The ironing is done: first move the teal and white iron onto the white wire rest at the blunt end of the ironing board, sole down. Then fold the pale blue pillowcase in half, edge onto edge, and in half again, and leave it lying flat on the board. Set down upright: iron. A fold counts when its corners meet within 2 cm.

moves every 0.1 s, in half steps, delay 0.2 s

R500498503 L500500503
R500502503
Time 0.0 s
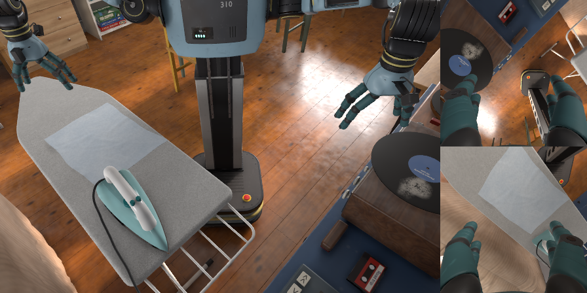C547 R377611419500600500600500500112t519434631i519566631m481566631r481434631e378551495 L581611372500600500400500500112t519566631i519434631m481434631r481566631e605568444

R498512504502500499500e490514498
R497528505502500496500e479534497
R498550507503500495500e465558496
R503574503506498492500e454584487
R518596493508492491500e448608473 L500498503
R539610477508484493500e450626451
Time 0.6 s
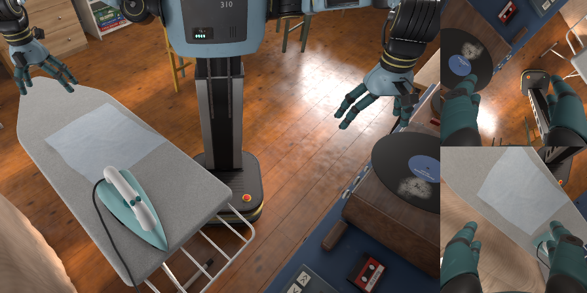C547 R376615419502600501600498500112t519434631i519566631m481566631r481434631e376555495 L581612372500600500400500500112t519566631i519434631m481434631r481566631e605568444

R564614458507476499500e457634426
R591606437505466506500e470634394
R617588418500458516500e490628369
R636564404494452526500e510610346
R647536398484448537500e534574334
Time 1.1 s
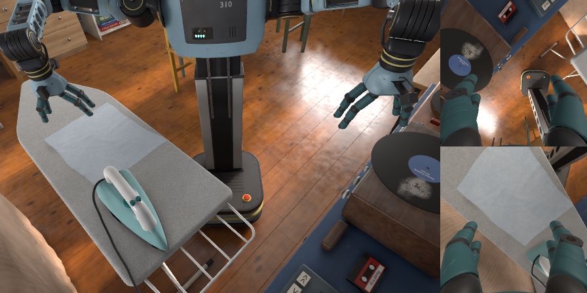C547 R384637414505600507599494512112t519434631i519566631m481566631r481434631e366580485 L581611372500600500400500500112t519566631i519434631m481434631r481566631e605568444

R650504395475446545500e554538330
R644476400466448550500e566508340
R630458412462452551500e573486358
R613448426461460547500e573472382
R594448443463466540500e568468407
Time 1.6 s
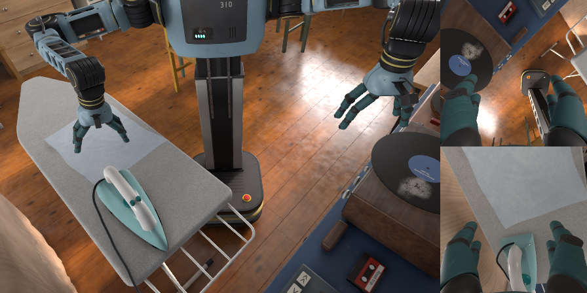C547 R412645393479598496587521545112t519434631i519566631m481566631r481434631e373595453 L581612372500600500400500500112t519566631i519434631m481434631r481566631e605568444

R571454460468474530500e558470432
R547468475477482520500
R525482489
hold
hold
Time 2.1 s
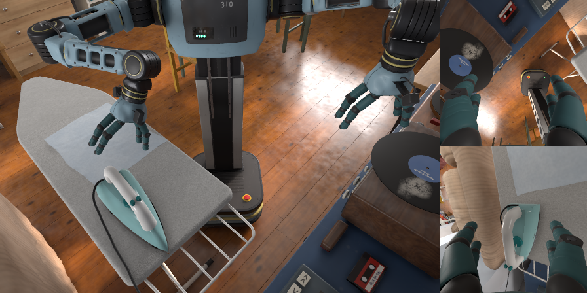C547 R430635380458585467565553554112t519434631i519566631m481566631r481434631e385589434 L581612372500600500400500500112t519566631i519434631m481434631r481566631e605568444

R498498501
R498498501500500500500
hold
R503500495t500511500i500490500m500490500r500510500
R510504478t500512500i500488500m500488500r500512500
R520508459t500511500i500489500m500489500r500511500
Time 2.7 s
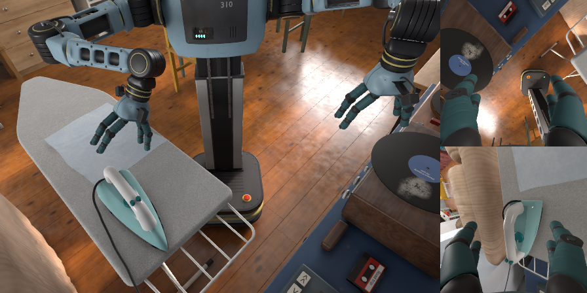C547 R432634379457583464563556554112t519434631i519566631m481566631r481434631e386589433 L581612372500600500400500500112t519566631i519434631m481434631r481566631e605568444

R526512444t500511499i500490499m500490499r500510499
R532512436t500511500i500489500m500489500r500511500
R534512432t500511500i500489500m500489500r500511500
R531514431t500512500i500488500m500488500r500512500 L500498503
R526520433t500505500i500489500m500489500r500511500
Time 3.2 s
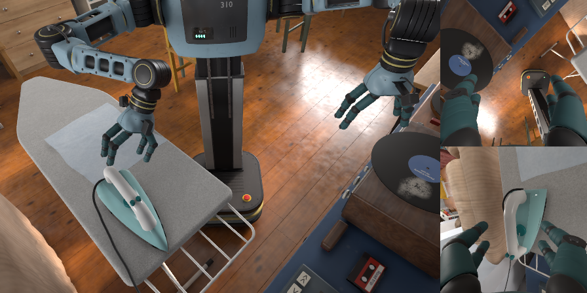C547 R436636370457583465564555554079t519454631i519549631m481549631r481451631e392590428 L581612372500600500400500500112t519566631i519434631m481434631r481566631e605568444

R519526439t500505500i500496500m500496500r500504500
R507532449t500503500i500495500m500495500r500505500
R495536460497498500500t500507499i500492499m500492499r500508499
R485540471t500502500i500498500m500498500r500503500
R479544479
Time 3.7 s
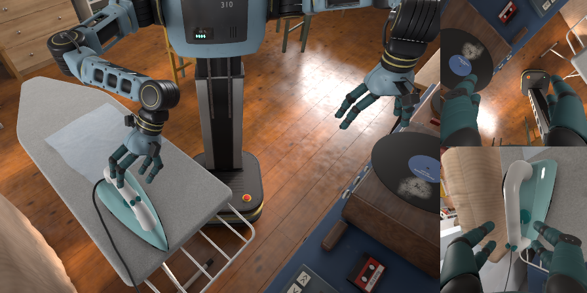C547 R441641357457583465564555554059t519463631i519538631m481538631r481462631e402591422 L581612372500600500400500500112t519566631i519434631m481434631r481566631e605568444

R476544481i500502500m500502500r500498500
R476542484t500499500
R476540484
R481534487
hold
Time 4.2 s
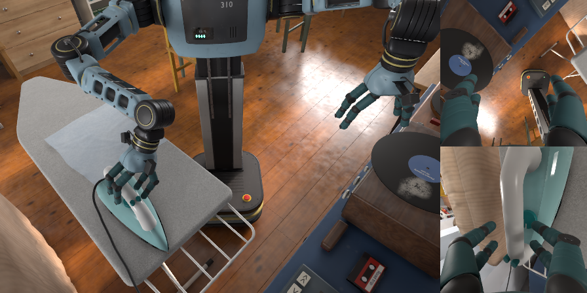C547 R437650352457583464563556554055t519464631i519536631m481536631r481464631e403595422 L581612372500600500400500500112t519566631i519434631m481434631r481566631e605568444

hold
hold
Rt500505500i500495500m500495500r500505500
hold
Rt500505500i500495500m500495500r500505500
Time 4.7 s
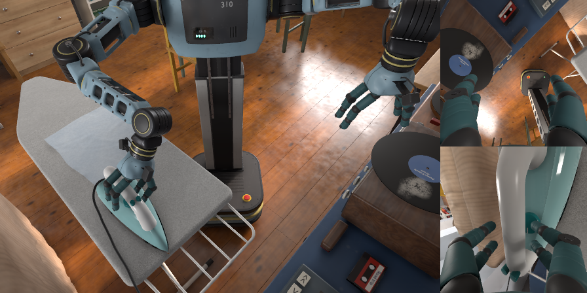C547 R435653350457583464563556554055t519464631i519535631m481536631r481464631e403597422 L581612372500600500400500500112t519566631i519434631m481434631r481566631e605568444

Rt500505500i500495500m500495500r500505500
Rt500505500i500495500m500495500r500505500
Rt500505500i500495500m500495500r500505500
Rt500505500i500495500m500495500r500505500
R498500501t500505500i500495500m500495500r500505500
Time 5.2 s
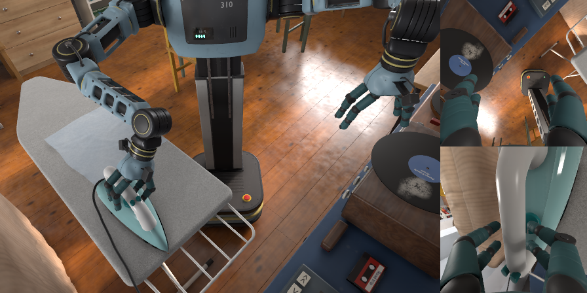C547 R435654350457583464563556554041t519472631i519529631m481530631r481470631e403597422 L581612372500600500400500500112t519566631i519434631m481434631r481566631e605568444

Rt500505500i500495500m500495500r500505500
Rt500505500i500495500m500495500r500505500
Rt500505500i500495500m500495500r500505500
Rt500505500i500495500m500495500r500505500
Rt500505500i500496500m500495500r500505500
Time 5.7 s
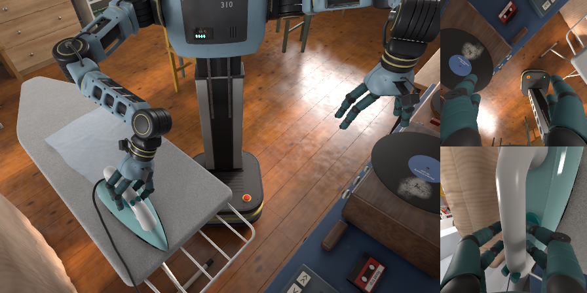C547 R435654350457583464563556554026t519480631i519521631m481522631r481478631e403597422 L581612372500600500400500500112t519566631i519434631m481434631r481566631e605568444

Rt500505500i500496500m500495500r500505500
Rt500505500i500496500m500495500r500505500
Rt500505500i500496500m500495500r500505500
Rt500505500i500496500m500495500r500505500
Rt500505500i500496500m500499500r500505500
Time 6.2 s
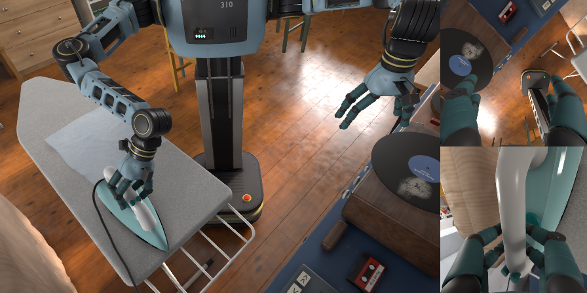C547 R435654350457583464563556554012t519487631i519515631m481516631r481485631e403597422 L581612372500600500400500500112t519566631i519434631m481434631r481566631e605568444

Rt500503500i500496500r500505500
Rt500500499i500501500m500501499r500505500
Rt500499499i500501500r500505500
Rt500502499i500499499m500498499r500501499
Rt500511496i500484494m500485494r500512494
Rt500519491i500471485m500471486r500526484
Rt500525485i500463475m500463476r500535474
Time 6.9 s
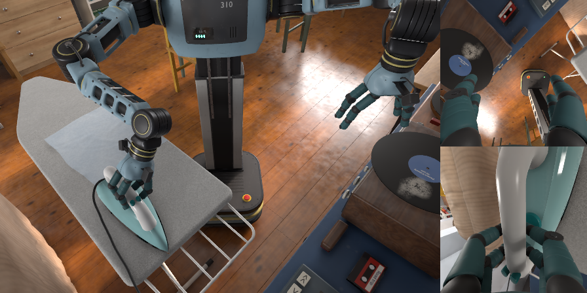C547 R435654350457583464563556554008t519490631i519514631m481516631r481492632e403597422 L581612372500600500400500500112t519566631i519434631m481434631r481566631e605568444

Ri500466477m500466478r500533476
Rt500522487i500468478r500531477
Rr500530478
Rt500521488
hold
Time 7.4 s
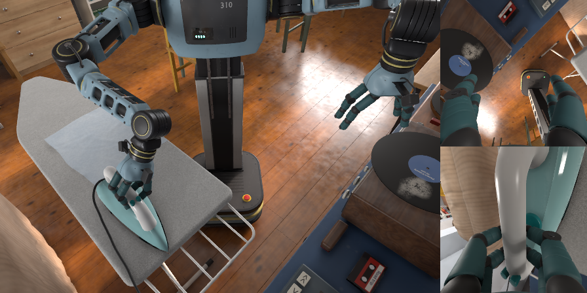C547 R435654350457583464563556554000t519495629i519508629m481510629r481496629e403597422 L581612372500600500400500500112t519566631i519434631m481434631r481566631e605568444

hold
R500472506
R500456506
R504452502500490500500
R512456505500478500500e493480501
R520468504500468500500m500469480r500528480e488484505
R522478505500462500500e485490507
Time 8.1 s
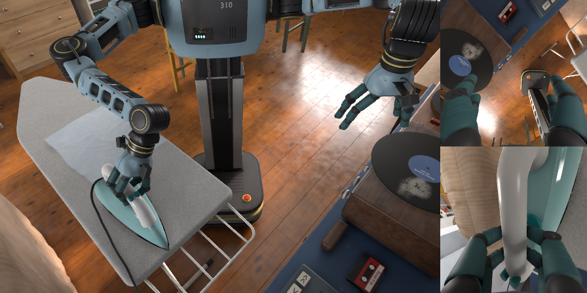C547 R435650349458583463562556554000t519496629i519508629m481509629r481497628e402595422 L581612372500600501400500500112t519566631i519434631m481434631r481566631e605568444

R524488503500458500500e484492509
R524492503500456500500e482492510
R524492503500456500500
R524490503500456500500
R524490503500456500500
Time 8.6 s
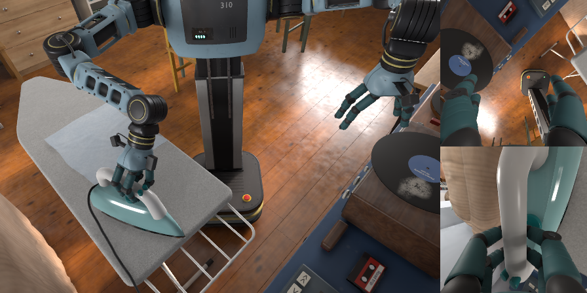C547 R439648349470583452544556570000t519496629i519508629m481509629r481497628e398593424 L581612372500600501400500500112t519566631i519434631m481434631r481566631e605568444

R524492503500456500500
R523492502500456500500
R524492500502456499500
R523492502502456499500
R524490503500456500500
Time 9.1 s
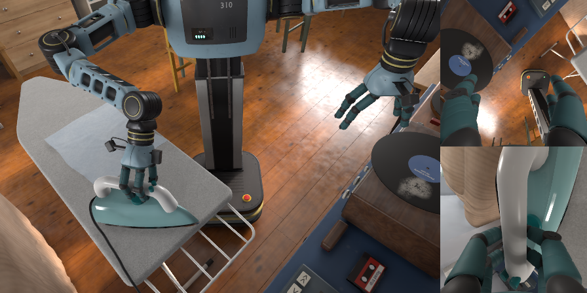C547 R445648348486582445520557580000t519496629i519508629m481509628r481497628e394593427 L581612372500600500400500500112t519566631i519434631m481434631r481566631e605568444

R523490502500456500500
R523490502500456500500i500468477r500527481
R524492500500456500500
R523492502500456500500
R523490502500458500500
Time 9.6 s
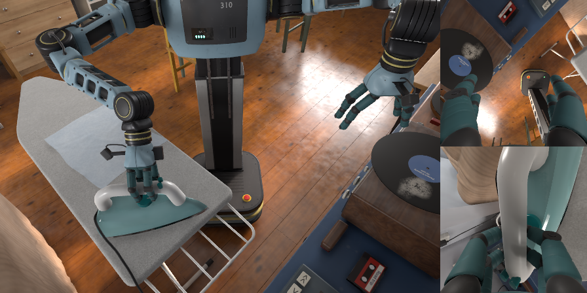C547 R450648347504583444495556582000t519496629i519508629m481509628r481497628e391593429 L581612372500600500400500500112t519566631i519434631m481434631r481566631e605568444

R524490500500458500500e503498497
R532490491500458500500e514496488
R542492482500456500500e529498475
R558492466498458501500e547502465
R573490453498460501500e570506450
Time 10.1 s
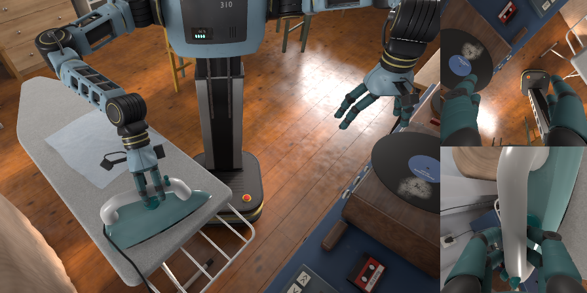C547 R455648346519583447473556578000t519496629i519508629m481509628r481497628e390593430 L581611372500600500400500500112t519566631i519434631m481434631r481566631e605567444

R582488442498464501500e586506447
R588490440500466500500e600510448
R587490438498468501500
R584492441498470501500
R567504455498476501500
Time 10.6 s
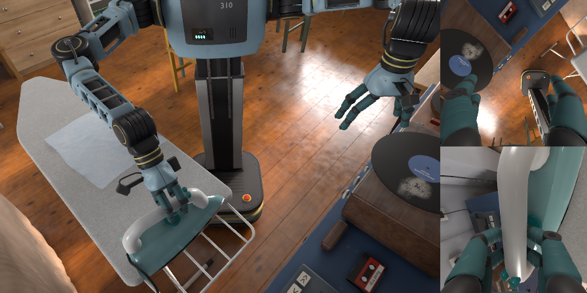C547 R471648334534583456451556567000t519496628i519508629m481509628r481497628e404595421 L581612372500600500400500500112t519566631i519434631m481434631r481566631e605568444

R549516471499482498500t500520487i500468477r500527482
R526528488
R509530498498496501500
R501522504
hold
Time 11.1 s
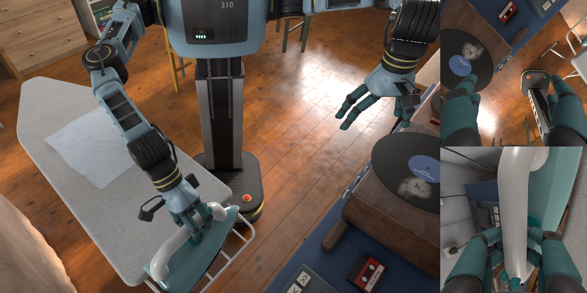C547 R483651326540583461442556559000t519496628i519508629m481509628r481497628e423598415 L582612372500600500400500500112t519566631i519434631m481434631r481566631e606568445

hold
hold
hold
R495490507
R495490507
R494488508t500519488i500467477r500526483
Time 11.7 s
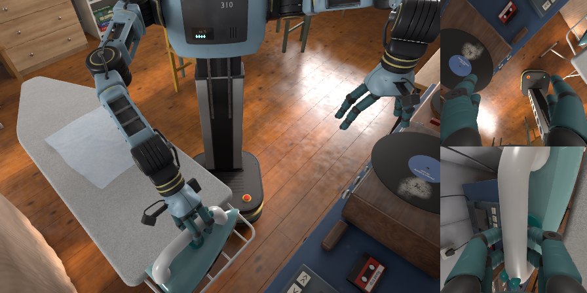C547 R484655325540583460441556558000t519497628i519508629m481508628r481497628e425600415 L581612372500600500400500500112t519566631i519434631m481434631r481566631e606568445

R494488511
R495486512
hold
hold
hold
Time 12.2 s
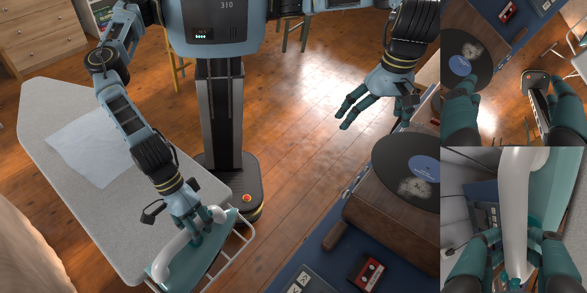C547 R483655326540583460441556558000t519497628i519508629m481508628r481497628e424600415 L581612372500600500400500500112t519566631i519434631m481434631r481566631e606568445

hold
R495494507
R495498507
R495502507
R498502507
R498504507
R498504507
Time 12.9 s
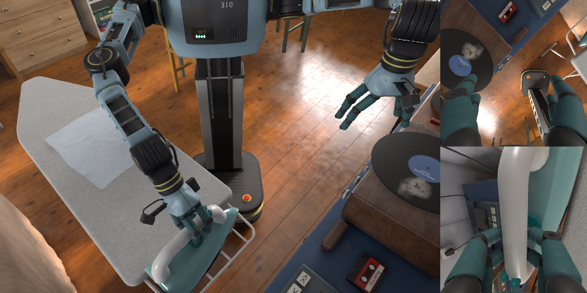C547 R483655326540583460441556558000t519497628i519508629m481508628r481497628e424600416 L581612372500600500400500500112t519566631i519434631m481434631r481566631e606568445

R498504507
R498504507
R498504507
R495506507
R494506505
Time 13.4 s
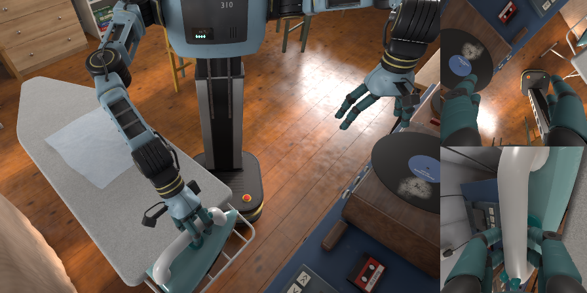C547 R483658326540583460441556558000t519497628i519508629m481508628r481497628e424601416 L581612372500600500400500500112t519566631i519434631m481434631r481566631e606568445

R494508505
R495492507r500525483
hold
hold
hold
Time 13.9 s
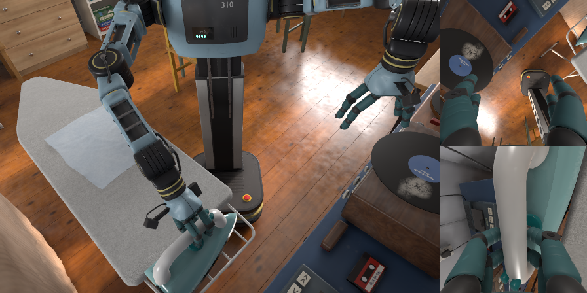C547 R483660326540583460441556558000t519497628i519506628m481508628r481498628e425602416 L582612372500600500400500500112t519566631i519434631m481434631r481566631e605567444

R495490507
hold
R497496505t500517490i500471480m500472482r500522485
Rt500508496i500486493m500487494r500511495
Rt500499500i500501500m500501500r500499500
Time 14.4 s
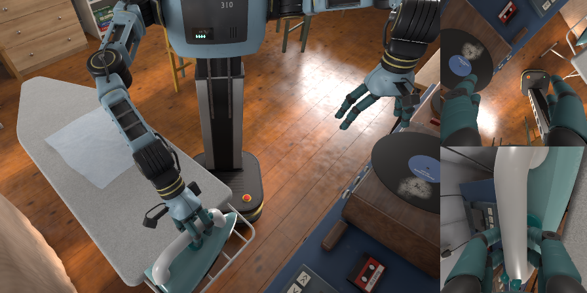C547 R483659326540583460441556558000t519497628i519507628m481508628r481498628e425602416 L582612372500600500400500500112t519566631i519434631m481434631r481566631e605568444

Rt500497500i500503500m500502500r500497500
Rt500496500i500504500m500504500r500496500
Rt500485501i500514501m500514501r500483501
Rt500474502i500525501m500525501r500471501
Rt500475501i500522501r500475501
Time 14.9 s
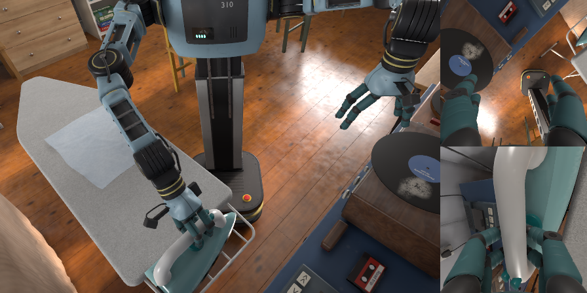C547 R483659326540583460441556558001t519493629i519510629m481512629r481495629e425602416 L582612372500600500400500500112t519566631i519434631m481434631r481566631e605568444

Rt500487501i500512501m500510501r500485501
Rr500495500
Rt500501501
Ri500503501m500498500
R497500503
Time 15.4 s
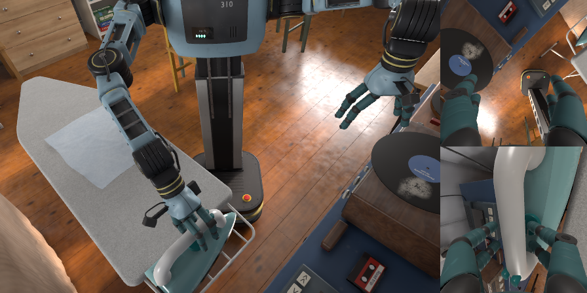C547 R483659326539583460441556558046t519468630i519529630m481533631r481469631e425602416 L581612372500600500400500500112t519566631i519434631m481434631r481566631e605568444

R497498503i500504501
R497496505
R495494507i500505501
R494494508
R494492508
R494490508
R495490507
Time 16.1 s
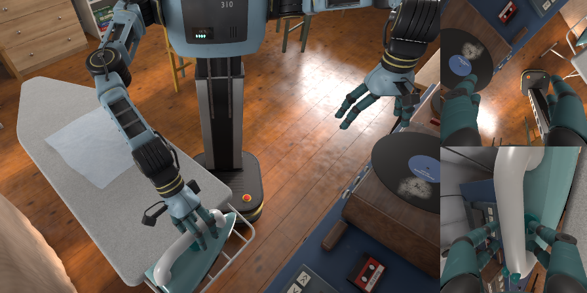C547 R483658327539583460441556558046t519469631i519531631m481531631r481469631e424601416 L582612372500600500400500500112t519566631i519434631m481434631r481566631e605568444

R494490505i500499500
R489478512i500498499
R481462521
R471444530
R464430538t500498500i500502500m500503500r500497500
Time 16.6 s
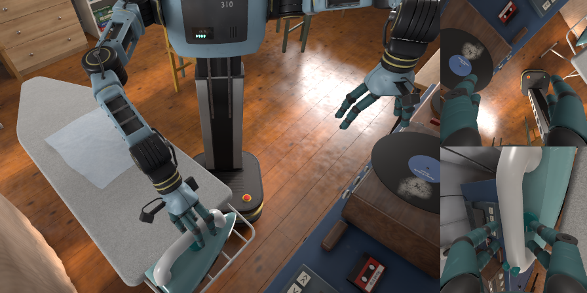C547 R481656328539583460441556558048t519469631i519532631m481531631r481469631e422600416 L582612372500600500400500500112t519566631i519434631m481434631r481566631e605568444

R454428548t500486500i500514500m500514500r500485500
R443434557t500474500i500526500m500526500r500474500
R429448571502502499500t500472500i500529500m500529500r500471500
R418462586504504499500r500479500
R416480593507514499500t500491499
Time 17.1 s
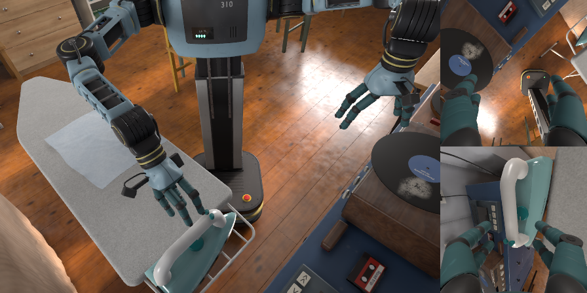C547 R473643336539583460441556558080t519451632i519547632m481547632r481453631e407595420 L581612372500600500400500500112t519566631i519434631m481434631r481566631e605568444

R422496591513526500500
R433510581518534500500
R443516572521540500500
R450520567521542500500
R452520567523544502500
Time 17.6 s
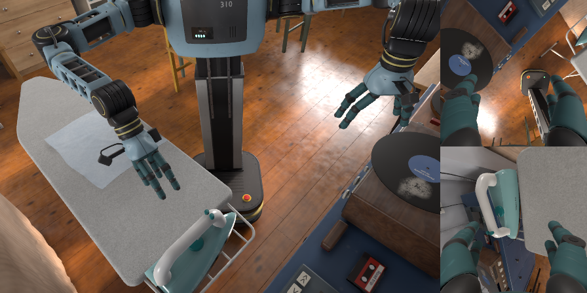C547 R459640352535584459449553568110t519437631i519563631m481563631r481437631e388592432 L581611372500600500400500500112t519566631i519434631m481434631r481566631e605568444

R452520567523544502500
R452520567523544502500
R451520566521544500500
R453520564521544500500
R453520564521544500500
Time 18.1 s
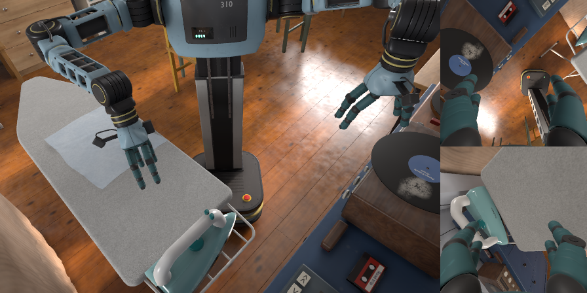C547 R448644365523590463473542587110t519437631i519563631m481563631r481437631e381591439 L581612372500600500400500500112t519566631i519434631m481434631r481566631e605568444

R453520564523546502500
R451522563523546502500
R451522563523544502500e481492530
R451522563520544501500
R453520564520544501500
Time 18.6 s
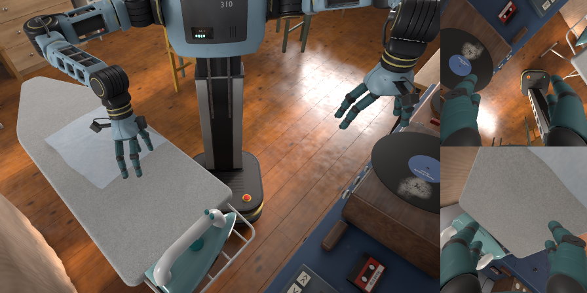C547 R439649378512595471502529596110t519437631i519563631m481563631r481437631e376591446 L581612372500600500400500500112t519566631i519434631m481434631r481566631e605568444

R453520564521544500500
R453520564523544502500
R453520564523544502500
R453520564521544500500
R453520562520544501500
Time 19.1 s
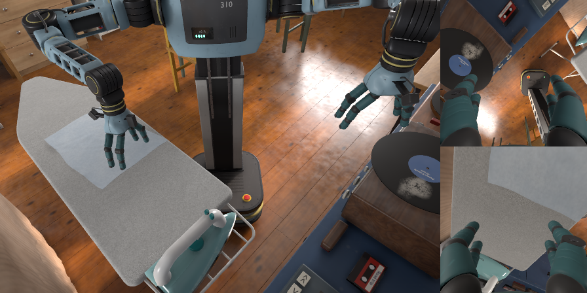C547 R428653391505598482532515594110t519437631i519563631m481563631r481437631e372591454 L581611372500600500400500500112t519566631i519434631m481434631r481566631e605568444

R454518560520542501500
R461516552517536501500
R468512543514528501500
R479508528508518501500
R490504516506510500500
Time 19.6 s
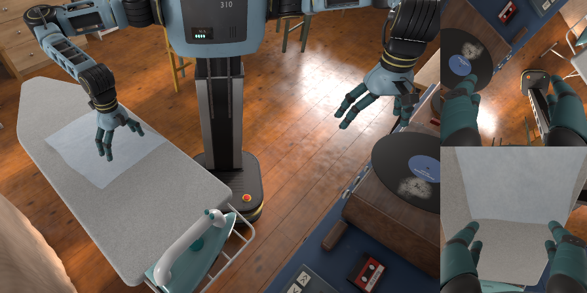C547 R418657404501600496560502580110t519437631i519563631m481563631r481437631e368591463 L581611372500600500400500500112t519566631i519434631m481434631r481566631e605568444

hold
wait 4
R501500502
R502502499
hold
hold
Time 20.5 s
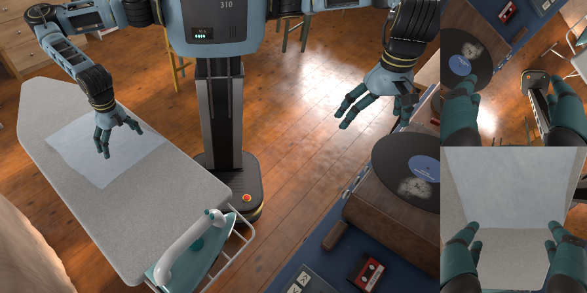C547 R416658407500600500565500576110t519437631i519563631m481563631r481437631e368591465 L581611372500600500400500500112t519566631i519434631m481434631r481566631e605568444

R501500502
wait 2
R500516503
R500536503
R500560503
R500574503
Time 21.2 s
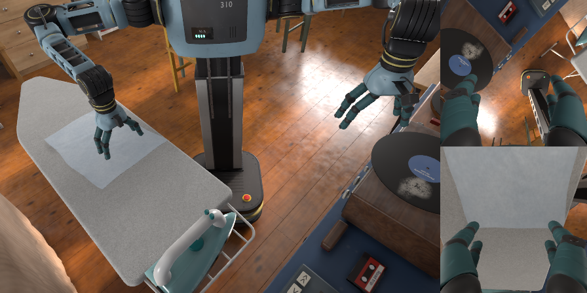C547 R417659406500600500565500576110t519437631i519563631m481563631r481437631e368591465 L581611372500600500400500500112t519566631i519434631m481434631r481566631e605568444

R500574503
R500568503498500501500
R500560503
R500550503
R500532503
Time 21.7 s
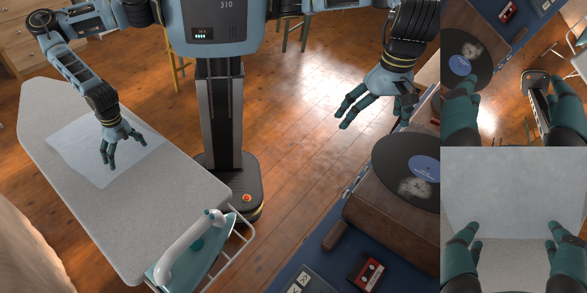C547 R417673406500600500565500576110t519437631i519563631m481563631r481437631e369594462 L581611372500600500400500500112t519566631i519434631m481434631r481566631e605568444

R500516503
hold
hold
hold
hold
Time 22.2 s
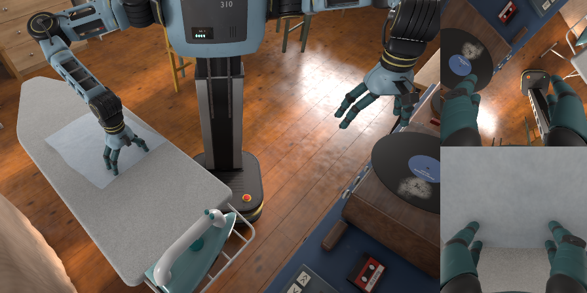C547 R417679407500600500565500576110t519437631i519563631m481563631r481437631e370596461 L581611372500600500400500500112t519566631i519434631m481434631r481566631e605568444

R500504503t500499500
hold
Ri500499500
R500502503r500501500
hold
R500502500
R511502491i500500501
R524502476
R541502462500502500500
R554502449
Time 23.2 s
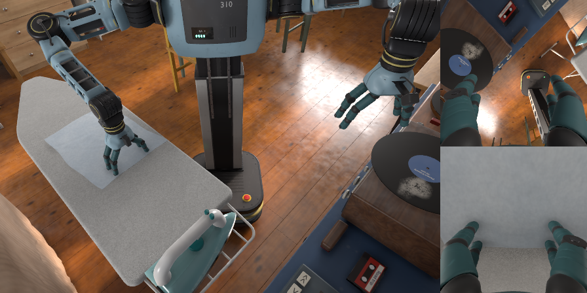C547 R417679406500600500565500576111t519437631i519563631m481563631r481437631e370596460 L581611372500600500400500500112t519566631i519434631m481434631r481566631e605568444

R561502442500504500500t500500501i500498501
R564502437m500499500
R567502437t500501501
R567502437497502500500i500498500
R567502437497502500500t499503501i500495502m500495502r500506502
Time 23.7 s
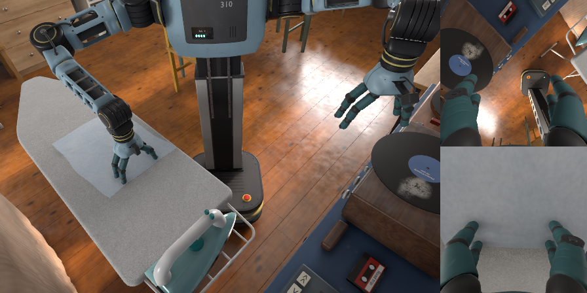C547 R427679397500600501566500575112t519436631i519564631m481563631r481437631e376599448 L581611372500600500400500500112t519566631i519434631m481434631r481566631e605568444

R567502437t499507502i500488503m500488503r500513503
R566502435499504498500t499511503i500482504m500482504r500519504
R566504435t500509502i500484503r500516503
R566504435t500505501i500490502m500491502r500509502
R567506434499502498500t500500499i500498500m500498500r500503500
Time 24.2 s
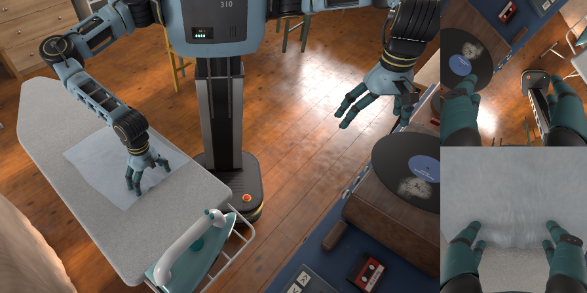C547 R440678384499600500567500574101t519441633i519558633m481556633r481444633e387602434 L581611372500600500400500500112t519566631i519434631m481434631r481566631e605568444

R567504434t500497499i500503499m500502499r500498499
R569504436498502501500t500494498i500509498m500508498r500492498
R567502437498504501500i500509498m500508498
R567502440t500496498i500507498m500506498
R565500441r500497499
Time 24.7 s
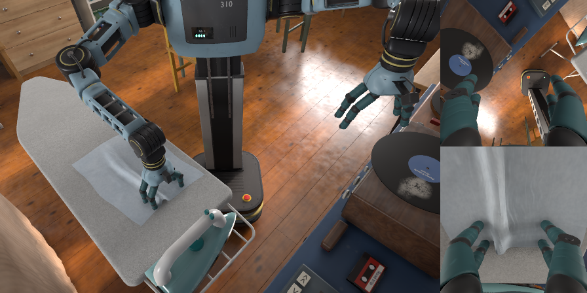C547 R453678371500600501569500573094t519443633i519553633m481552633r481448633e402604424 L581612372500600500400500500112t519566631i519434631m481434631r481566631e605568444

R561500445499502498500
R552500453
R540500463t500498500i500503500m500505500r500494500
R524500476497502500500m500506499r500494499
R512500490t500498500m500506499r500494499
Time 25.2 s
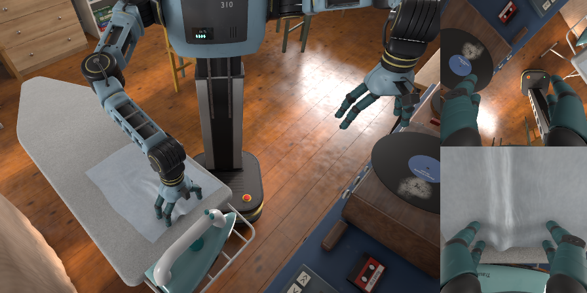C547 R466679358499600501570500572105t519439631i519560632m481558631r481441631e420606417 L581612372500600500400500500112t519566631i519434631m481434631r481566631e605568444

Rm500504499
Rm500503500r500498500
Ri500500499r500501500
Rm500499500
R497492503m500497500 L491502505500496500500t500488500i500512500m500512500r500488500
R497476503 L477508510500488500500
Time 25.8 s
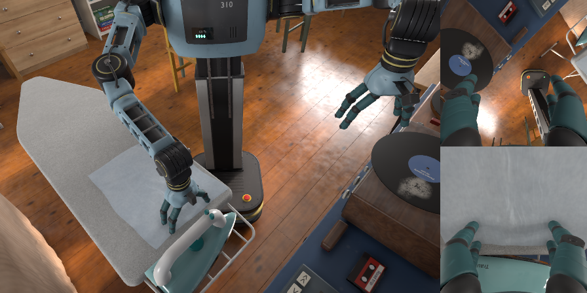C547 R469679355500600500570500571111t519437631i519563631m481566631r481435631e426606416 L581612372500600500400500500112t519566631i519434631m481434631r481566631e605568444

R497456503 L456514514500476500500t500489500i500511500m500511500r500489500
R497436503 L436520518500466500500t500489499i500510499m500510499r500490499
R494424505500496500500t500512500i500487500m500487500r500513500 L423526521500458500500t500489500i500511500m500511500r500489500
R488420505500488500500 L416530525500454500500t500489500i500511500m500511500r500489500
R480432507500480500500t500512500i500487500m500487500r500512500 L413532525500452500500t500488500i500512500m500512500r500488500
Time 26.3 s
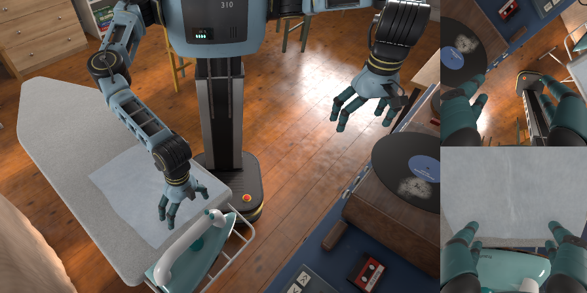C547 R469673355499600500570500571110t519437631i519563631m481563631r481436631e424603416 L576614373500600500401500489090t519552631i519447631m481447631r481553631e605568444

R471456509500472500500t500511500i500488500m500488500r500512500 L413532525500452500500t500488500i500511500m500511500r500489500e480490480
R465476512502468499500t500512500i500487500m500488500r500512500 L412530523500452500500t500488500i500511500m500511500r500489500
R462488511502464499500t500512500i500487500m500488500r500512500 L412530526500452500500t500488500i500512500m500512500r500488500
R462494511500464500500t500511500i500488500m500488500r500512500 L412530526498452501500t500495500i500512500m500512500r500488500
R462494511500464500500t500512500i500488500m500488500r500512500 L412532526500450503500t500495500i500505500m500505500r500495500
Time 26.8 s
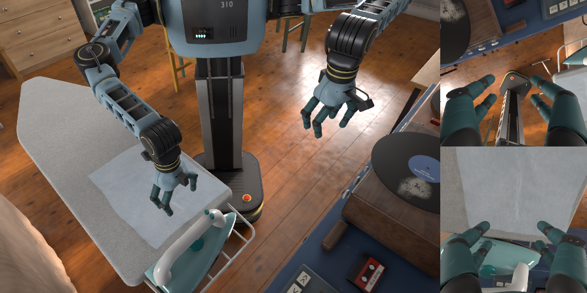C547 R464661356500600500558500582070t519457631i519543631m481543631r481456631e417598416 L557621378501600500411501454052t519532631i519464631m481464631r481536631e602567441

R462496511500464500500t500512500i500488500m500488500r500512500 L413532525500450503500i500505500m500505500r500495500
R462496511500462500500t500502500i500496500m500496500r500504500 L413532525501450502500t500492499i500509498m500509498r500491498
R464496513500462500500t500511497i500482496m500482496r500517496 L413532525500452500500t500499500i500502500m500502500r500498500
R462496511500464500500t500503499i500497499m500497499r500503499 L413532525500452500500i500501500m500501500r500499500e452490465
R462496511500464500500t500513497i500483496m500483496r500518496 L413532525498452501500e447490466
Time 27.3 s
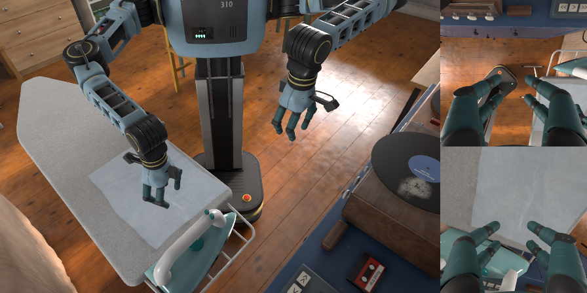C547 R457660358500600500534500594043t519470631i519529631m481530631r481470631e410597419 L539628383501600501432501426032t519524631i519475631m481475631r481525631e596565435

R464496513500464500500t500498501i500502501m500502501r500499501 L413532525498450501500
R464494513500464500500t500498502i500504502m500504502r500497502 L414532526498450501500
R465494512500464500500t500495502 L414530526501450502500
R464496510500462500500 L414532526501452502500
R464496510501462502500 L413532525500452503500
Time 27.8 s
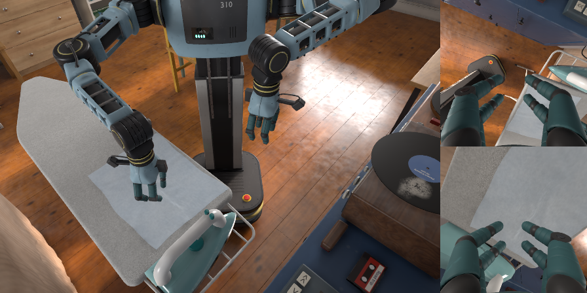C547 R449660360500600500509500600031t519475631i519522630m481523630r481477630e404597421 L521634387501600500461500408034t519525631i519475631m481475631r481525631e586563428

R464496510501462502500 L413532525498452501500
R465496512500464500500 L413532525498452501500
R464496513500464500500 L416532525500450500500
R464494513500464500500 L416532525500450500500
R465494512500464500500 L416532525498450501500e420504484
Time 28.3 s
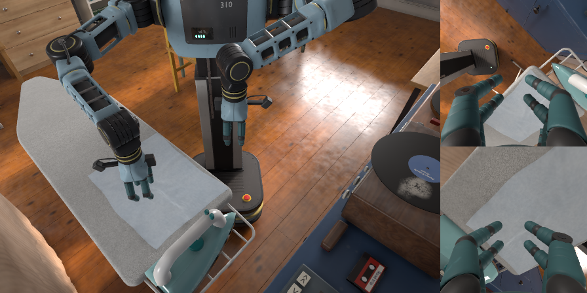C547 R442659362500600500485500599035t519474631i519525631m481526631r481475631e398596424 L505641391501600500491500400034t519525631i519475631m481475631r481525631e572564422

R465494512500464500500 L416532525498452501500
R465496512500464500500 L416530525500452503500
R465496512500464500500 L416530525500452503500
R467496510500462500500 L416532525500452503500
R465496512500462500500 L416532525498452501500
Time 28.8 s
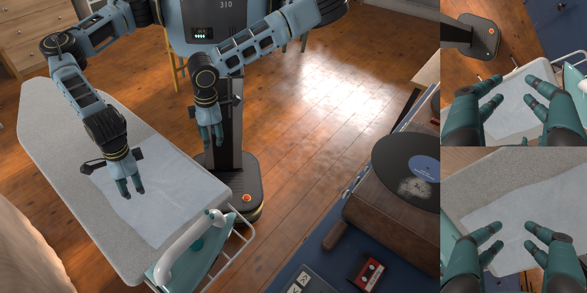C547 R434658364500600500458500591035t519474631i519525631m481526631r481475631e393595428 L486648396501600500529500404034t519525631i519475631m481475631r481525631e555565418

R467494510500464500500 L416532525498452501500
R469494510500468500500 L419530525498452501500
R474496509500472500500 L427528523498458501500
R481496508500478500500 L442522518498466501500
R487498506500484500500 L461514513500476503500
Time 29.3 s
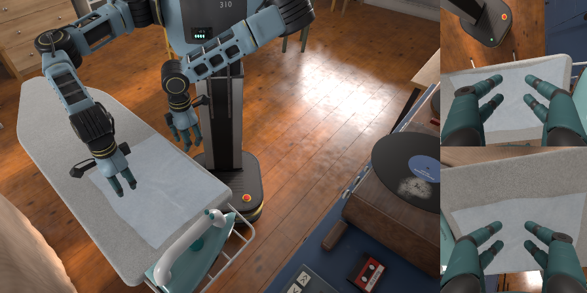C547 R427658365501600500437500577035t519474631i519525631m481526631r481475631e389595431 L468655401501600500560500420034t519525631i519475631m481475631r481525631e538569419

hold
R500498503 L494502505
L500500503500498500500
hold
hold
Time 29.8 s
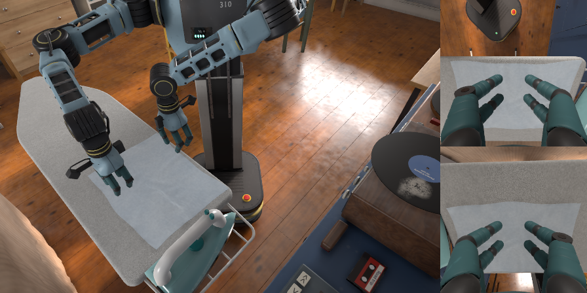C547 R425658366501600500430500571035t519474631i519525631m481526631r481475631e387595433 L461657402500600500570500429034t519525631i519475631m481475631r481525631e530572420

hold
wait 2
L505498503
R503498503
hold
R503498503
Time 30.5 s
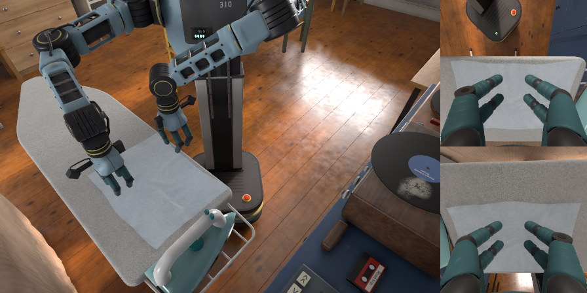C547 R425657366501600500430500571035t519474631i519525631m481526631r481475631e387595433 L461657402500600500570500429034t519525631i519475631m481475631r481525631e530572420

L503498503
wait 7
R505516503500500503500 L503518500
R508536503 L502538499e493532495
R511560504 L502562496e493552492
R513572502498498501500 L502574496498498501500e497568490
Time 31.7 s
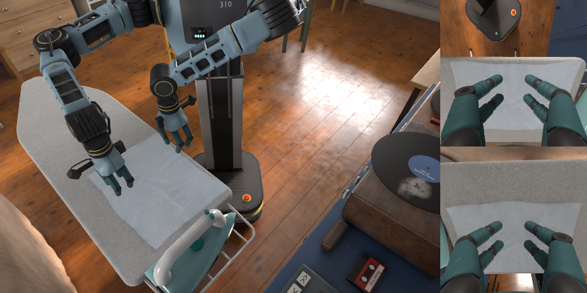C547 R425659366500600500430500571035t519474631i519525631m481526631r481475631e387595433 L462658402500600500570500429034t519525631i519475631m481475631r481525631e530572420

R511572504 L502576499e498572491
R508566503 L503568500e498566494
R505556503 L501560502e497556497
R504548505e509518498 L501550502e500552500
R503532503e510510494 L503532503e500538497
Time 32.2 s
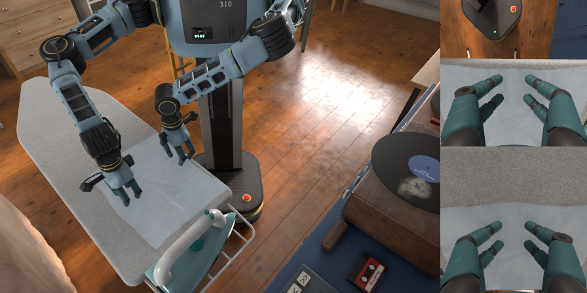C547 R426671366500600500429500571035t519474631i519525631m481526631r481475631e390599431 L462671401500600500571500429034t519525631i519475631m481475631r481525631e529584418

hold
L503506503
hold
hold
hold
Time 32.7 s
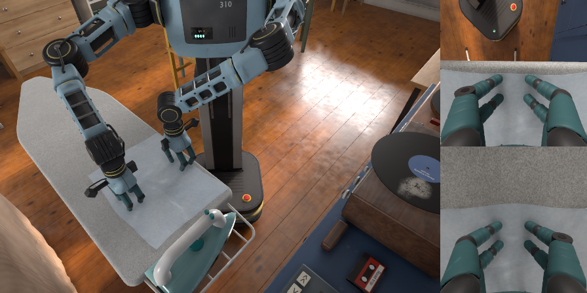C547 R427678366500600500429500571035t519474631i519525631m481526631r481475631e391602431 L462678401500600500571500429034t519525631i519475631m481475631r481525631e529591418

R501500502
R501502502 L501502502
R501504502 L501504502
R501504502 L503506503
R501506502 Li500499500
hold
R501504502 L503504500m500499500
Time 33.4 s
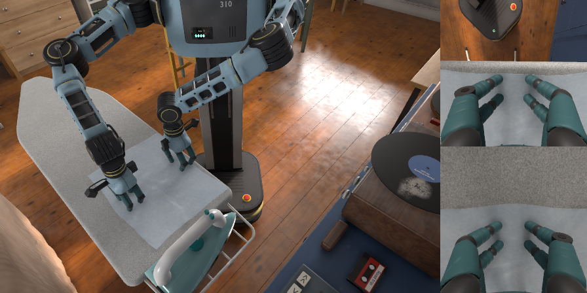C547 R427678366500600500429500571035t519474631i519525631m481526631r481475631e391602431 L462678401500600500571500429035t519526631i519475631m481475631r481525631e529591418

hold
Rt500505500i500495500m500495500r500505500 Lt500495500i500504500m500505500r500495500
hold
Rt500505500i500495500 Lt500495500r500495500
Rt500505500i500494500m500494500r500506500 Lt500495500i500504500m500505500r500495500
Rt500505500i500495500r500506500 Lt500495500i500504500m500505500r500495500
Rt500505500i500494500m500494500r500506500 Lt500494500i500504500m500505500r500495500
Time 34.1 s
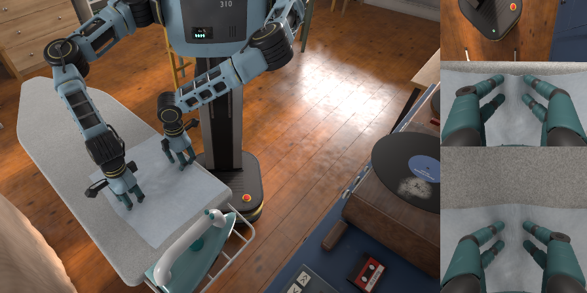C547 R427678366500600500429500571026t519479631i519521631m481524631r481477631e391602431 L462678401500600500571500429029t519523631i519478631m481478631r481522631e529591418

Rt500505500i500494500m500494500r500506500 Lt500494500i500504500m500505500r500495500
Rt500505500i500494500m500494500r500506500 Lt500494500i500504500m500505500r500494500
R500504503t500505500i500494500m500494500r500507500 Lt500500499i500504501m500506500r500494500
Rt500505500i500494500m500493500r500507500 L500504503i500504501m500506500r500494500
R500504503t500505500i500494500m500493499r500507499 Li500505500m500506500r500494500
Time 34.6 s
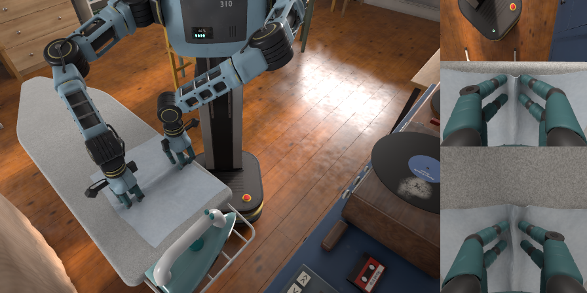C547 R427678366500600500429500571012t519486631i519514631m481519632r481481632e391602431 L462678401500600499571499429019t519518632i519483631m481483631r481515631e529591418

Rt500506500i500494500m500493499r500502499 Lt500501500i500505500m500506500r500494500
Rt500506499i500494499m500494499r500501499 Li500506500m500506500r500494500
Rt500506500i500494500m500494500 Li500505500m500506500r500494500
Rt500502499i500499499m500495500 Li500505500m500506500r500494500
Rm500495500 Lt500501500i500506500m500507499r500498499
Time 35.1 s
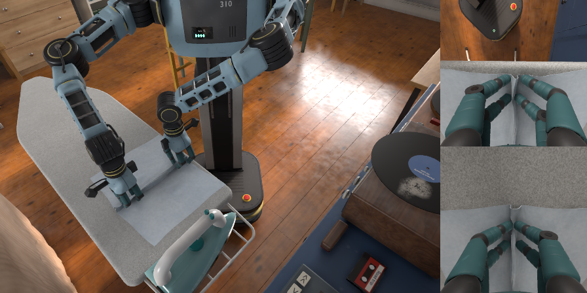C547 R427678366500600500429500571000t519492632i519508632m481510631r481486631e391602431 L461678401500600500571500429014t519519631i519489631m481490632r481509632e529591418

Rm500495500 Li500506500m500502499
Rm500494500 Li500506499
L503504500i500502499m500504498r500496498
Rt500506497i500491496m500492496r500509497 Lt500490497i500514492m500518491r500482491
Rt500516492i500476487m500479486r500524489 Lt500496500i500503500m500503499r500498499
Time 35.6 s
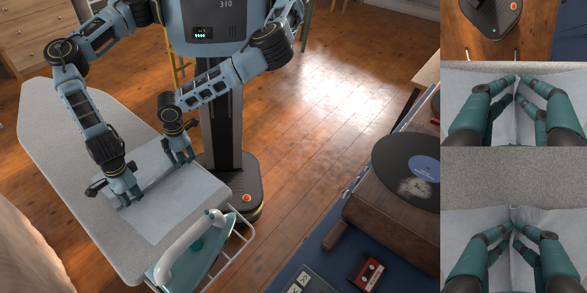C547 R427678366500600500429500571000t519492632i519508632m481505632r481484631e391602431 L461678402500600499571500429008t519520631i519496631m481492632r481508632e529591418

R503504500t500524485i500465476m500469475r500534479 Lt500497500m500502499
Rt500526484i500463473m500467473r500536477 Lt500497499i500505498m500511495r500489495
Lt500486494i500520487m500525486r500475486
R501504502 L504504502t500477488i500530475m500536474r500464474
Lt500476488i500532474m500538472r500462472
hold
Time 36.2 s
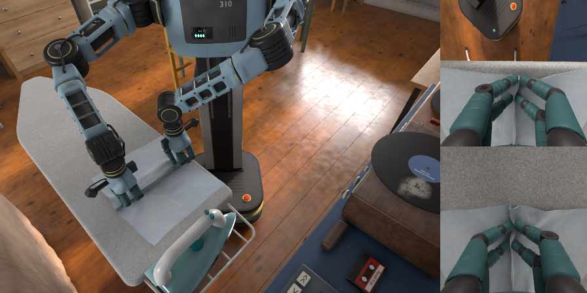C547 R427678366499600500429500571000t519493631i519508631m481503631r481488630e391602431 L461678401500600499571500429000t519515630i519501630m481492631r481508631e529591418

Li500531474
Lt500477488
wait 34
R500484503500502500500 L503486500500502500500
R498462504498504501500 L504466499499504498500
R500436506497506500500 L506440498497506500500
R498418510496508501500 L507424499497508500500
R498410510494508500500 L508416501496510501500
R497408508494510500500 L509414498494510500500
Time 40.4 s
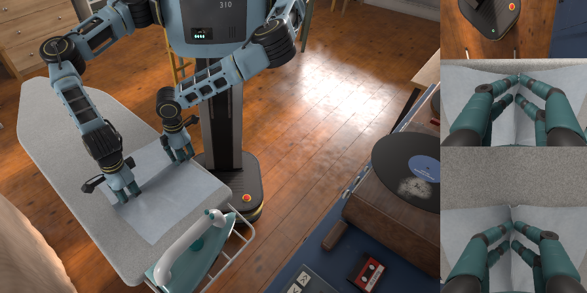C547 R426674366499600499431500572000t519493631i519508631m481503631r481488630e389600432 L462674401500600499570499428000t519515629i519501630m481492631r481508631e531588418

R497408508497510500500 L507414496496510498500
R497408508497510500500 L506414495496510498500
R495408510494512500500 L508414493494512500500
R492410509493514501500 L509416489493514501500
R488420510490520501500 L510430484490520501500
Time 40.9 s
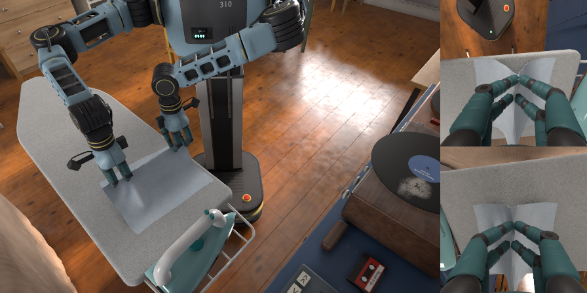C547 R425654368499600495436503577000t519493631i519508631m481503631r481488630e385593435 L463655399500600495564496423000t519515629i519501630m481492631r481508631e534578417

R484432512489524499500 L509446474489524499500
R479454513486530499500 L507468465486530499500
R476470512484534500500 L505486459483534499500
R476482512482536500500 L505496456482536500500
R478486514482536500500 L505500454479536500500
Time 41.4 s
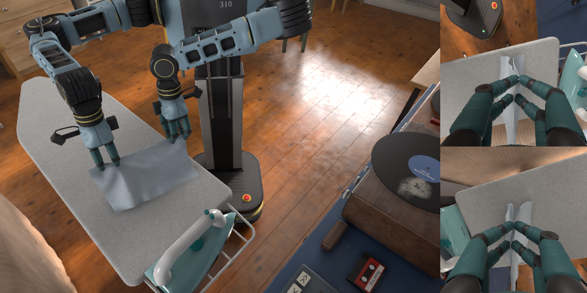C547 R422640369498599488447509584000t519493631i519508631m481503631r481488630e381589440 L464644395499599489553491416000t519515629i519501630m481492631r481508631e538571418

R480488514482536500500 L504500452479536500500
R482488516482536500500 L501500452480536501500
R483490514482536500500 L501498452482536500500
R483490514482536500500 L498498452482536500500
R486492515482536500500 L497496450480536499500
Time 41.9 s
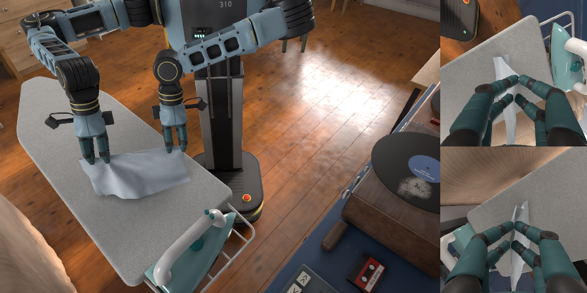C547 R417637372493597475472522594000t519493631i519508631m481503631r481488630e376588446 L464643384494597476527478406000t519515629i519501630m481493631r481508631e539571418

R487492516482538500500 L494496450479536500500
R490494516482538500500 L493494448479536500500
R490494516482536500500 L491494450480536501500
R493494516482536500500 L490492451480536501500
R495496515482536500500 L488492449480536501500
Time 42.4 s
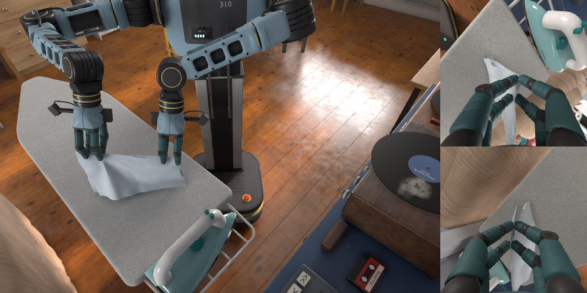C547 R414636374486593465497535594000t519493631i519508631m481503631r481488630e373589452 L462643373487593465503465406000t519515629i519501630m481493631r481508631e540573417

R497496515482536500500 L487492451480536501500
R499498514482536500500e497498503 L485490449480536501500
R499500514482536500500e500496497 L484488451479536500500
R502500514482538500500 L482488452479536500500
R503500513482538500500 L480488452480536501500
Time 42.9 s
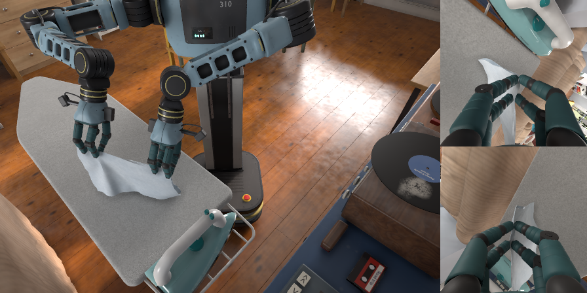C547 R412635377476588458520547586000t518493631i519508631m481503631r481488630e372589454 L459641362476588458479454414000t519515629i519501630m481493631r481507631e540575417

R505500512482536500500 L478486453480536501500
R506502510482536500500 L478486453480536501500
R508504509482536500500 L477486454480536501500
R509504508483534502500 L478486459482534500500
R509502508483532502500 L479486463483530502500
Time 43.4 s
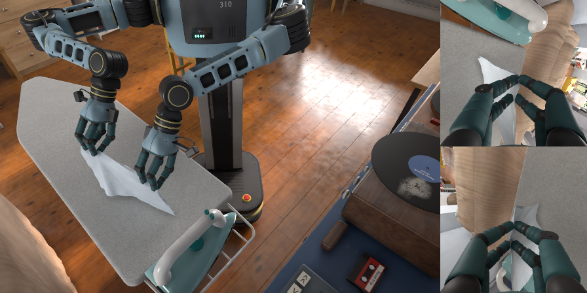C547 R412635378465582455541557571000t518493631i519508631m481503631r481488630e373589452 L454639352465582455459443429000t519515629i519501630m481493631r481508631e538579416

R508502506487526500500 L482488470486524502500
R507502505490520501500 L487490479489518502500
R505500503 L495494488
L499496496496506501500
L502496499
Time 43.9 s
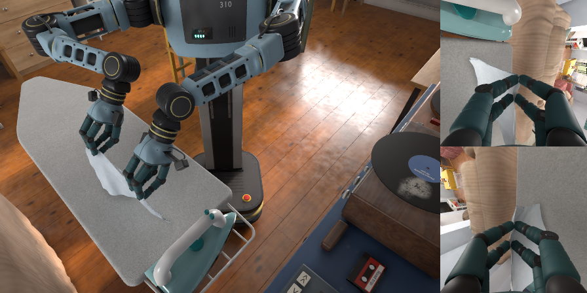C547 R413636379456577455553564556000t519494631i519508631m481503631r481488630e375591448 L449637345456577454446437444000t519515629i519501630m481493631r481507631e534584417

hold
hold
hold
hold
hold
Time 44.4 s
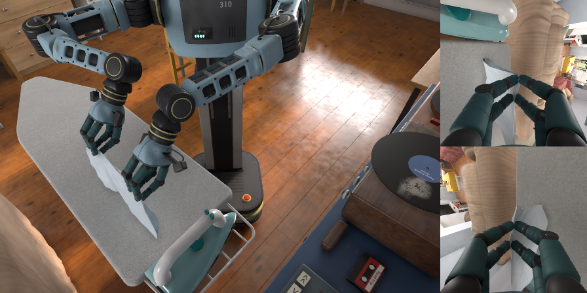C547 R414636379455577455554564555000t519494631i519508631m481503631r481488630e375591447 L449636344455577454446436446000t519515629i519501630m481493631r481507631e534585417

hold
hold
hold
hold
hold
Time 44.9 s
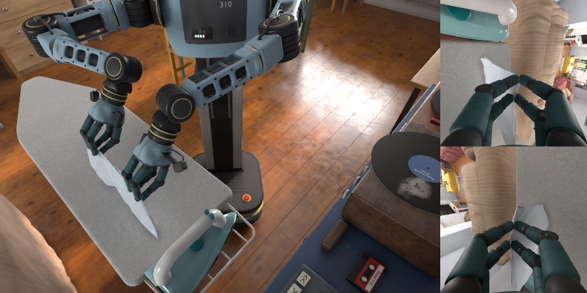C547 R414636379455577455554564555000t519494631i519508631m481503631r481488630e375591447 L449636344455577454446436446000t519515629i519501630m481493631r481507631e534585417

hold
hold
hold
hold
hold
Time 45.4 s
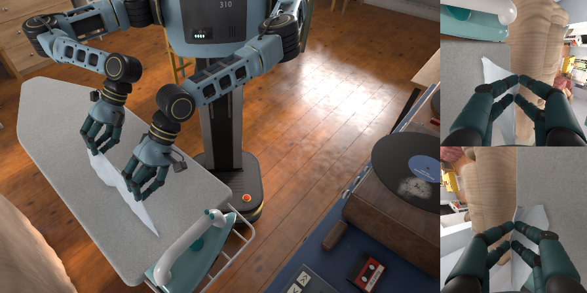C547 R414636379455577455554564555000t519494631i519508631m481503631r481488630e375591447 L449636344455577454446436446000t519515629i519501630m481493631r481507631e534585417

hold
hold
hold
hold
hold
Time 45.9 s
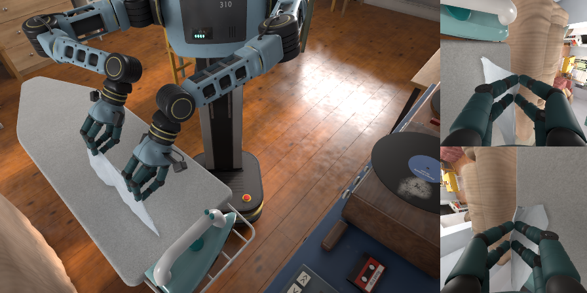C547 R414636379455577455554564555000t519494631i519508631m481503631r481488630e375591447 L449636344455577454446436446000t519515629i519501630m481493631r481507631e534585417

R510510512502500499500 L513510512502498499500
R521524524503500497500 L524524524505498496500
R534538537506500495500 L537538537506498495500
R543548544508500493500 L546548545508500493500
R547554549509500492500 L550554549508500493500
R549558550509500492500 L551558551509500492500
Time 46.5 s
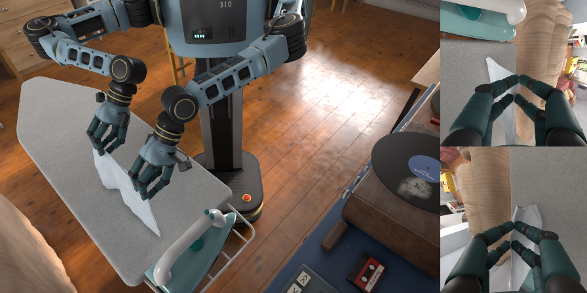C547 R416640382456578456555563555000t519494631i519508631m481503631r481488630e376592447 L451640347456578455445437445000t519515629i519501630m481493631r481507631e537584416

R550558552509498492500 L553558552509498492500
R550560552508498491500r500535477 L553560552511498491500
R550560555509498492500e516520481 L553560552511498491500e537500497
R551560554509500492500 L553560552511500491500e533502498
R551558554509500492500 L553560552509500492500
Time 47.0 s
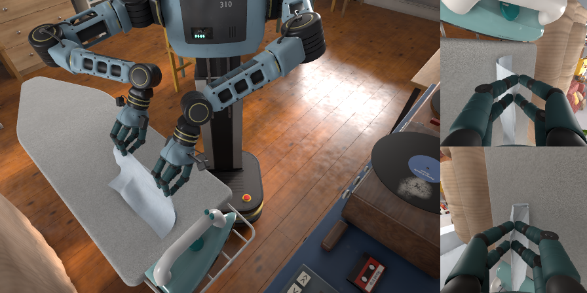C547 R427653392461583460558556559000t519494631i519508631m481503631r481488630e378597444 L462653358461583460442444441000t519515629i519501630m481493631r481507631e547584414

R550558552511500491500 L554560554509498492500
R550558552511500491500 L553560552509498492500
R550558552511500491500 L553560552511498491500
R548558553509498492500 L551558551511498491500
R546556550509498492500 L549556550509500492500
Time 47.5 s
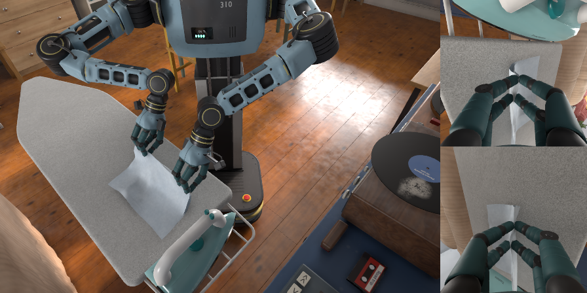C547 R437665403465587466561549562000t519494631i519508631m481503631r481488630e382602440 L472665368466587464439450438000t519515629i519501630m481493631r481507631e554585414

R539548543508500493500 L542546543508500493500
R531536534505500493500t500525484r500534477 L534538534i500531474
R521522524t500517490i500472482m500476483r500527485 L521522521505498496500t499483493i500521484m500528482r500472482
Rt500502497i500492494m500496495r500510495 L513512512t499493498i500501496m500508494r500492494
R504504507t500491500i500507499m500512500r500497500 Lt499501501i500485501m500493499r500508499
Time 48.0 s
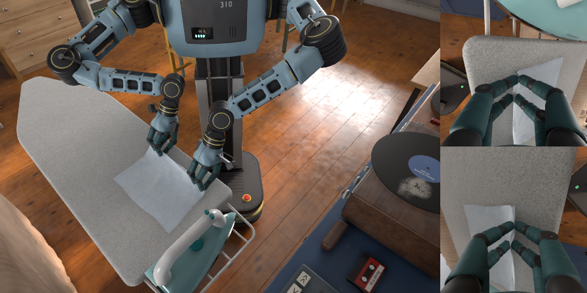C547 R445675411469590469563543564000t518494631i519508631m481503631r481488630e387609437 L480675376469590469437456436000t519515629i519501630m481493631r481507631e560587415

Rt500489501i500509500m500514501r500495501 Lt500503502i500482502m500490500r500510500
Rt500489501i500511501m500515501r500493502 L503500503i500482502m500489501r500511501
Rt500495501i500506501m500508501r500495501 Li500491501m500493501r500507501
Rt500499500m500503500r500498500 Li500498500m500498500r500502500
R503496503t500501500m500499500 L501496504
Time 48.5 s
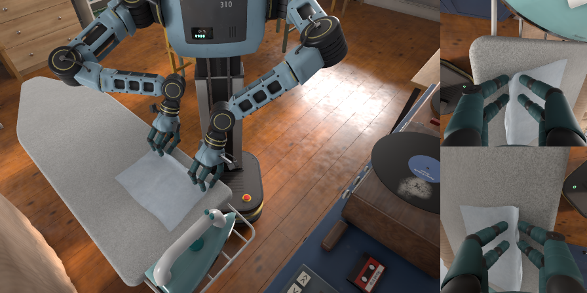C547 R445676412470591470564542564017t518483631i519516631m481516631r481484631e388610437 L481676377471591470437458435017t519516631i519483631m481484631r481516631e560588415

R507484508505500496500m500499500 L505484506505500496500r500499500
R512470511509500489500 L510470512511500491500
R516458515514500485500 L516458515515500487500
R517454517517498483500t500494500i500506500m500507500r500494500 L517452520517500486500t500506500i500494500m500494500r500506500
R515456511515492484500t500490500i500510500m500510500r500490500 L513456521517494486500t500510500i500490500m500490500r500510500e494468502
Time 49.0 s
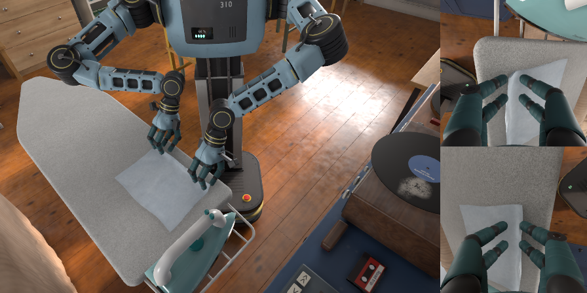C547 R446673413473592473565538566018t518483631i519517631m481517631r481483631e387609437 L482673378473592473436462434018t519517631i519483631m481483631r481517631e560586415

R509462498515486487500 L505462522515486487500r500510500
R501472483513474491500m500506500 L496472520513474491500
R494482468510464494500 L486480517510464497500
R489488459507458496500 L480488517510458499500
R488492455507456496500 L479490518508454501500
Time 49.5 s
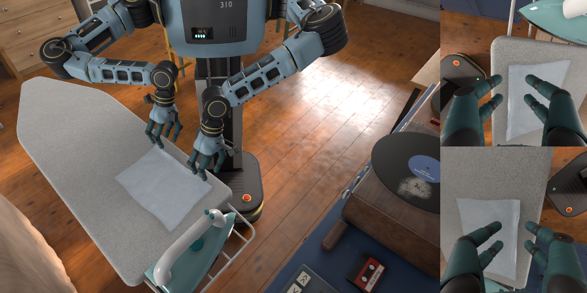C547 R448665413484597481561525575037t518473631i519526631m481526631r481474631e383605439 L483666382483597481439474425037t519526631i519474631m481474631r481526631e559580415

R488492455507454496500e489478509 L480492517508454501500
R488492455507454496500e492480507 L480492517508454501500
R488490455507452496500e494482505 L479492518508454501500
R489490454506452498500e496484501 L479492518508454501500
R489490454506452498500 L479490518508454501500
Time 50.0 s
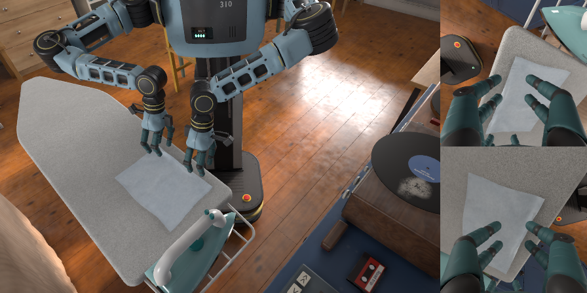C547 R446664404492598483538519591038t518473631i519527631m481527631r481473631e380601442 L479664384489598482464479409038t519527631i519473631m481473631r481527631e553579415

R489492454506454498500 L479490518508454501500
R489492454507454496500 L479490515508454501500
R488492455509454498500 L479492515508454501500
R488490455509454498500 L480492517508454501500
R489490454507454496500 L480492517508454501500
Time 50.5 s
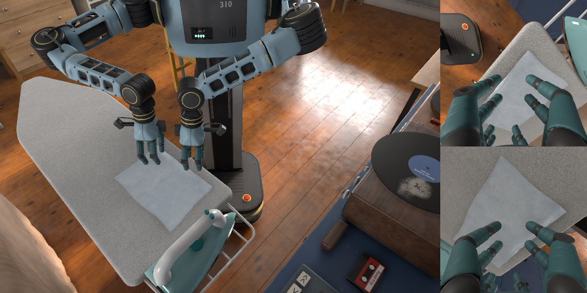C547 R443662394500599488503512599038t518473631i519527631m481527631r481473631e380598442 L474662388494599486499486401038t519527631i519473631m481473631r481527631e547579415

R489490454507452496500 L479490518508454501500
R489490454507452496500 L480490517508454501500
R488492455507454496500 L480492517508454501500
R489492454507454496500 L480492517508454501500
R489490454507454496500 L479492518508454501500
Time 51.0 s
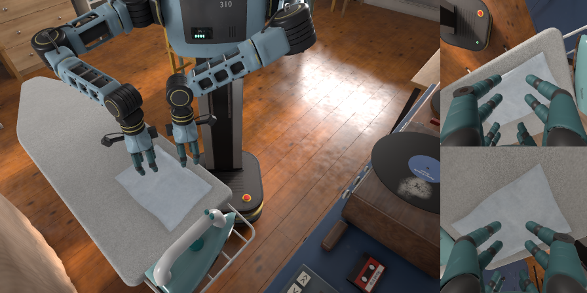C547 R441661384505600495470506595038t518473631i519527631m481527631r481473631e382597439 L470661391498600491531492405038t519527631i519473631m481473631r481527631e541579416

R489490454507454496500 L480492517508454501500
R491490455507454496500 L480492517510456499500
R490492458509456498500 L482492516510458499500
R494494466506464498500 L483492514508464501500
R493494474504472499500 L489494512506472500500
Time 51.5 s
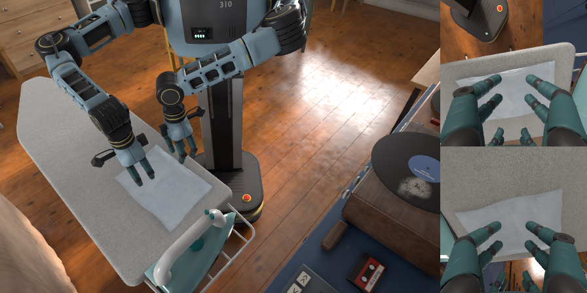C547 R438659374508600504441502581038t518473631i519527631m481527631r481473631e387597434 L465659394500600497560497420038t519527631i519473631m481473631r481527631e536580417

R497496484
R499496493500492500500
hold
hold
R503498503
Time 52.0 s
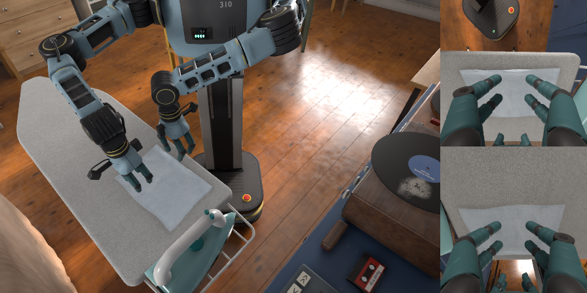C547 R437659369508599508429500571038t518473631i519527631m481527631r481473631e391597430 L463659396501600500571500430038t519527631i519473631m481473631r481527631e533580417

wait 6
R507506508505498496500 L505510506500498500500
R512512511511496491500 L509524513500496500500
R517522517518496484500 L514540520500494500500
R521528519521496479500 L517552523
R524532522524496476500 L515554521500496503500
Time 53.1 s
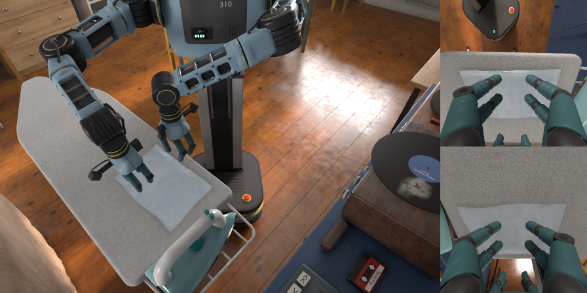C547 R437659370509599509429500570038t518473631i519527631m481527631r481473631e392598429 L463659396501600500572500430038t519527631i519473631m481473631r481527631e533581417

R525536523524496476500 L511554519500496503500
R520544520520496480500 L508550512
R514552517514496485500 L505546509500498500500
R509556511509498492500 L504542505
R505550506 L503534503
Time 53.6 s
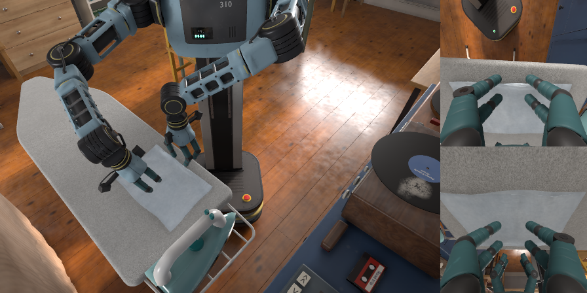C547 R442667374524593526427500568038t518473631i519527631m481527631r481473631e395603428 L466671400500600500574500433038t519527631i519473631m481473631r481527631e534585417

R503536503 L503524503
hold
hold
R503500503
hold
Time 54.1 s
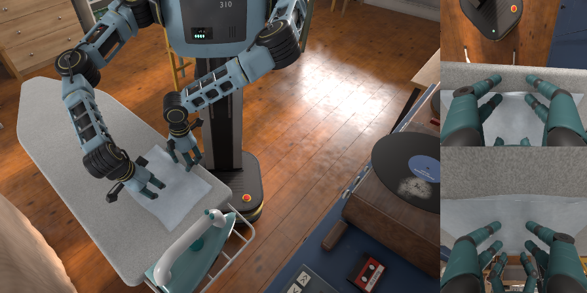C547 R443676375527591531426499567038t518473631i519527631m481527631r481473631e398607427 L466678400500600500574500433038t519527631i519473631m481473631r481527631e533589417

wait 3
L503502503
L503504503
L501506502
L501506502
L501508502
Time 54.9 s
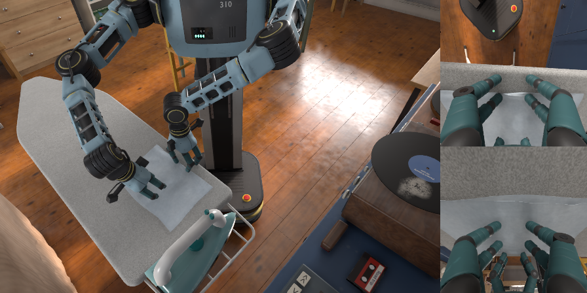C547 R443676375527591530426500567038t518473631i519527631m481527631r481473631e398607427 L466678400500600500574500433038t519527631i519473631m481473631r481527631e533589417

hold
L501506502
L503504500t500495500i500505500m500504500r500496500
hold
Lt500495500i500505500
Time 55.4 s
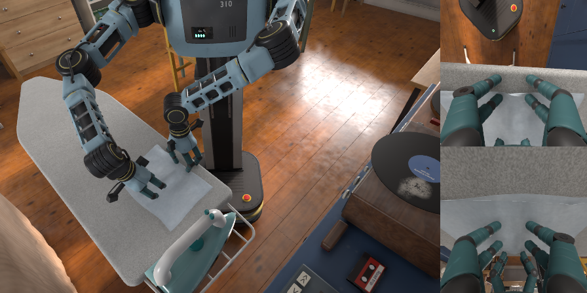C547 R443676375527591530426500567038t518473631i519527631m481527631r481473631e398607427 L466679400500600500574500433038t519527631i519473631m481474631r481527631e533590417

Lt500495500i500505500m500504500r500496500
Lt500495500i500505500m500504500r500496500
Lt500495500i500505500m500504500r500496500
Lt500494500i500505500m500504500r500496500
Lt500494500i500505500m500504500r500496500
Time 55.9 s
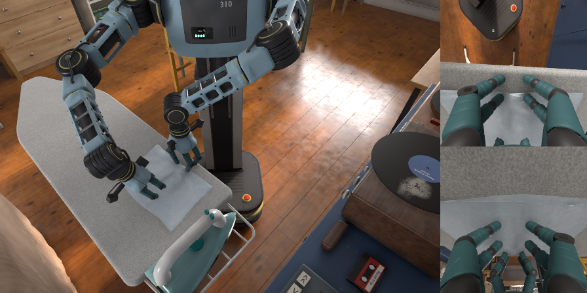C547 R443676375527591530426500567038t518473631i519527631m481527631r481473631e398607427 L466678400500600500574500433025t519521631i519480631m481476631r481524631e533590417

Lt500494500i500505500m500505500r500496500
L503504503t500494500i500505500m500499500r500501500
Lt500494500i500505500
Lt500494500i500505500
Lt500494500i500505500
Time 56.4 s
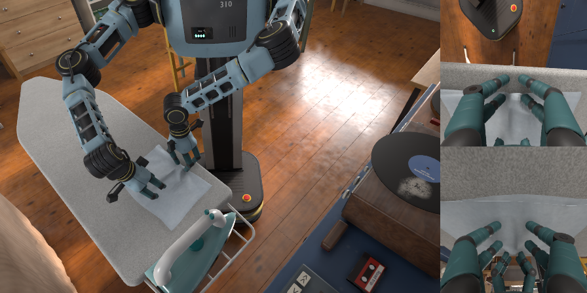C547 R443676375527591530426500567038t518473631i519527631m481527631r481473631e398607427 L466678400500600500574500433013t519515631i519486631m481479631r481521631e533590417

Lt500494499i500505500
Lt500494499i500505500
Lt500495500i500505500
Lt500495500i500505500
Lt500494499i500506499
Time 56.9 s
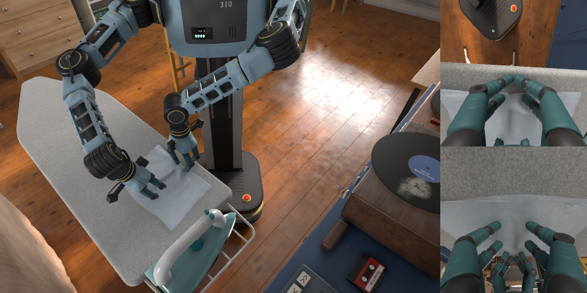C547 R443676375527591530426500567038t518473631i519527631m481527631r481473631e398607427 L466678400500600500574500433000t519507631i519493631m481478631r481523631e533590417

Lt500494498i500508497m500506499r500494499
Lt500484491i500523486m500522492r500478492
L503504503t500476484i500535475m500535483r500466483
Lt500495499i500506499m500501501r500500501
Lm500494506r500506506
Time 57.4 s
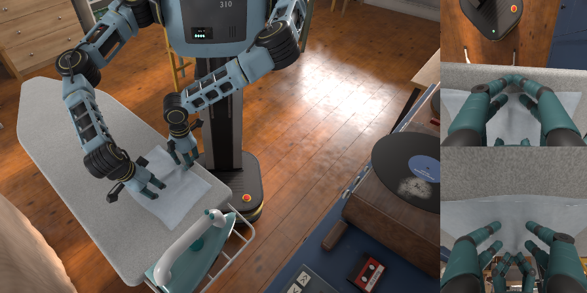C547 R443676375527591530426500567038t518473631i519527631m481527631r481473631e398607427 L466678400500600500574500433000t519504631i519494632m481488628r481512628e533590417

L503504500m500494506r500506506
Lm500499503r500501503
Lm500504501r500497501
Lm500505500r500495500
Lm500505500r500495500
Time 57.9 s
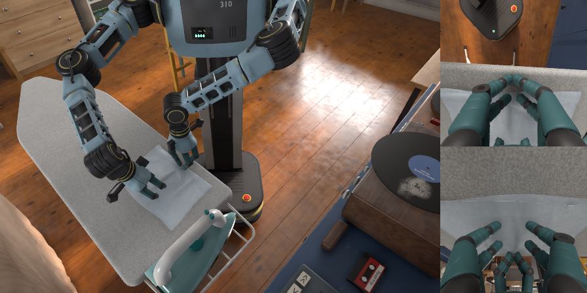C547 R443676375527591530426500567038t518473631i519527631m481527631r481473631e398607427 L466678400500600500574500433000t519505633i519494633m481489631r481512631e533590417

Lm500506500r500494500
Lm500505500r500495500
Li500504498m500506499r500494499
Lm500506499r500493499
Lt500489495i500515493m500513494r500487494
L503504503t500480488i500529482m500526483r500474483
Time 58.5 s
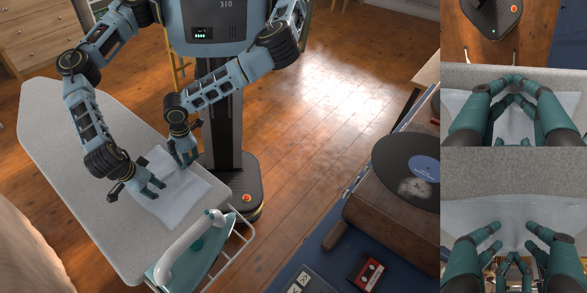C547 R443676375527591530426500567038t518473631i519527631m481527631r481473631e398607427 L466678400500600500574500433000t519505633i519494633m481494632r481507632e533590417

L503498503t500472481i500540469m500537471r500463471
L504494502t500475483i500538471m500535473r500466473
L504492502t500494494i500518488m500515489r500485489
Lt500518500i500486498m500483499r500516499
Lt500529500i500471499m500470500r500531500
Li500468500m500468501r500531501
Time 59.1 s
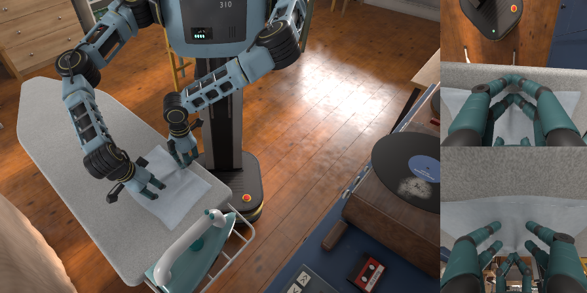C547 R443676375527591530426499567038t518473631i519527631m481527631r481473631e398607427 L466678400500600500574500433000t519503631i519494632m481496631r481505631e533589417

Lt500522500
L501500502
hold
Li500498500
hold
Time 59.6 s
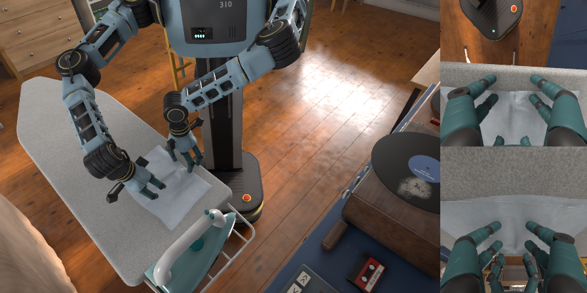C547 R443676375527591530426500567038t518473631i519527631m481527631r481473631e398607427 L466677400500600500574500433056t519536631i519464631m481464631r481536631e533589417

Lm500499500r500501500
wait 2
L501500502
L501506502
L501510502
L503512503
L503510503
L503510503
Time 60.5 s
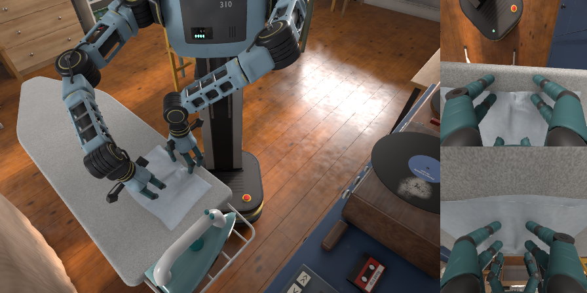C547 R443676375527591530426500567038t518473631i519527631m481527631r481473631e398607427 L466678400500600500574500433060t519538631i519462631m481462631r481538631e533589417

hold
L503506500m500499500
Lt500495500i500505500m500505500r500495500
hold
Li500505500
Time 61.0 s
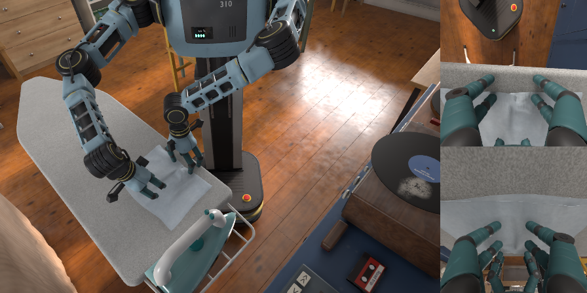C547 R443676375527591530426500567038t518473631i519527631m481527631r481473631e398607427 L466679400500600500574500433060t519538631i519462631m481463631r481538631e533590417

Lt500495500i500505500m500505500r500495500
Lt500495500i500505500r500495500
L503504503i500505500m500501500r500499500
Lt500495500i500505500
Lt500495500i500505500m500499500
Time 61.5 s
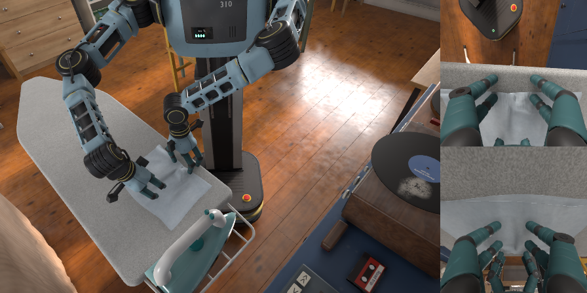C547 R443676375527591530426500567038t518473631i519527631m481527631r481473631e398607427 L466679400500600500574500433048t519533631i519468631m481465631r481536631e533590417

L503506503t500495500i500505500
Lt500495500i500505500
Lt500495500i500505500
Lt500495500i500505500
L503504503t499500500i500505500
Li500505500
Lt500501500i500505500
L503506500i500505500
Li500505500
Li500506500
hold
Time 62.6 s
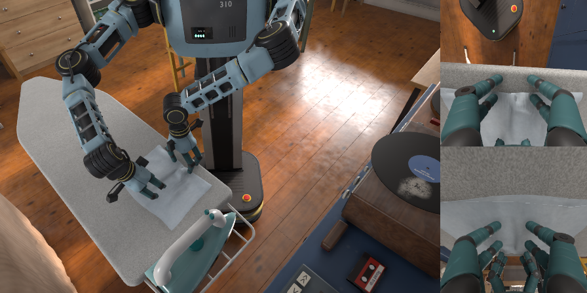C547 R443676375527591530426500567038t518473631i519527631m481527631r481473631e398607427 L466679400500600500574500433037t519529631i519475631m481465631r481536631e533590417

L504504499
Lt500497499i500505498m500504500r500496500
Lt500487497i500520493m500520497r500479497
Lt500477492i500533484m500535489r500464489
L503504503t500474490i500536480m500541484r500458484
Lt500478491i500528484m500532485r500467485
L503498503t500505505i500489509m500489507r500511507
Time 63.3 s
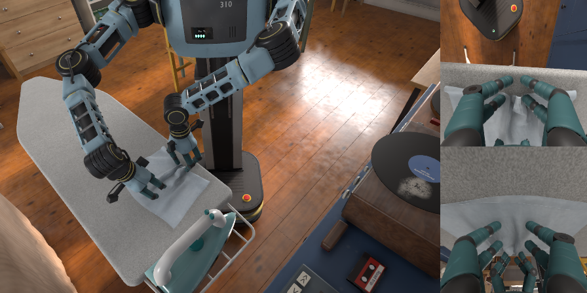C547 R443676375527591530426499567038t518473631i519527631m481527631r481473631e398607427 L466679400500600500574500433000t519513627i519498624m481486627r481515627e533590417

Li500489509m500488507r500513507
Lt500503504i500491508m500488506
Lt500500502i500497504r500508503
Lt500497501i500502501
Lt500496501i500504501
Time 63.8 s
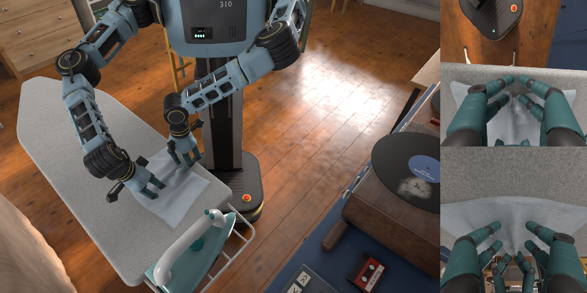C547 R443676375527591530426500567038t518473631i519527631m481527631r481473631e398607427 L466679400500600500574500433005t519514630i519493630m481484630r481517630e533590417

Lt500495500i500505500
L501504502t500495500i500505500
Lt500494500i500505500
Lt500494500
Lt500493499
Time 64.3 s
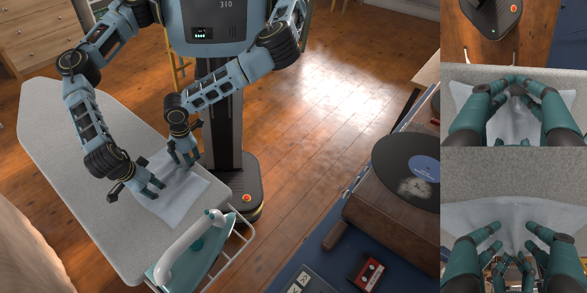C547 R443676375527591530426500567038t518473631i519527631m481527631r481473631e398607427 L466678400500600500574500433000t519510632i519496631m481481631r481520631e533590417

Lt500492499
Lt500492498i500505498m500501500r500498500
Lt500486493i500520489m500517494r500482494
Lt500477486i500533477m500531485r500468485
Lt500472481i500540468m500536478r500463478
Lm500526483r500475483
Lt500472482i500538469
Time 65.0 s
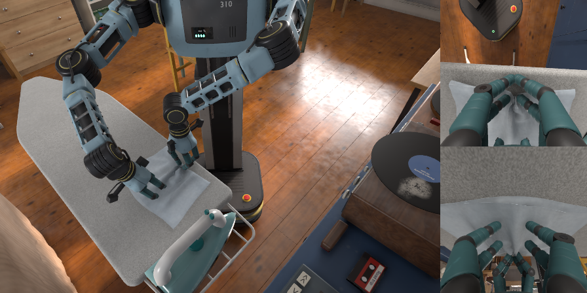C547 R443676375527591530426500567038t518473631i519527631m481527631r481473631e398607427 L466678400500600500574500433000t519507632i519497632m481493627r481508627e533590417

hold
L501496502
L501484502
L500466500
L500450500
L499440498
L496436495
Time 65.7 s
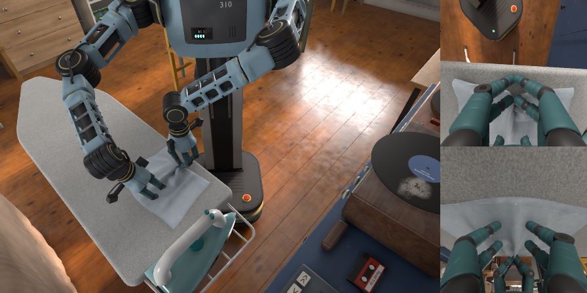C547 R443676375527591530426499567038t518473631i519527631m481527631r481473631e398607427 L466676400500600500574500433000t519506632i519497632m481493627r481507627e533588417

L491432492
L488430489
L487434488
L491442489
L493458492
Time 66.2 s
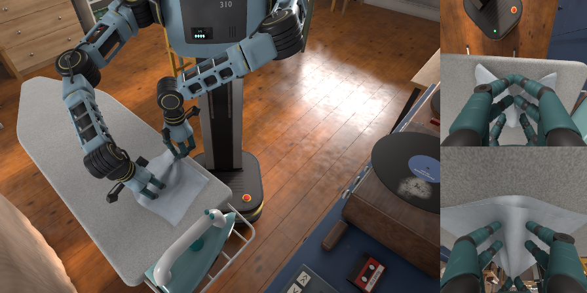C547 R443676375527591530426499567038t518473631i519527631m481527631r481473631e398607427 L464663398500600500574500433000t519506632i519497632m481493627r481507627e534582417

L497476497
hold
hold
hold
L503498503
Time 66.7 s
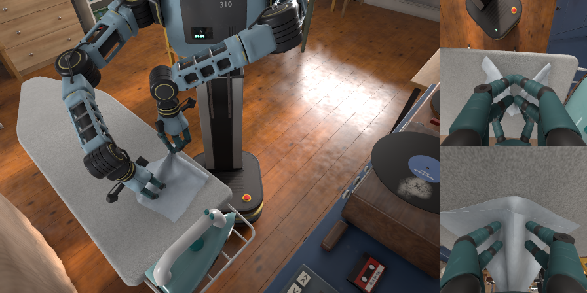C547 R443676375527591530426500567038t518473631i519527631m481527631r481473631e398607427 L463656397500600500574500433000t519506632i519497632m481493627r481507627e533579417

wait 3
R504498502t500505500i500495500m500495500r500504500
hold
Rt500505500r500504500
Rt500505500i500495500m500495500r500504500
Rt500505500i500496500m500495500r500504500
Rt500505500i500496500m500495500r500504500
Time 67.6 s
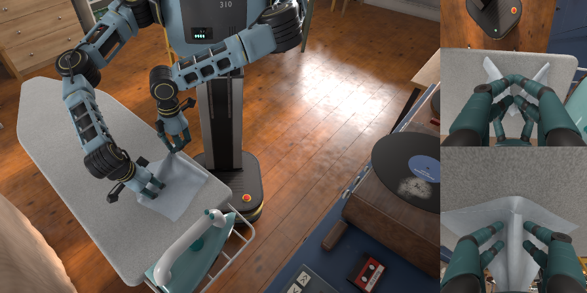C547 R443676375527591530426500567030t518477631i519523631m481523631r481476631e398607427 L462655397500600500574500433000t519506632i519497632m481493627r481507627e533579418

Rt500505500i500496500m500495500r500504500
Rt500505500i500496500m500495500r500504500
Rt500505500i500496500m500495500r500504500
Rt500505500i500496500m500495500r500504500
Rt500505500i500496500m500495500r500504500
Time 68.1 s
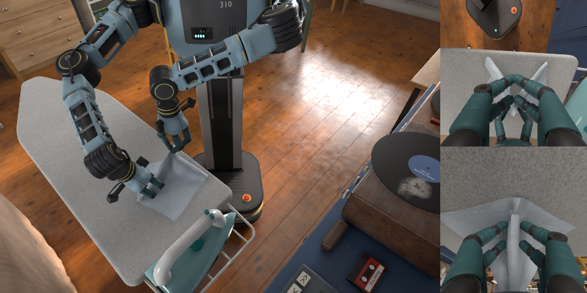C547 R443676375527591530426500567016t518485631i519517631m481516631r481482631e398607427 L462655397500600500574500433000t519506632i519497632m481493627r481507627e533579418

Rt500505500i500496500m500495500r500504500
Rt500505500i500496500m500495500r500499500
Rt500505500i500496500m500495500
Rt500505500i500496500m500495500
Rt500505500i500501500m500495500
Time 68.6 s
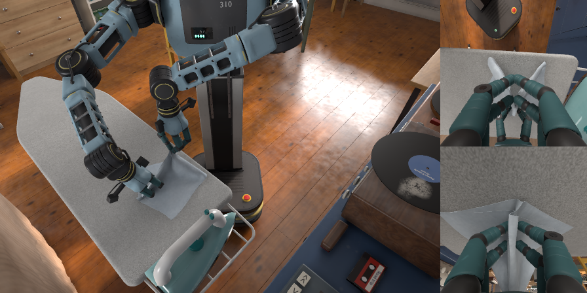C547 R443676375527591530426500567004t518492631i519512631m481509631r481487631e398607427 L462656397500600500574500433000t519506632i519497632m481493627r481507627e533579418

Rt500506500m500495500
Rt500505499m500495500
Rt500507497i500489497m500493497r500508498
Rt500516490i500473487m500479487r500523490
Rt500524484i500462476m500469476r500534480
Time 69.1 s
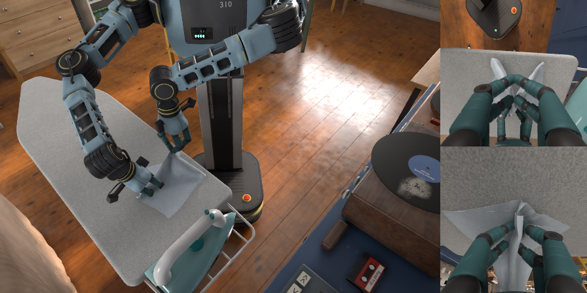C547 R443676375527591530426500567001t518497632i519514632m481504631r481484631e398607427 L462656397500600500574500433000t519506632i519497632m481493627r481507627e533579418

Rt500526481i500460472m500466472r500536477
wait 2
R500476500496500511500 L505492503504500505500
R499450498493500522500 L507484505508500509500
R499424498490500532500 L510474505512502514500
R499412498492500536500 L511466506514502517500
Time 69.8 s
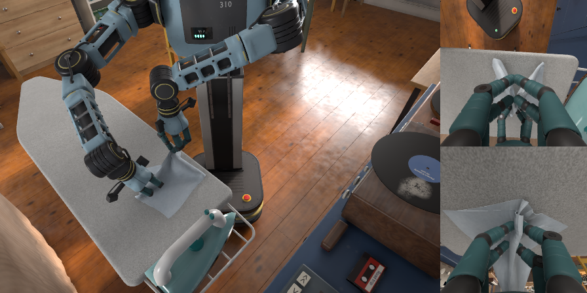C547 R443674375524592530426498567000t518497632i519512631m481502631r481486630e398607427 L463655397499600501574502433000t519506632i519497632m481493627r481507627e534579417

R496408501491500539500 L508462509517502517500
R490410506494498539500 L502464514517502517500
R474418519495496541500 L489472528518502518500
R459428532498496541500 L474482541520504520500
R441444551500496540500 L455494558520504520500
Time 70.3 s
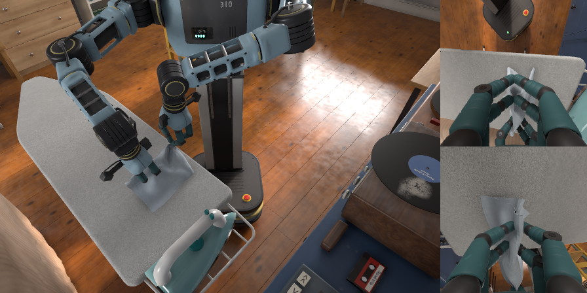C547 R441657375500597524428483567000t518497631i519512631m481502631r481486630e398598425 L463649398488599512572517433000t519506632i519497632m481493627r481507627e541579416

R428462564504496536500e463466524 L438500569518502521500
R427478568509498529500e460466527 L432502571517502520500
R433488566513500521500 L437500565514502517500
R445494555513502515500 L449498551512502514500
R460498542512502511500 L463498540509502511500
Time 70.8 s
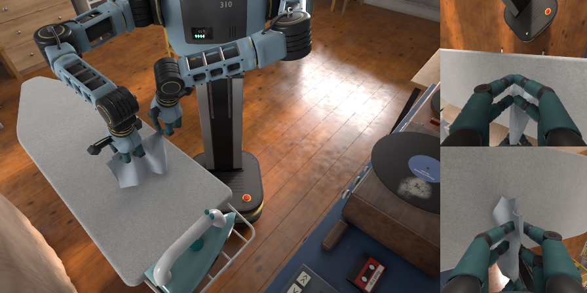C547 R428648385475594524433466565000t518497631i519512631m481502631r481486630e392590428 L452647410475594524567535435000t519506632i519497632m481493627r481507627e540583416

R475498526e489482509 L478498527e487512503
Le494504502
Re503486497 L500498506501500502500
hold
L501498502
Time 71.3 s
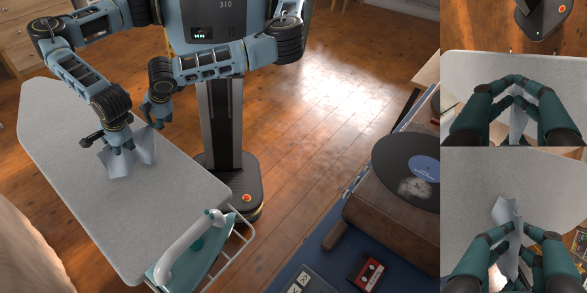C547 R421647392470591530435458564000t518497631i519512631m481502631r481486630e387587432 L446647417470591529565542436000t519506632i519497632m481493627r481507627e536586416

hold
hold
hold
hold
hold
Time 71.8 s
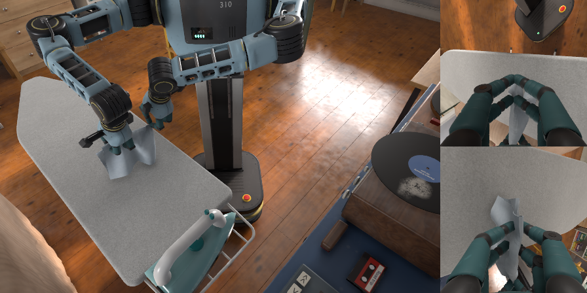C547 R421647392470591530435458564000t518497631i519512631m481502631r481486630e387586432 L445647417470591530565542436000t519506632i519497632m481493627r481507627e536585416

hold
R504500502 L504500502
R512510492 L512510492
R523522483 L524522482
R535536470 L535538470
R544546462 L544548462
R550552457498500501500 L550554457
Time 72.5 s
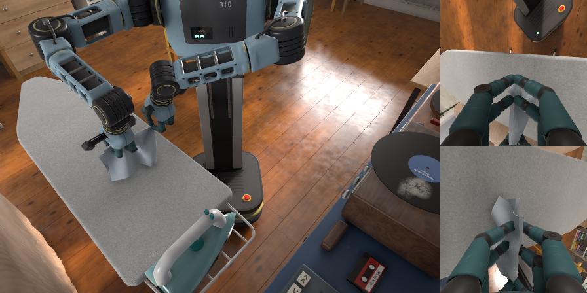C547 R422650390470591530435458564000t518497631i519512631m481502631r481486630e389586431 L447649415470591530565542436000t519506632i519497632m481493627r481507627e537586416

R552556456 L552556456
R552556456t500526482 L552556456
R549556455 L550556454
R549556455 L550556454
R550556454 L550556454
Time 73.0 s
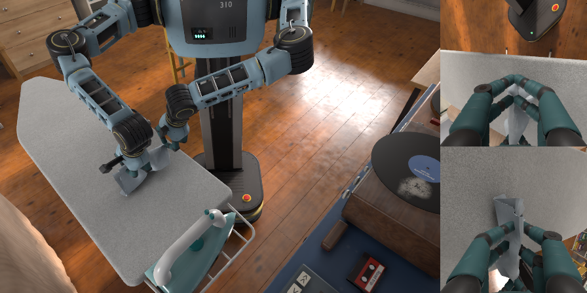C547 R432661381470590531436457564000t518497631i519512631m481502631r481486630e401592423 L457661406470591530565542436000t519506632i519497632m481493627r481507627e543592415

R550556457 L552556456
R549552458 L549552458
R539542466 L541544465
R532532475i500461473 L533532474t500473483m500525484r500476484
R520520486t500518489i500469482m500476482r500528485 L520520486t500481488i500528479m500518490r500482490
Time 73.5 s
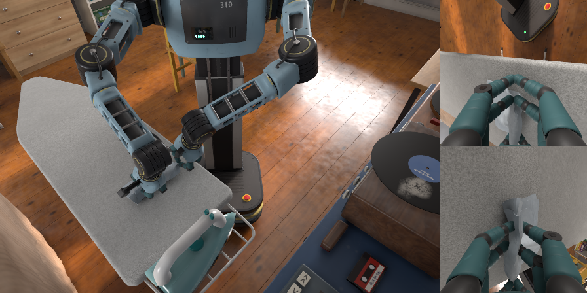C547 R442672371470590531436457563000t518497631i519512631m481502631r481486630e417599417 L467672396470590530564543436000t519506632i519497632m481493627r481507627e547598415

Rt500501497i500488494m500497495r500512496 Lt500497496i500506493m500503499r500497499
Rt500488499i500502499m500513499r500499500 Lt500509499i500489498m500492503r500508503
Rt500486500i500505500m500515500r500496501 L501500502t500510500i500487500m500490504r500510504
Rt500486501i500508501m500514501r500493502 Lm500488504r500511504
Rt500494501i500505501m500508501r500495501 Li500493501m500494502r500506502
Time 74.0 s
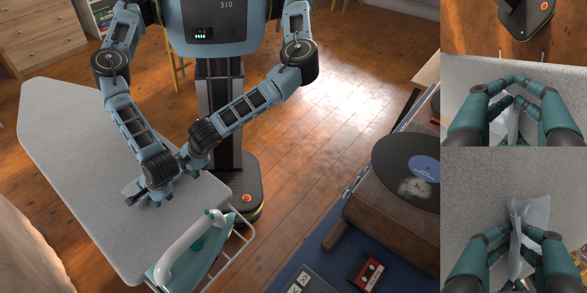C547 R445676368470590530436457564003t518491630i519510630m481508630r481489630e426602416 L470676393470591530565542436001t519510630i519493630m481491628r481509628e548601415

Rt500499500m500502500r500498500
R501496502t500502500m500499500 L501496502m500501500r500499500
R506484498495500497500t500503499i500496499m500496499r500505499 L506484498495500497500r500499500
R510470494489500491500t500506498i500491497m500491498r500510497 L512470492489500491500
R514456488485500486500t500508497i500487495m500488496r500514495 L516458488485500486500
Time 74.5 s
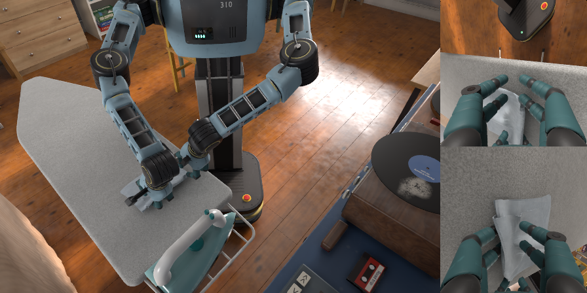C547 R445676368470591530436458564018t518482631i519517631m481518631r481483631e426602416 L470676393470591530565542436017t519516631i519484631m481483631r481517631e548601415

R515450490483500483500t500505498i500491497m500492497r500509497 L516450488483500483500t500506500i500494500m500494500r500506500
R509442495482500482500t500497500i500501500m500502500r500499500 L507442496483500483500t500517500i500483500m500483500r500517500
R497434505482500482500t500485502i500517503m500515502r500484503 L497434505482500482500i500484500m500484500r500516500
R478420524480500480500t500479503i500525504m500523503r500476503 L478422524480500480500
R461408544480500477500t500482501i500523502r500477502 L461408541479500479500
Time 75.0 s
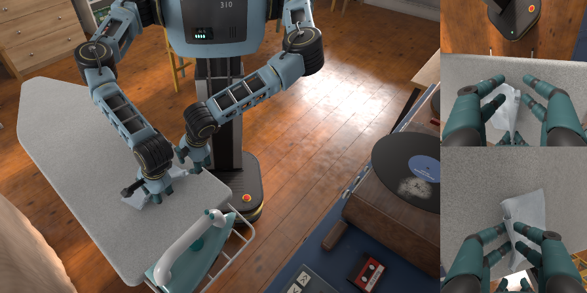C547 R448667365479596519432472568004t518487629i519508628m481510629r481492628e418597416 L472667390479596520568529433035t519526631i519475631m481475631r481525631e549593414

R449400554479500476500 L451402553478500477500
R447400558480500477500t500496500i500507500m500506500r500493500 L447402558478500477500
R454416550483500480500 L455418552482500482500
R466436540487500485500 L467436539485500486500
R481460524 L483462523492500491500
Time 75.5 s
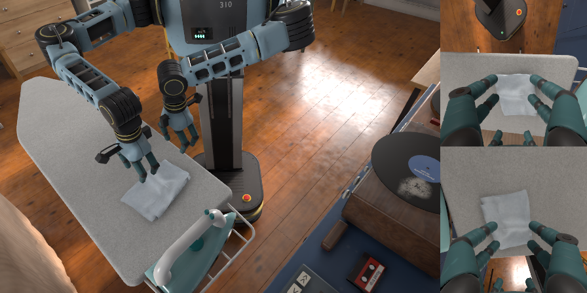C547 R439648373494600504429493570049t518467631i519532631m481532631r481468631e394588427 L464648398495600505571507430050t519533631i519467631m481467631r481533631e540577416

L494480511
hold
hold
hold
hold
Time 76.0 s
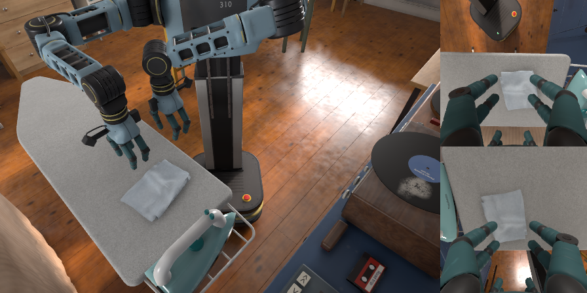C547 R436642377500600500429500570050t518467631i519533631m481533631r481468631e385586434 L461642402500600500571500430050t519533631i519467631m481467631r481533631e534571419

hold
hold
hold
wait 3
R502520499500496500500t500505500i500495500m500495500r500505500
R502544493500490500500t500512500i500488500m500488500r500512500
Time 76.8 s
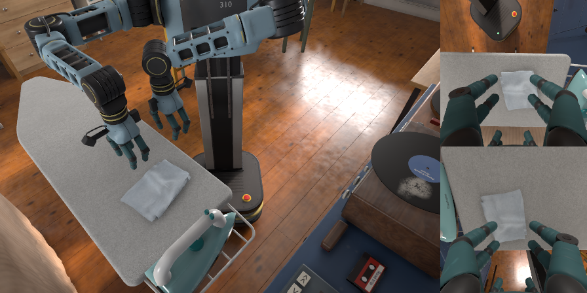C547 R436642377500600500429500570050t518467631i519533631m481533631r481468631e385586434 L461642402500600500571500430050t519533631i519467631m481467631r481533631e534571419

R503578485500484500500t500512500i500488500m500488500r500512500
R503600479498480501500t500506500i500494500m500494500r500506500
R504610480498478501500t500508498i500488497m500488497r500512497
R504608483497480500500t500504500i500496500m500496500r500504500e521536485
R504594489497486500500t500509497i500487496m500486496r500513496e520530486
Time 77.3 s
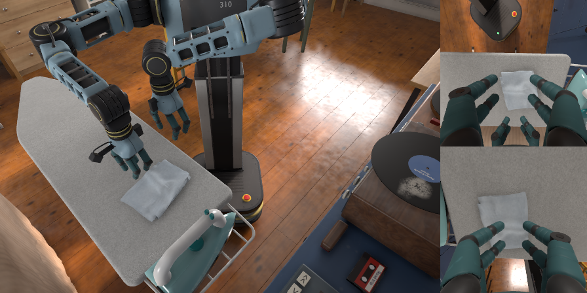C547 R436655374500600501423499564028t518478631i519522631m481522631r481478631e387590433 L461642402500600500571500430050t519533631i519467631m481467631r481533631e534571419

R502580493497492500500t500499501i500501501m500501501r500499501
R503566497t500499501i500502501m500502501r500498501
R503556500
R501536502
R501520502
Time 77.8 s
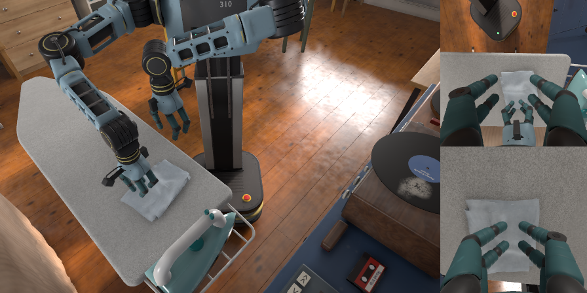C547 R436672372499600500418500557017t518483631i519516630m481515630r481485630e391596430 L461642402500600500571500430050t519533631i519467631m481467631r481533631e534571419

hold
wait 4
R503500503
hold
R503502503
hold
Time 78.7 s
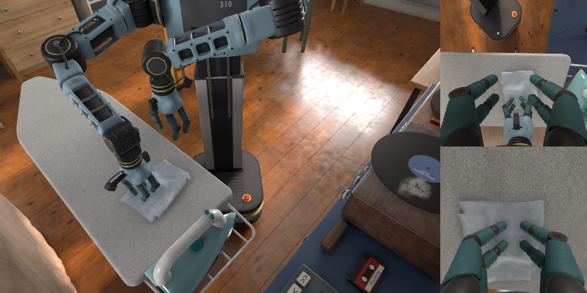C547 R436677372500600499418500557020t518482631i519518631m481518631r481482631e392598430 L461642402500600500571500430050t519533631i519467631m481467631r481533631e534571419

R501502502
R501502502
R501502502
R497502503
R493502501502498499500
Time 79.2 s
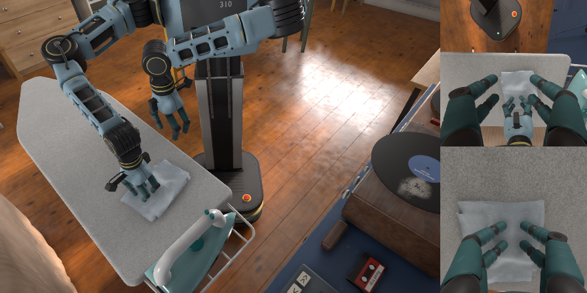C547 R436677372500600499418500557020t518482631i519518631m481518631r481482631e392599430 L461642402500600500571500430050t519533631i519467631m481467631r481533631e534571419

R486502499
R485502497
R482502497
R482504497
R480502499
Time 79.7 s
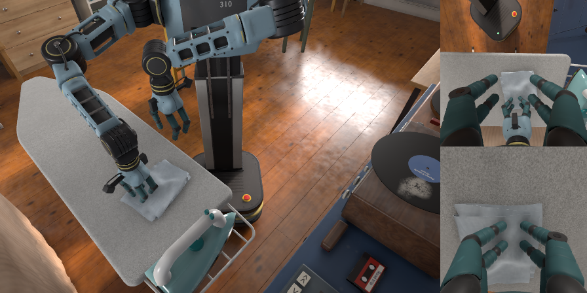C547 R434678371500600500418500557020t518482631i519518631m481518631r481482631e391599430 L461642402500600500571500430050t519533631i519467631m481467631r481533631e534571419

R479502497t500500499
R482502497
hold
Rt501501500
hold
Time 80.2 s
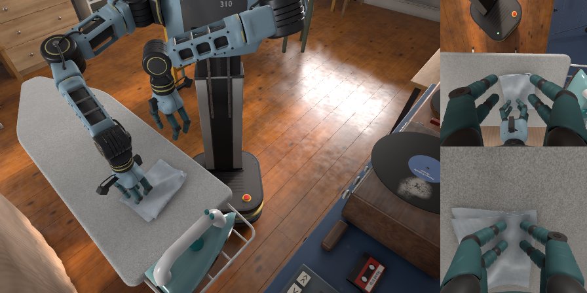C547 R431678370500600500417500557020t518482631i519518631m481517631r481482631e390599431 L461642402500600500571500430050t519533631i519467631m481467631r481533631e534571419

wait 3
Ri500502501m500502501
hold
Rt499500501
R500498503
R500480503i500502501
R500458503t500494500i500508501m500508500r500494500
R500434503t500489500i500511500m500511500r500490500
R495416504i500509499m500509499
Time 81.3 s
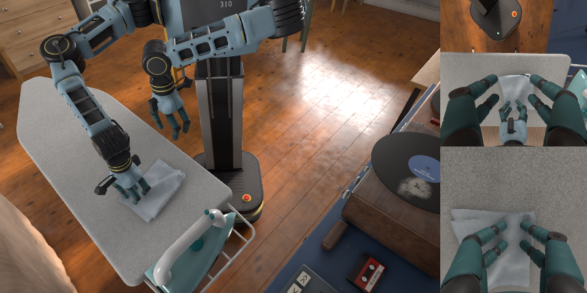C547 R430678370500600500418500557020t518482632i519518631m481518631r481482631e390599431 L461642402500600500571500430050t519533631i519467631m481467631r481533631e534571419

R488400505t500494499i500505499
R480388504
R474380507
R471382506
R477398507
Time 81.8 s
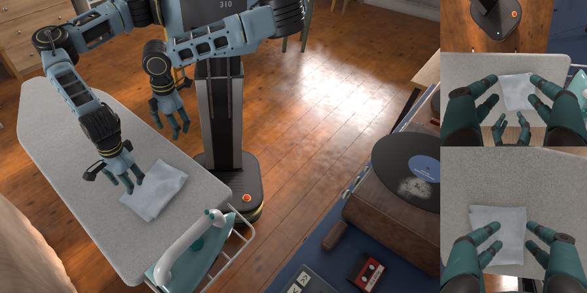C547 R428663370500600500418500557040t518472631i519528631m481528631r481473631e386593434 L461642402500600500571500430050t519533631i519467631m481467631r481533631e534571419

R481422506
R490452503
hold
hold
hold
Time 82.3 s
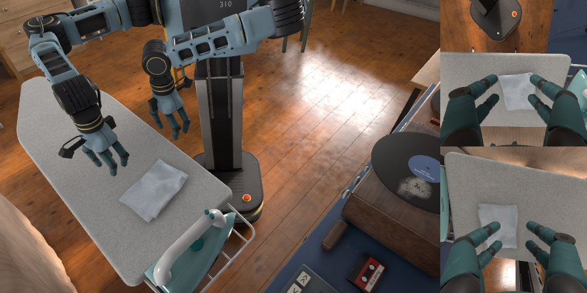C547 R423643371500600500418501557040t518472631i519528631m481528631r481472631e383587437 L461642402500600500571500430050t519533631i519467631m481467631r481533631e534571419

hold
R503498503
hold
hold
hold
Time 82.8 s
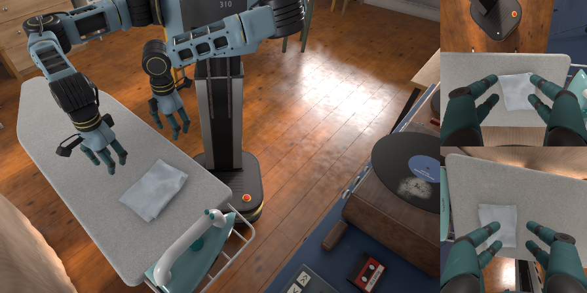C547 R422641371500600500418500557040t518472631i519528631m481528631r481472631e383586437 L461642402500600500571500430050t519533631i519467631m481467631r481533631e534571419

hold
hold
hold
hold
hold
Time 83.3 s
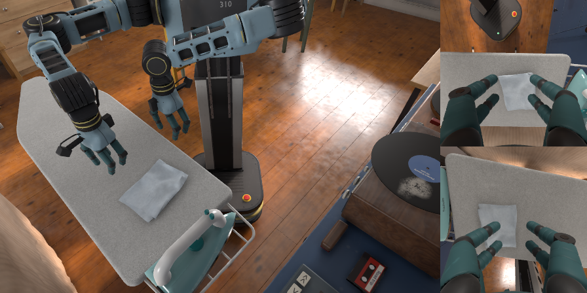C547 R423641371500600500418500557040t518472631i519528631m481528631r481472631e383586437 L461642402500600500571500430050t519533631i519467631m481467631r481533631e534571419

done
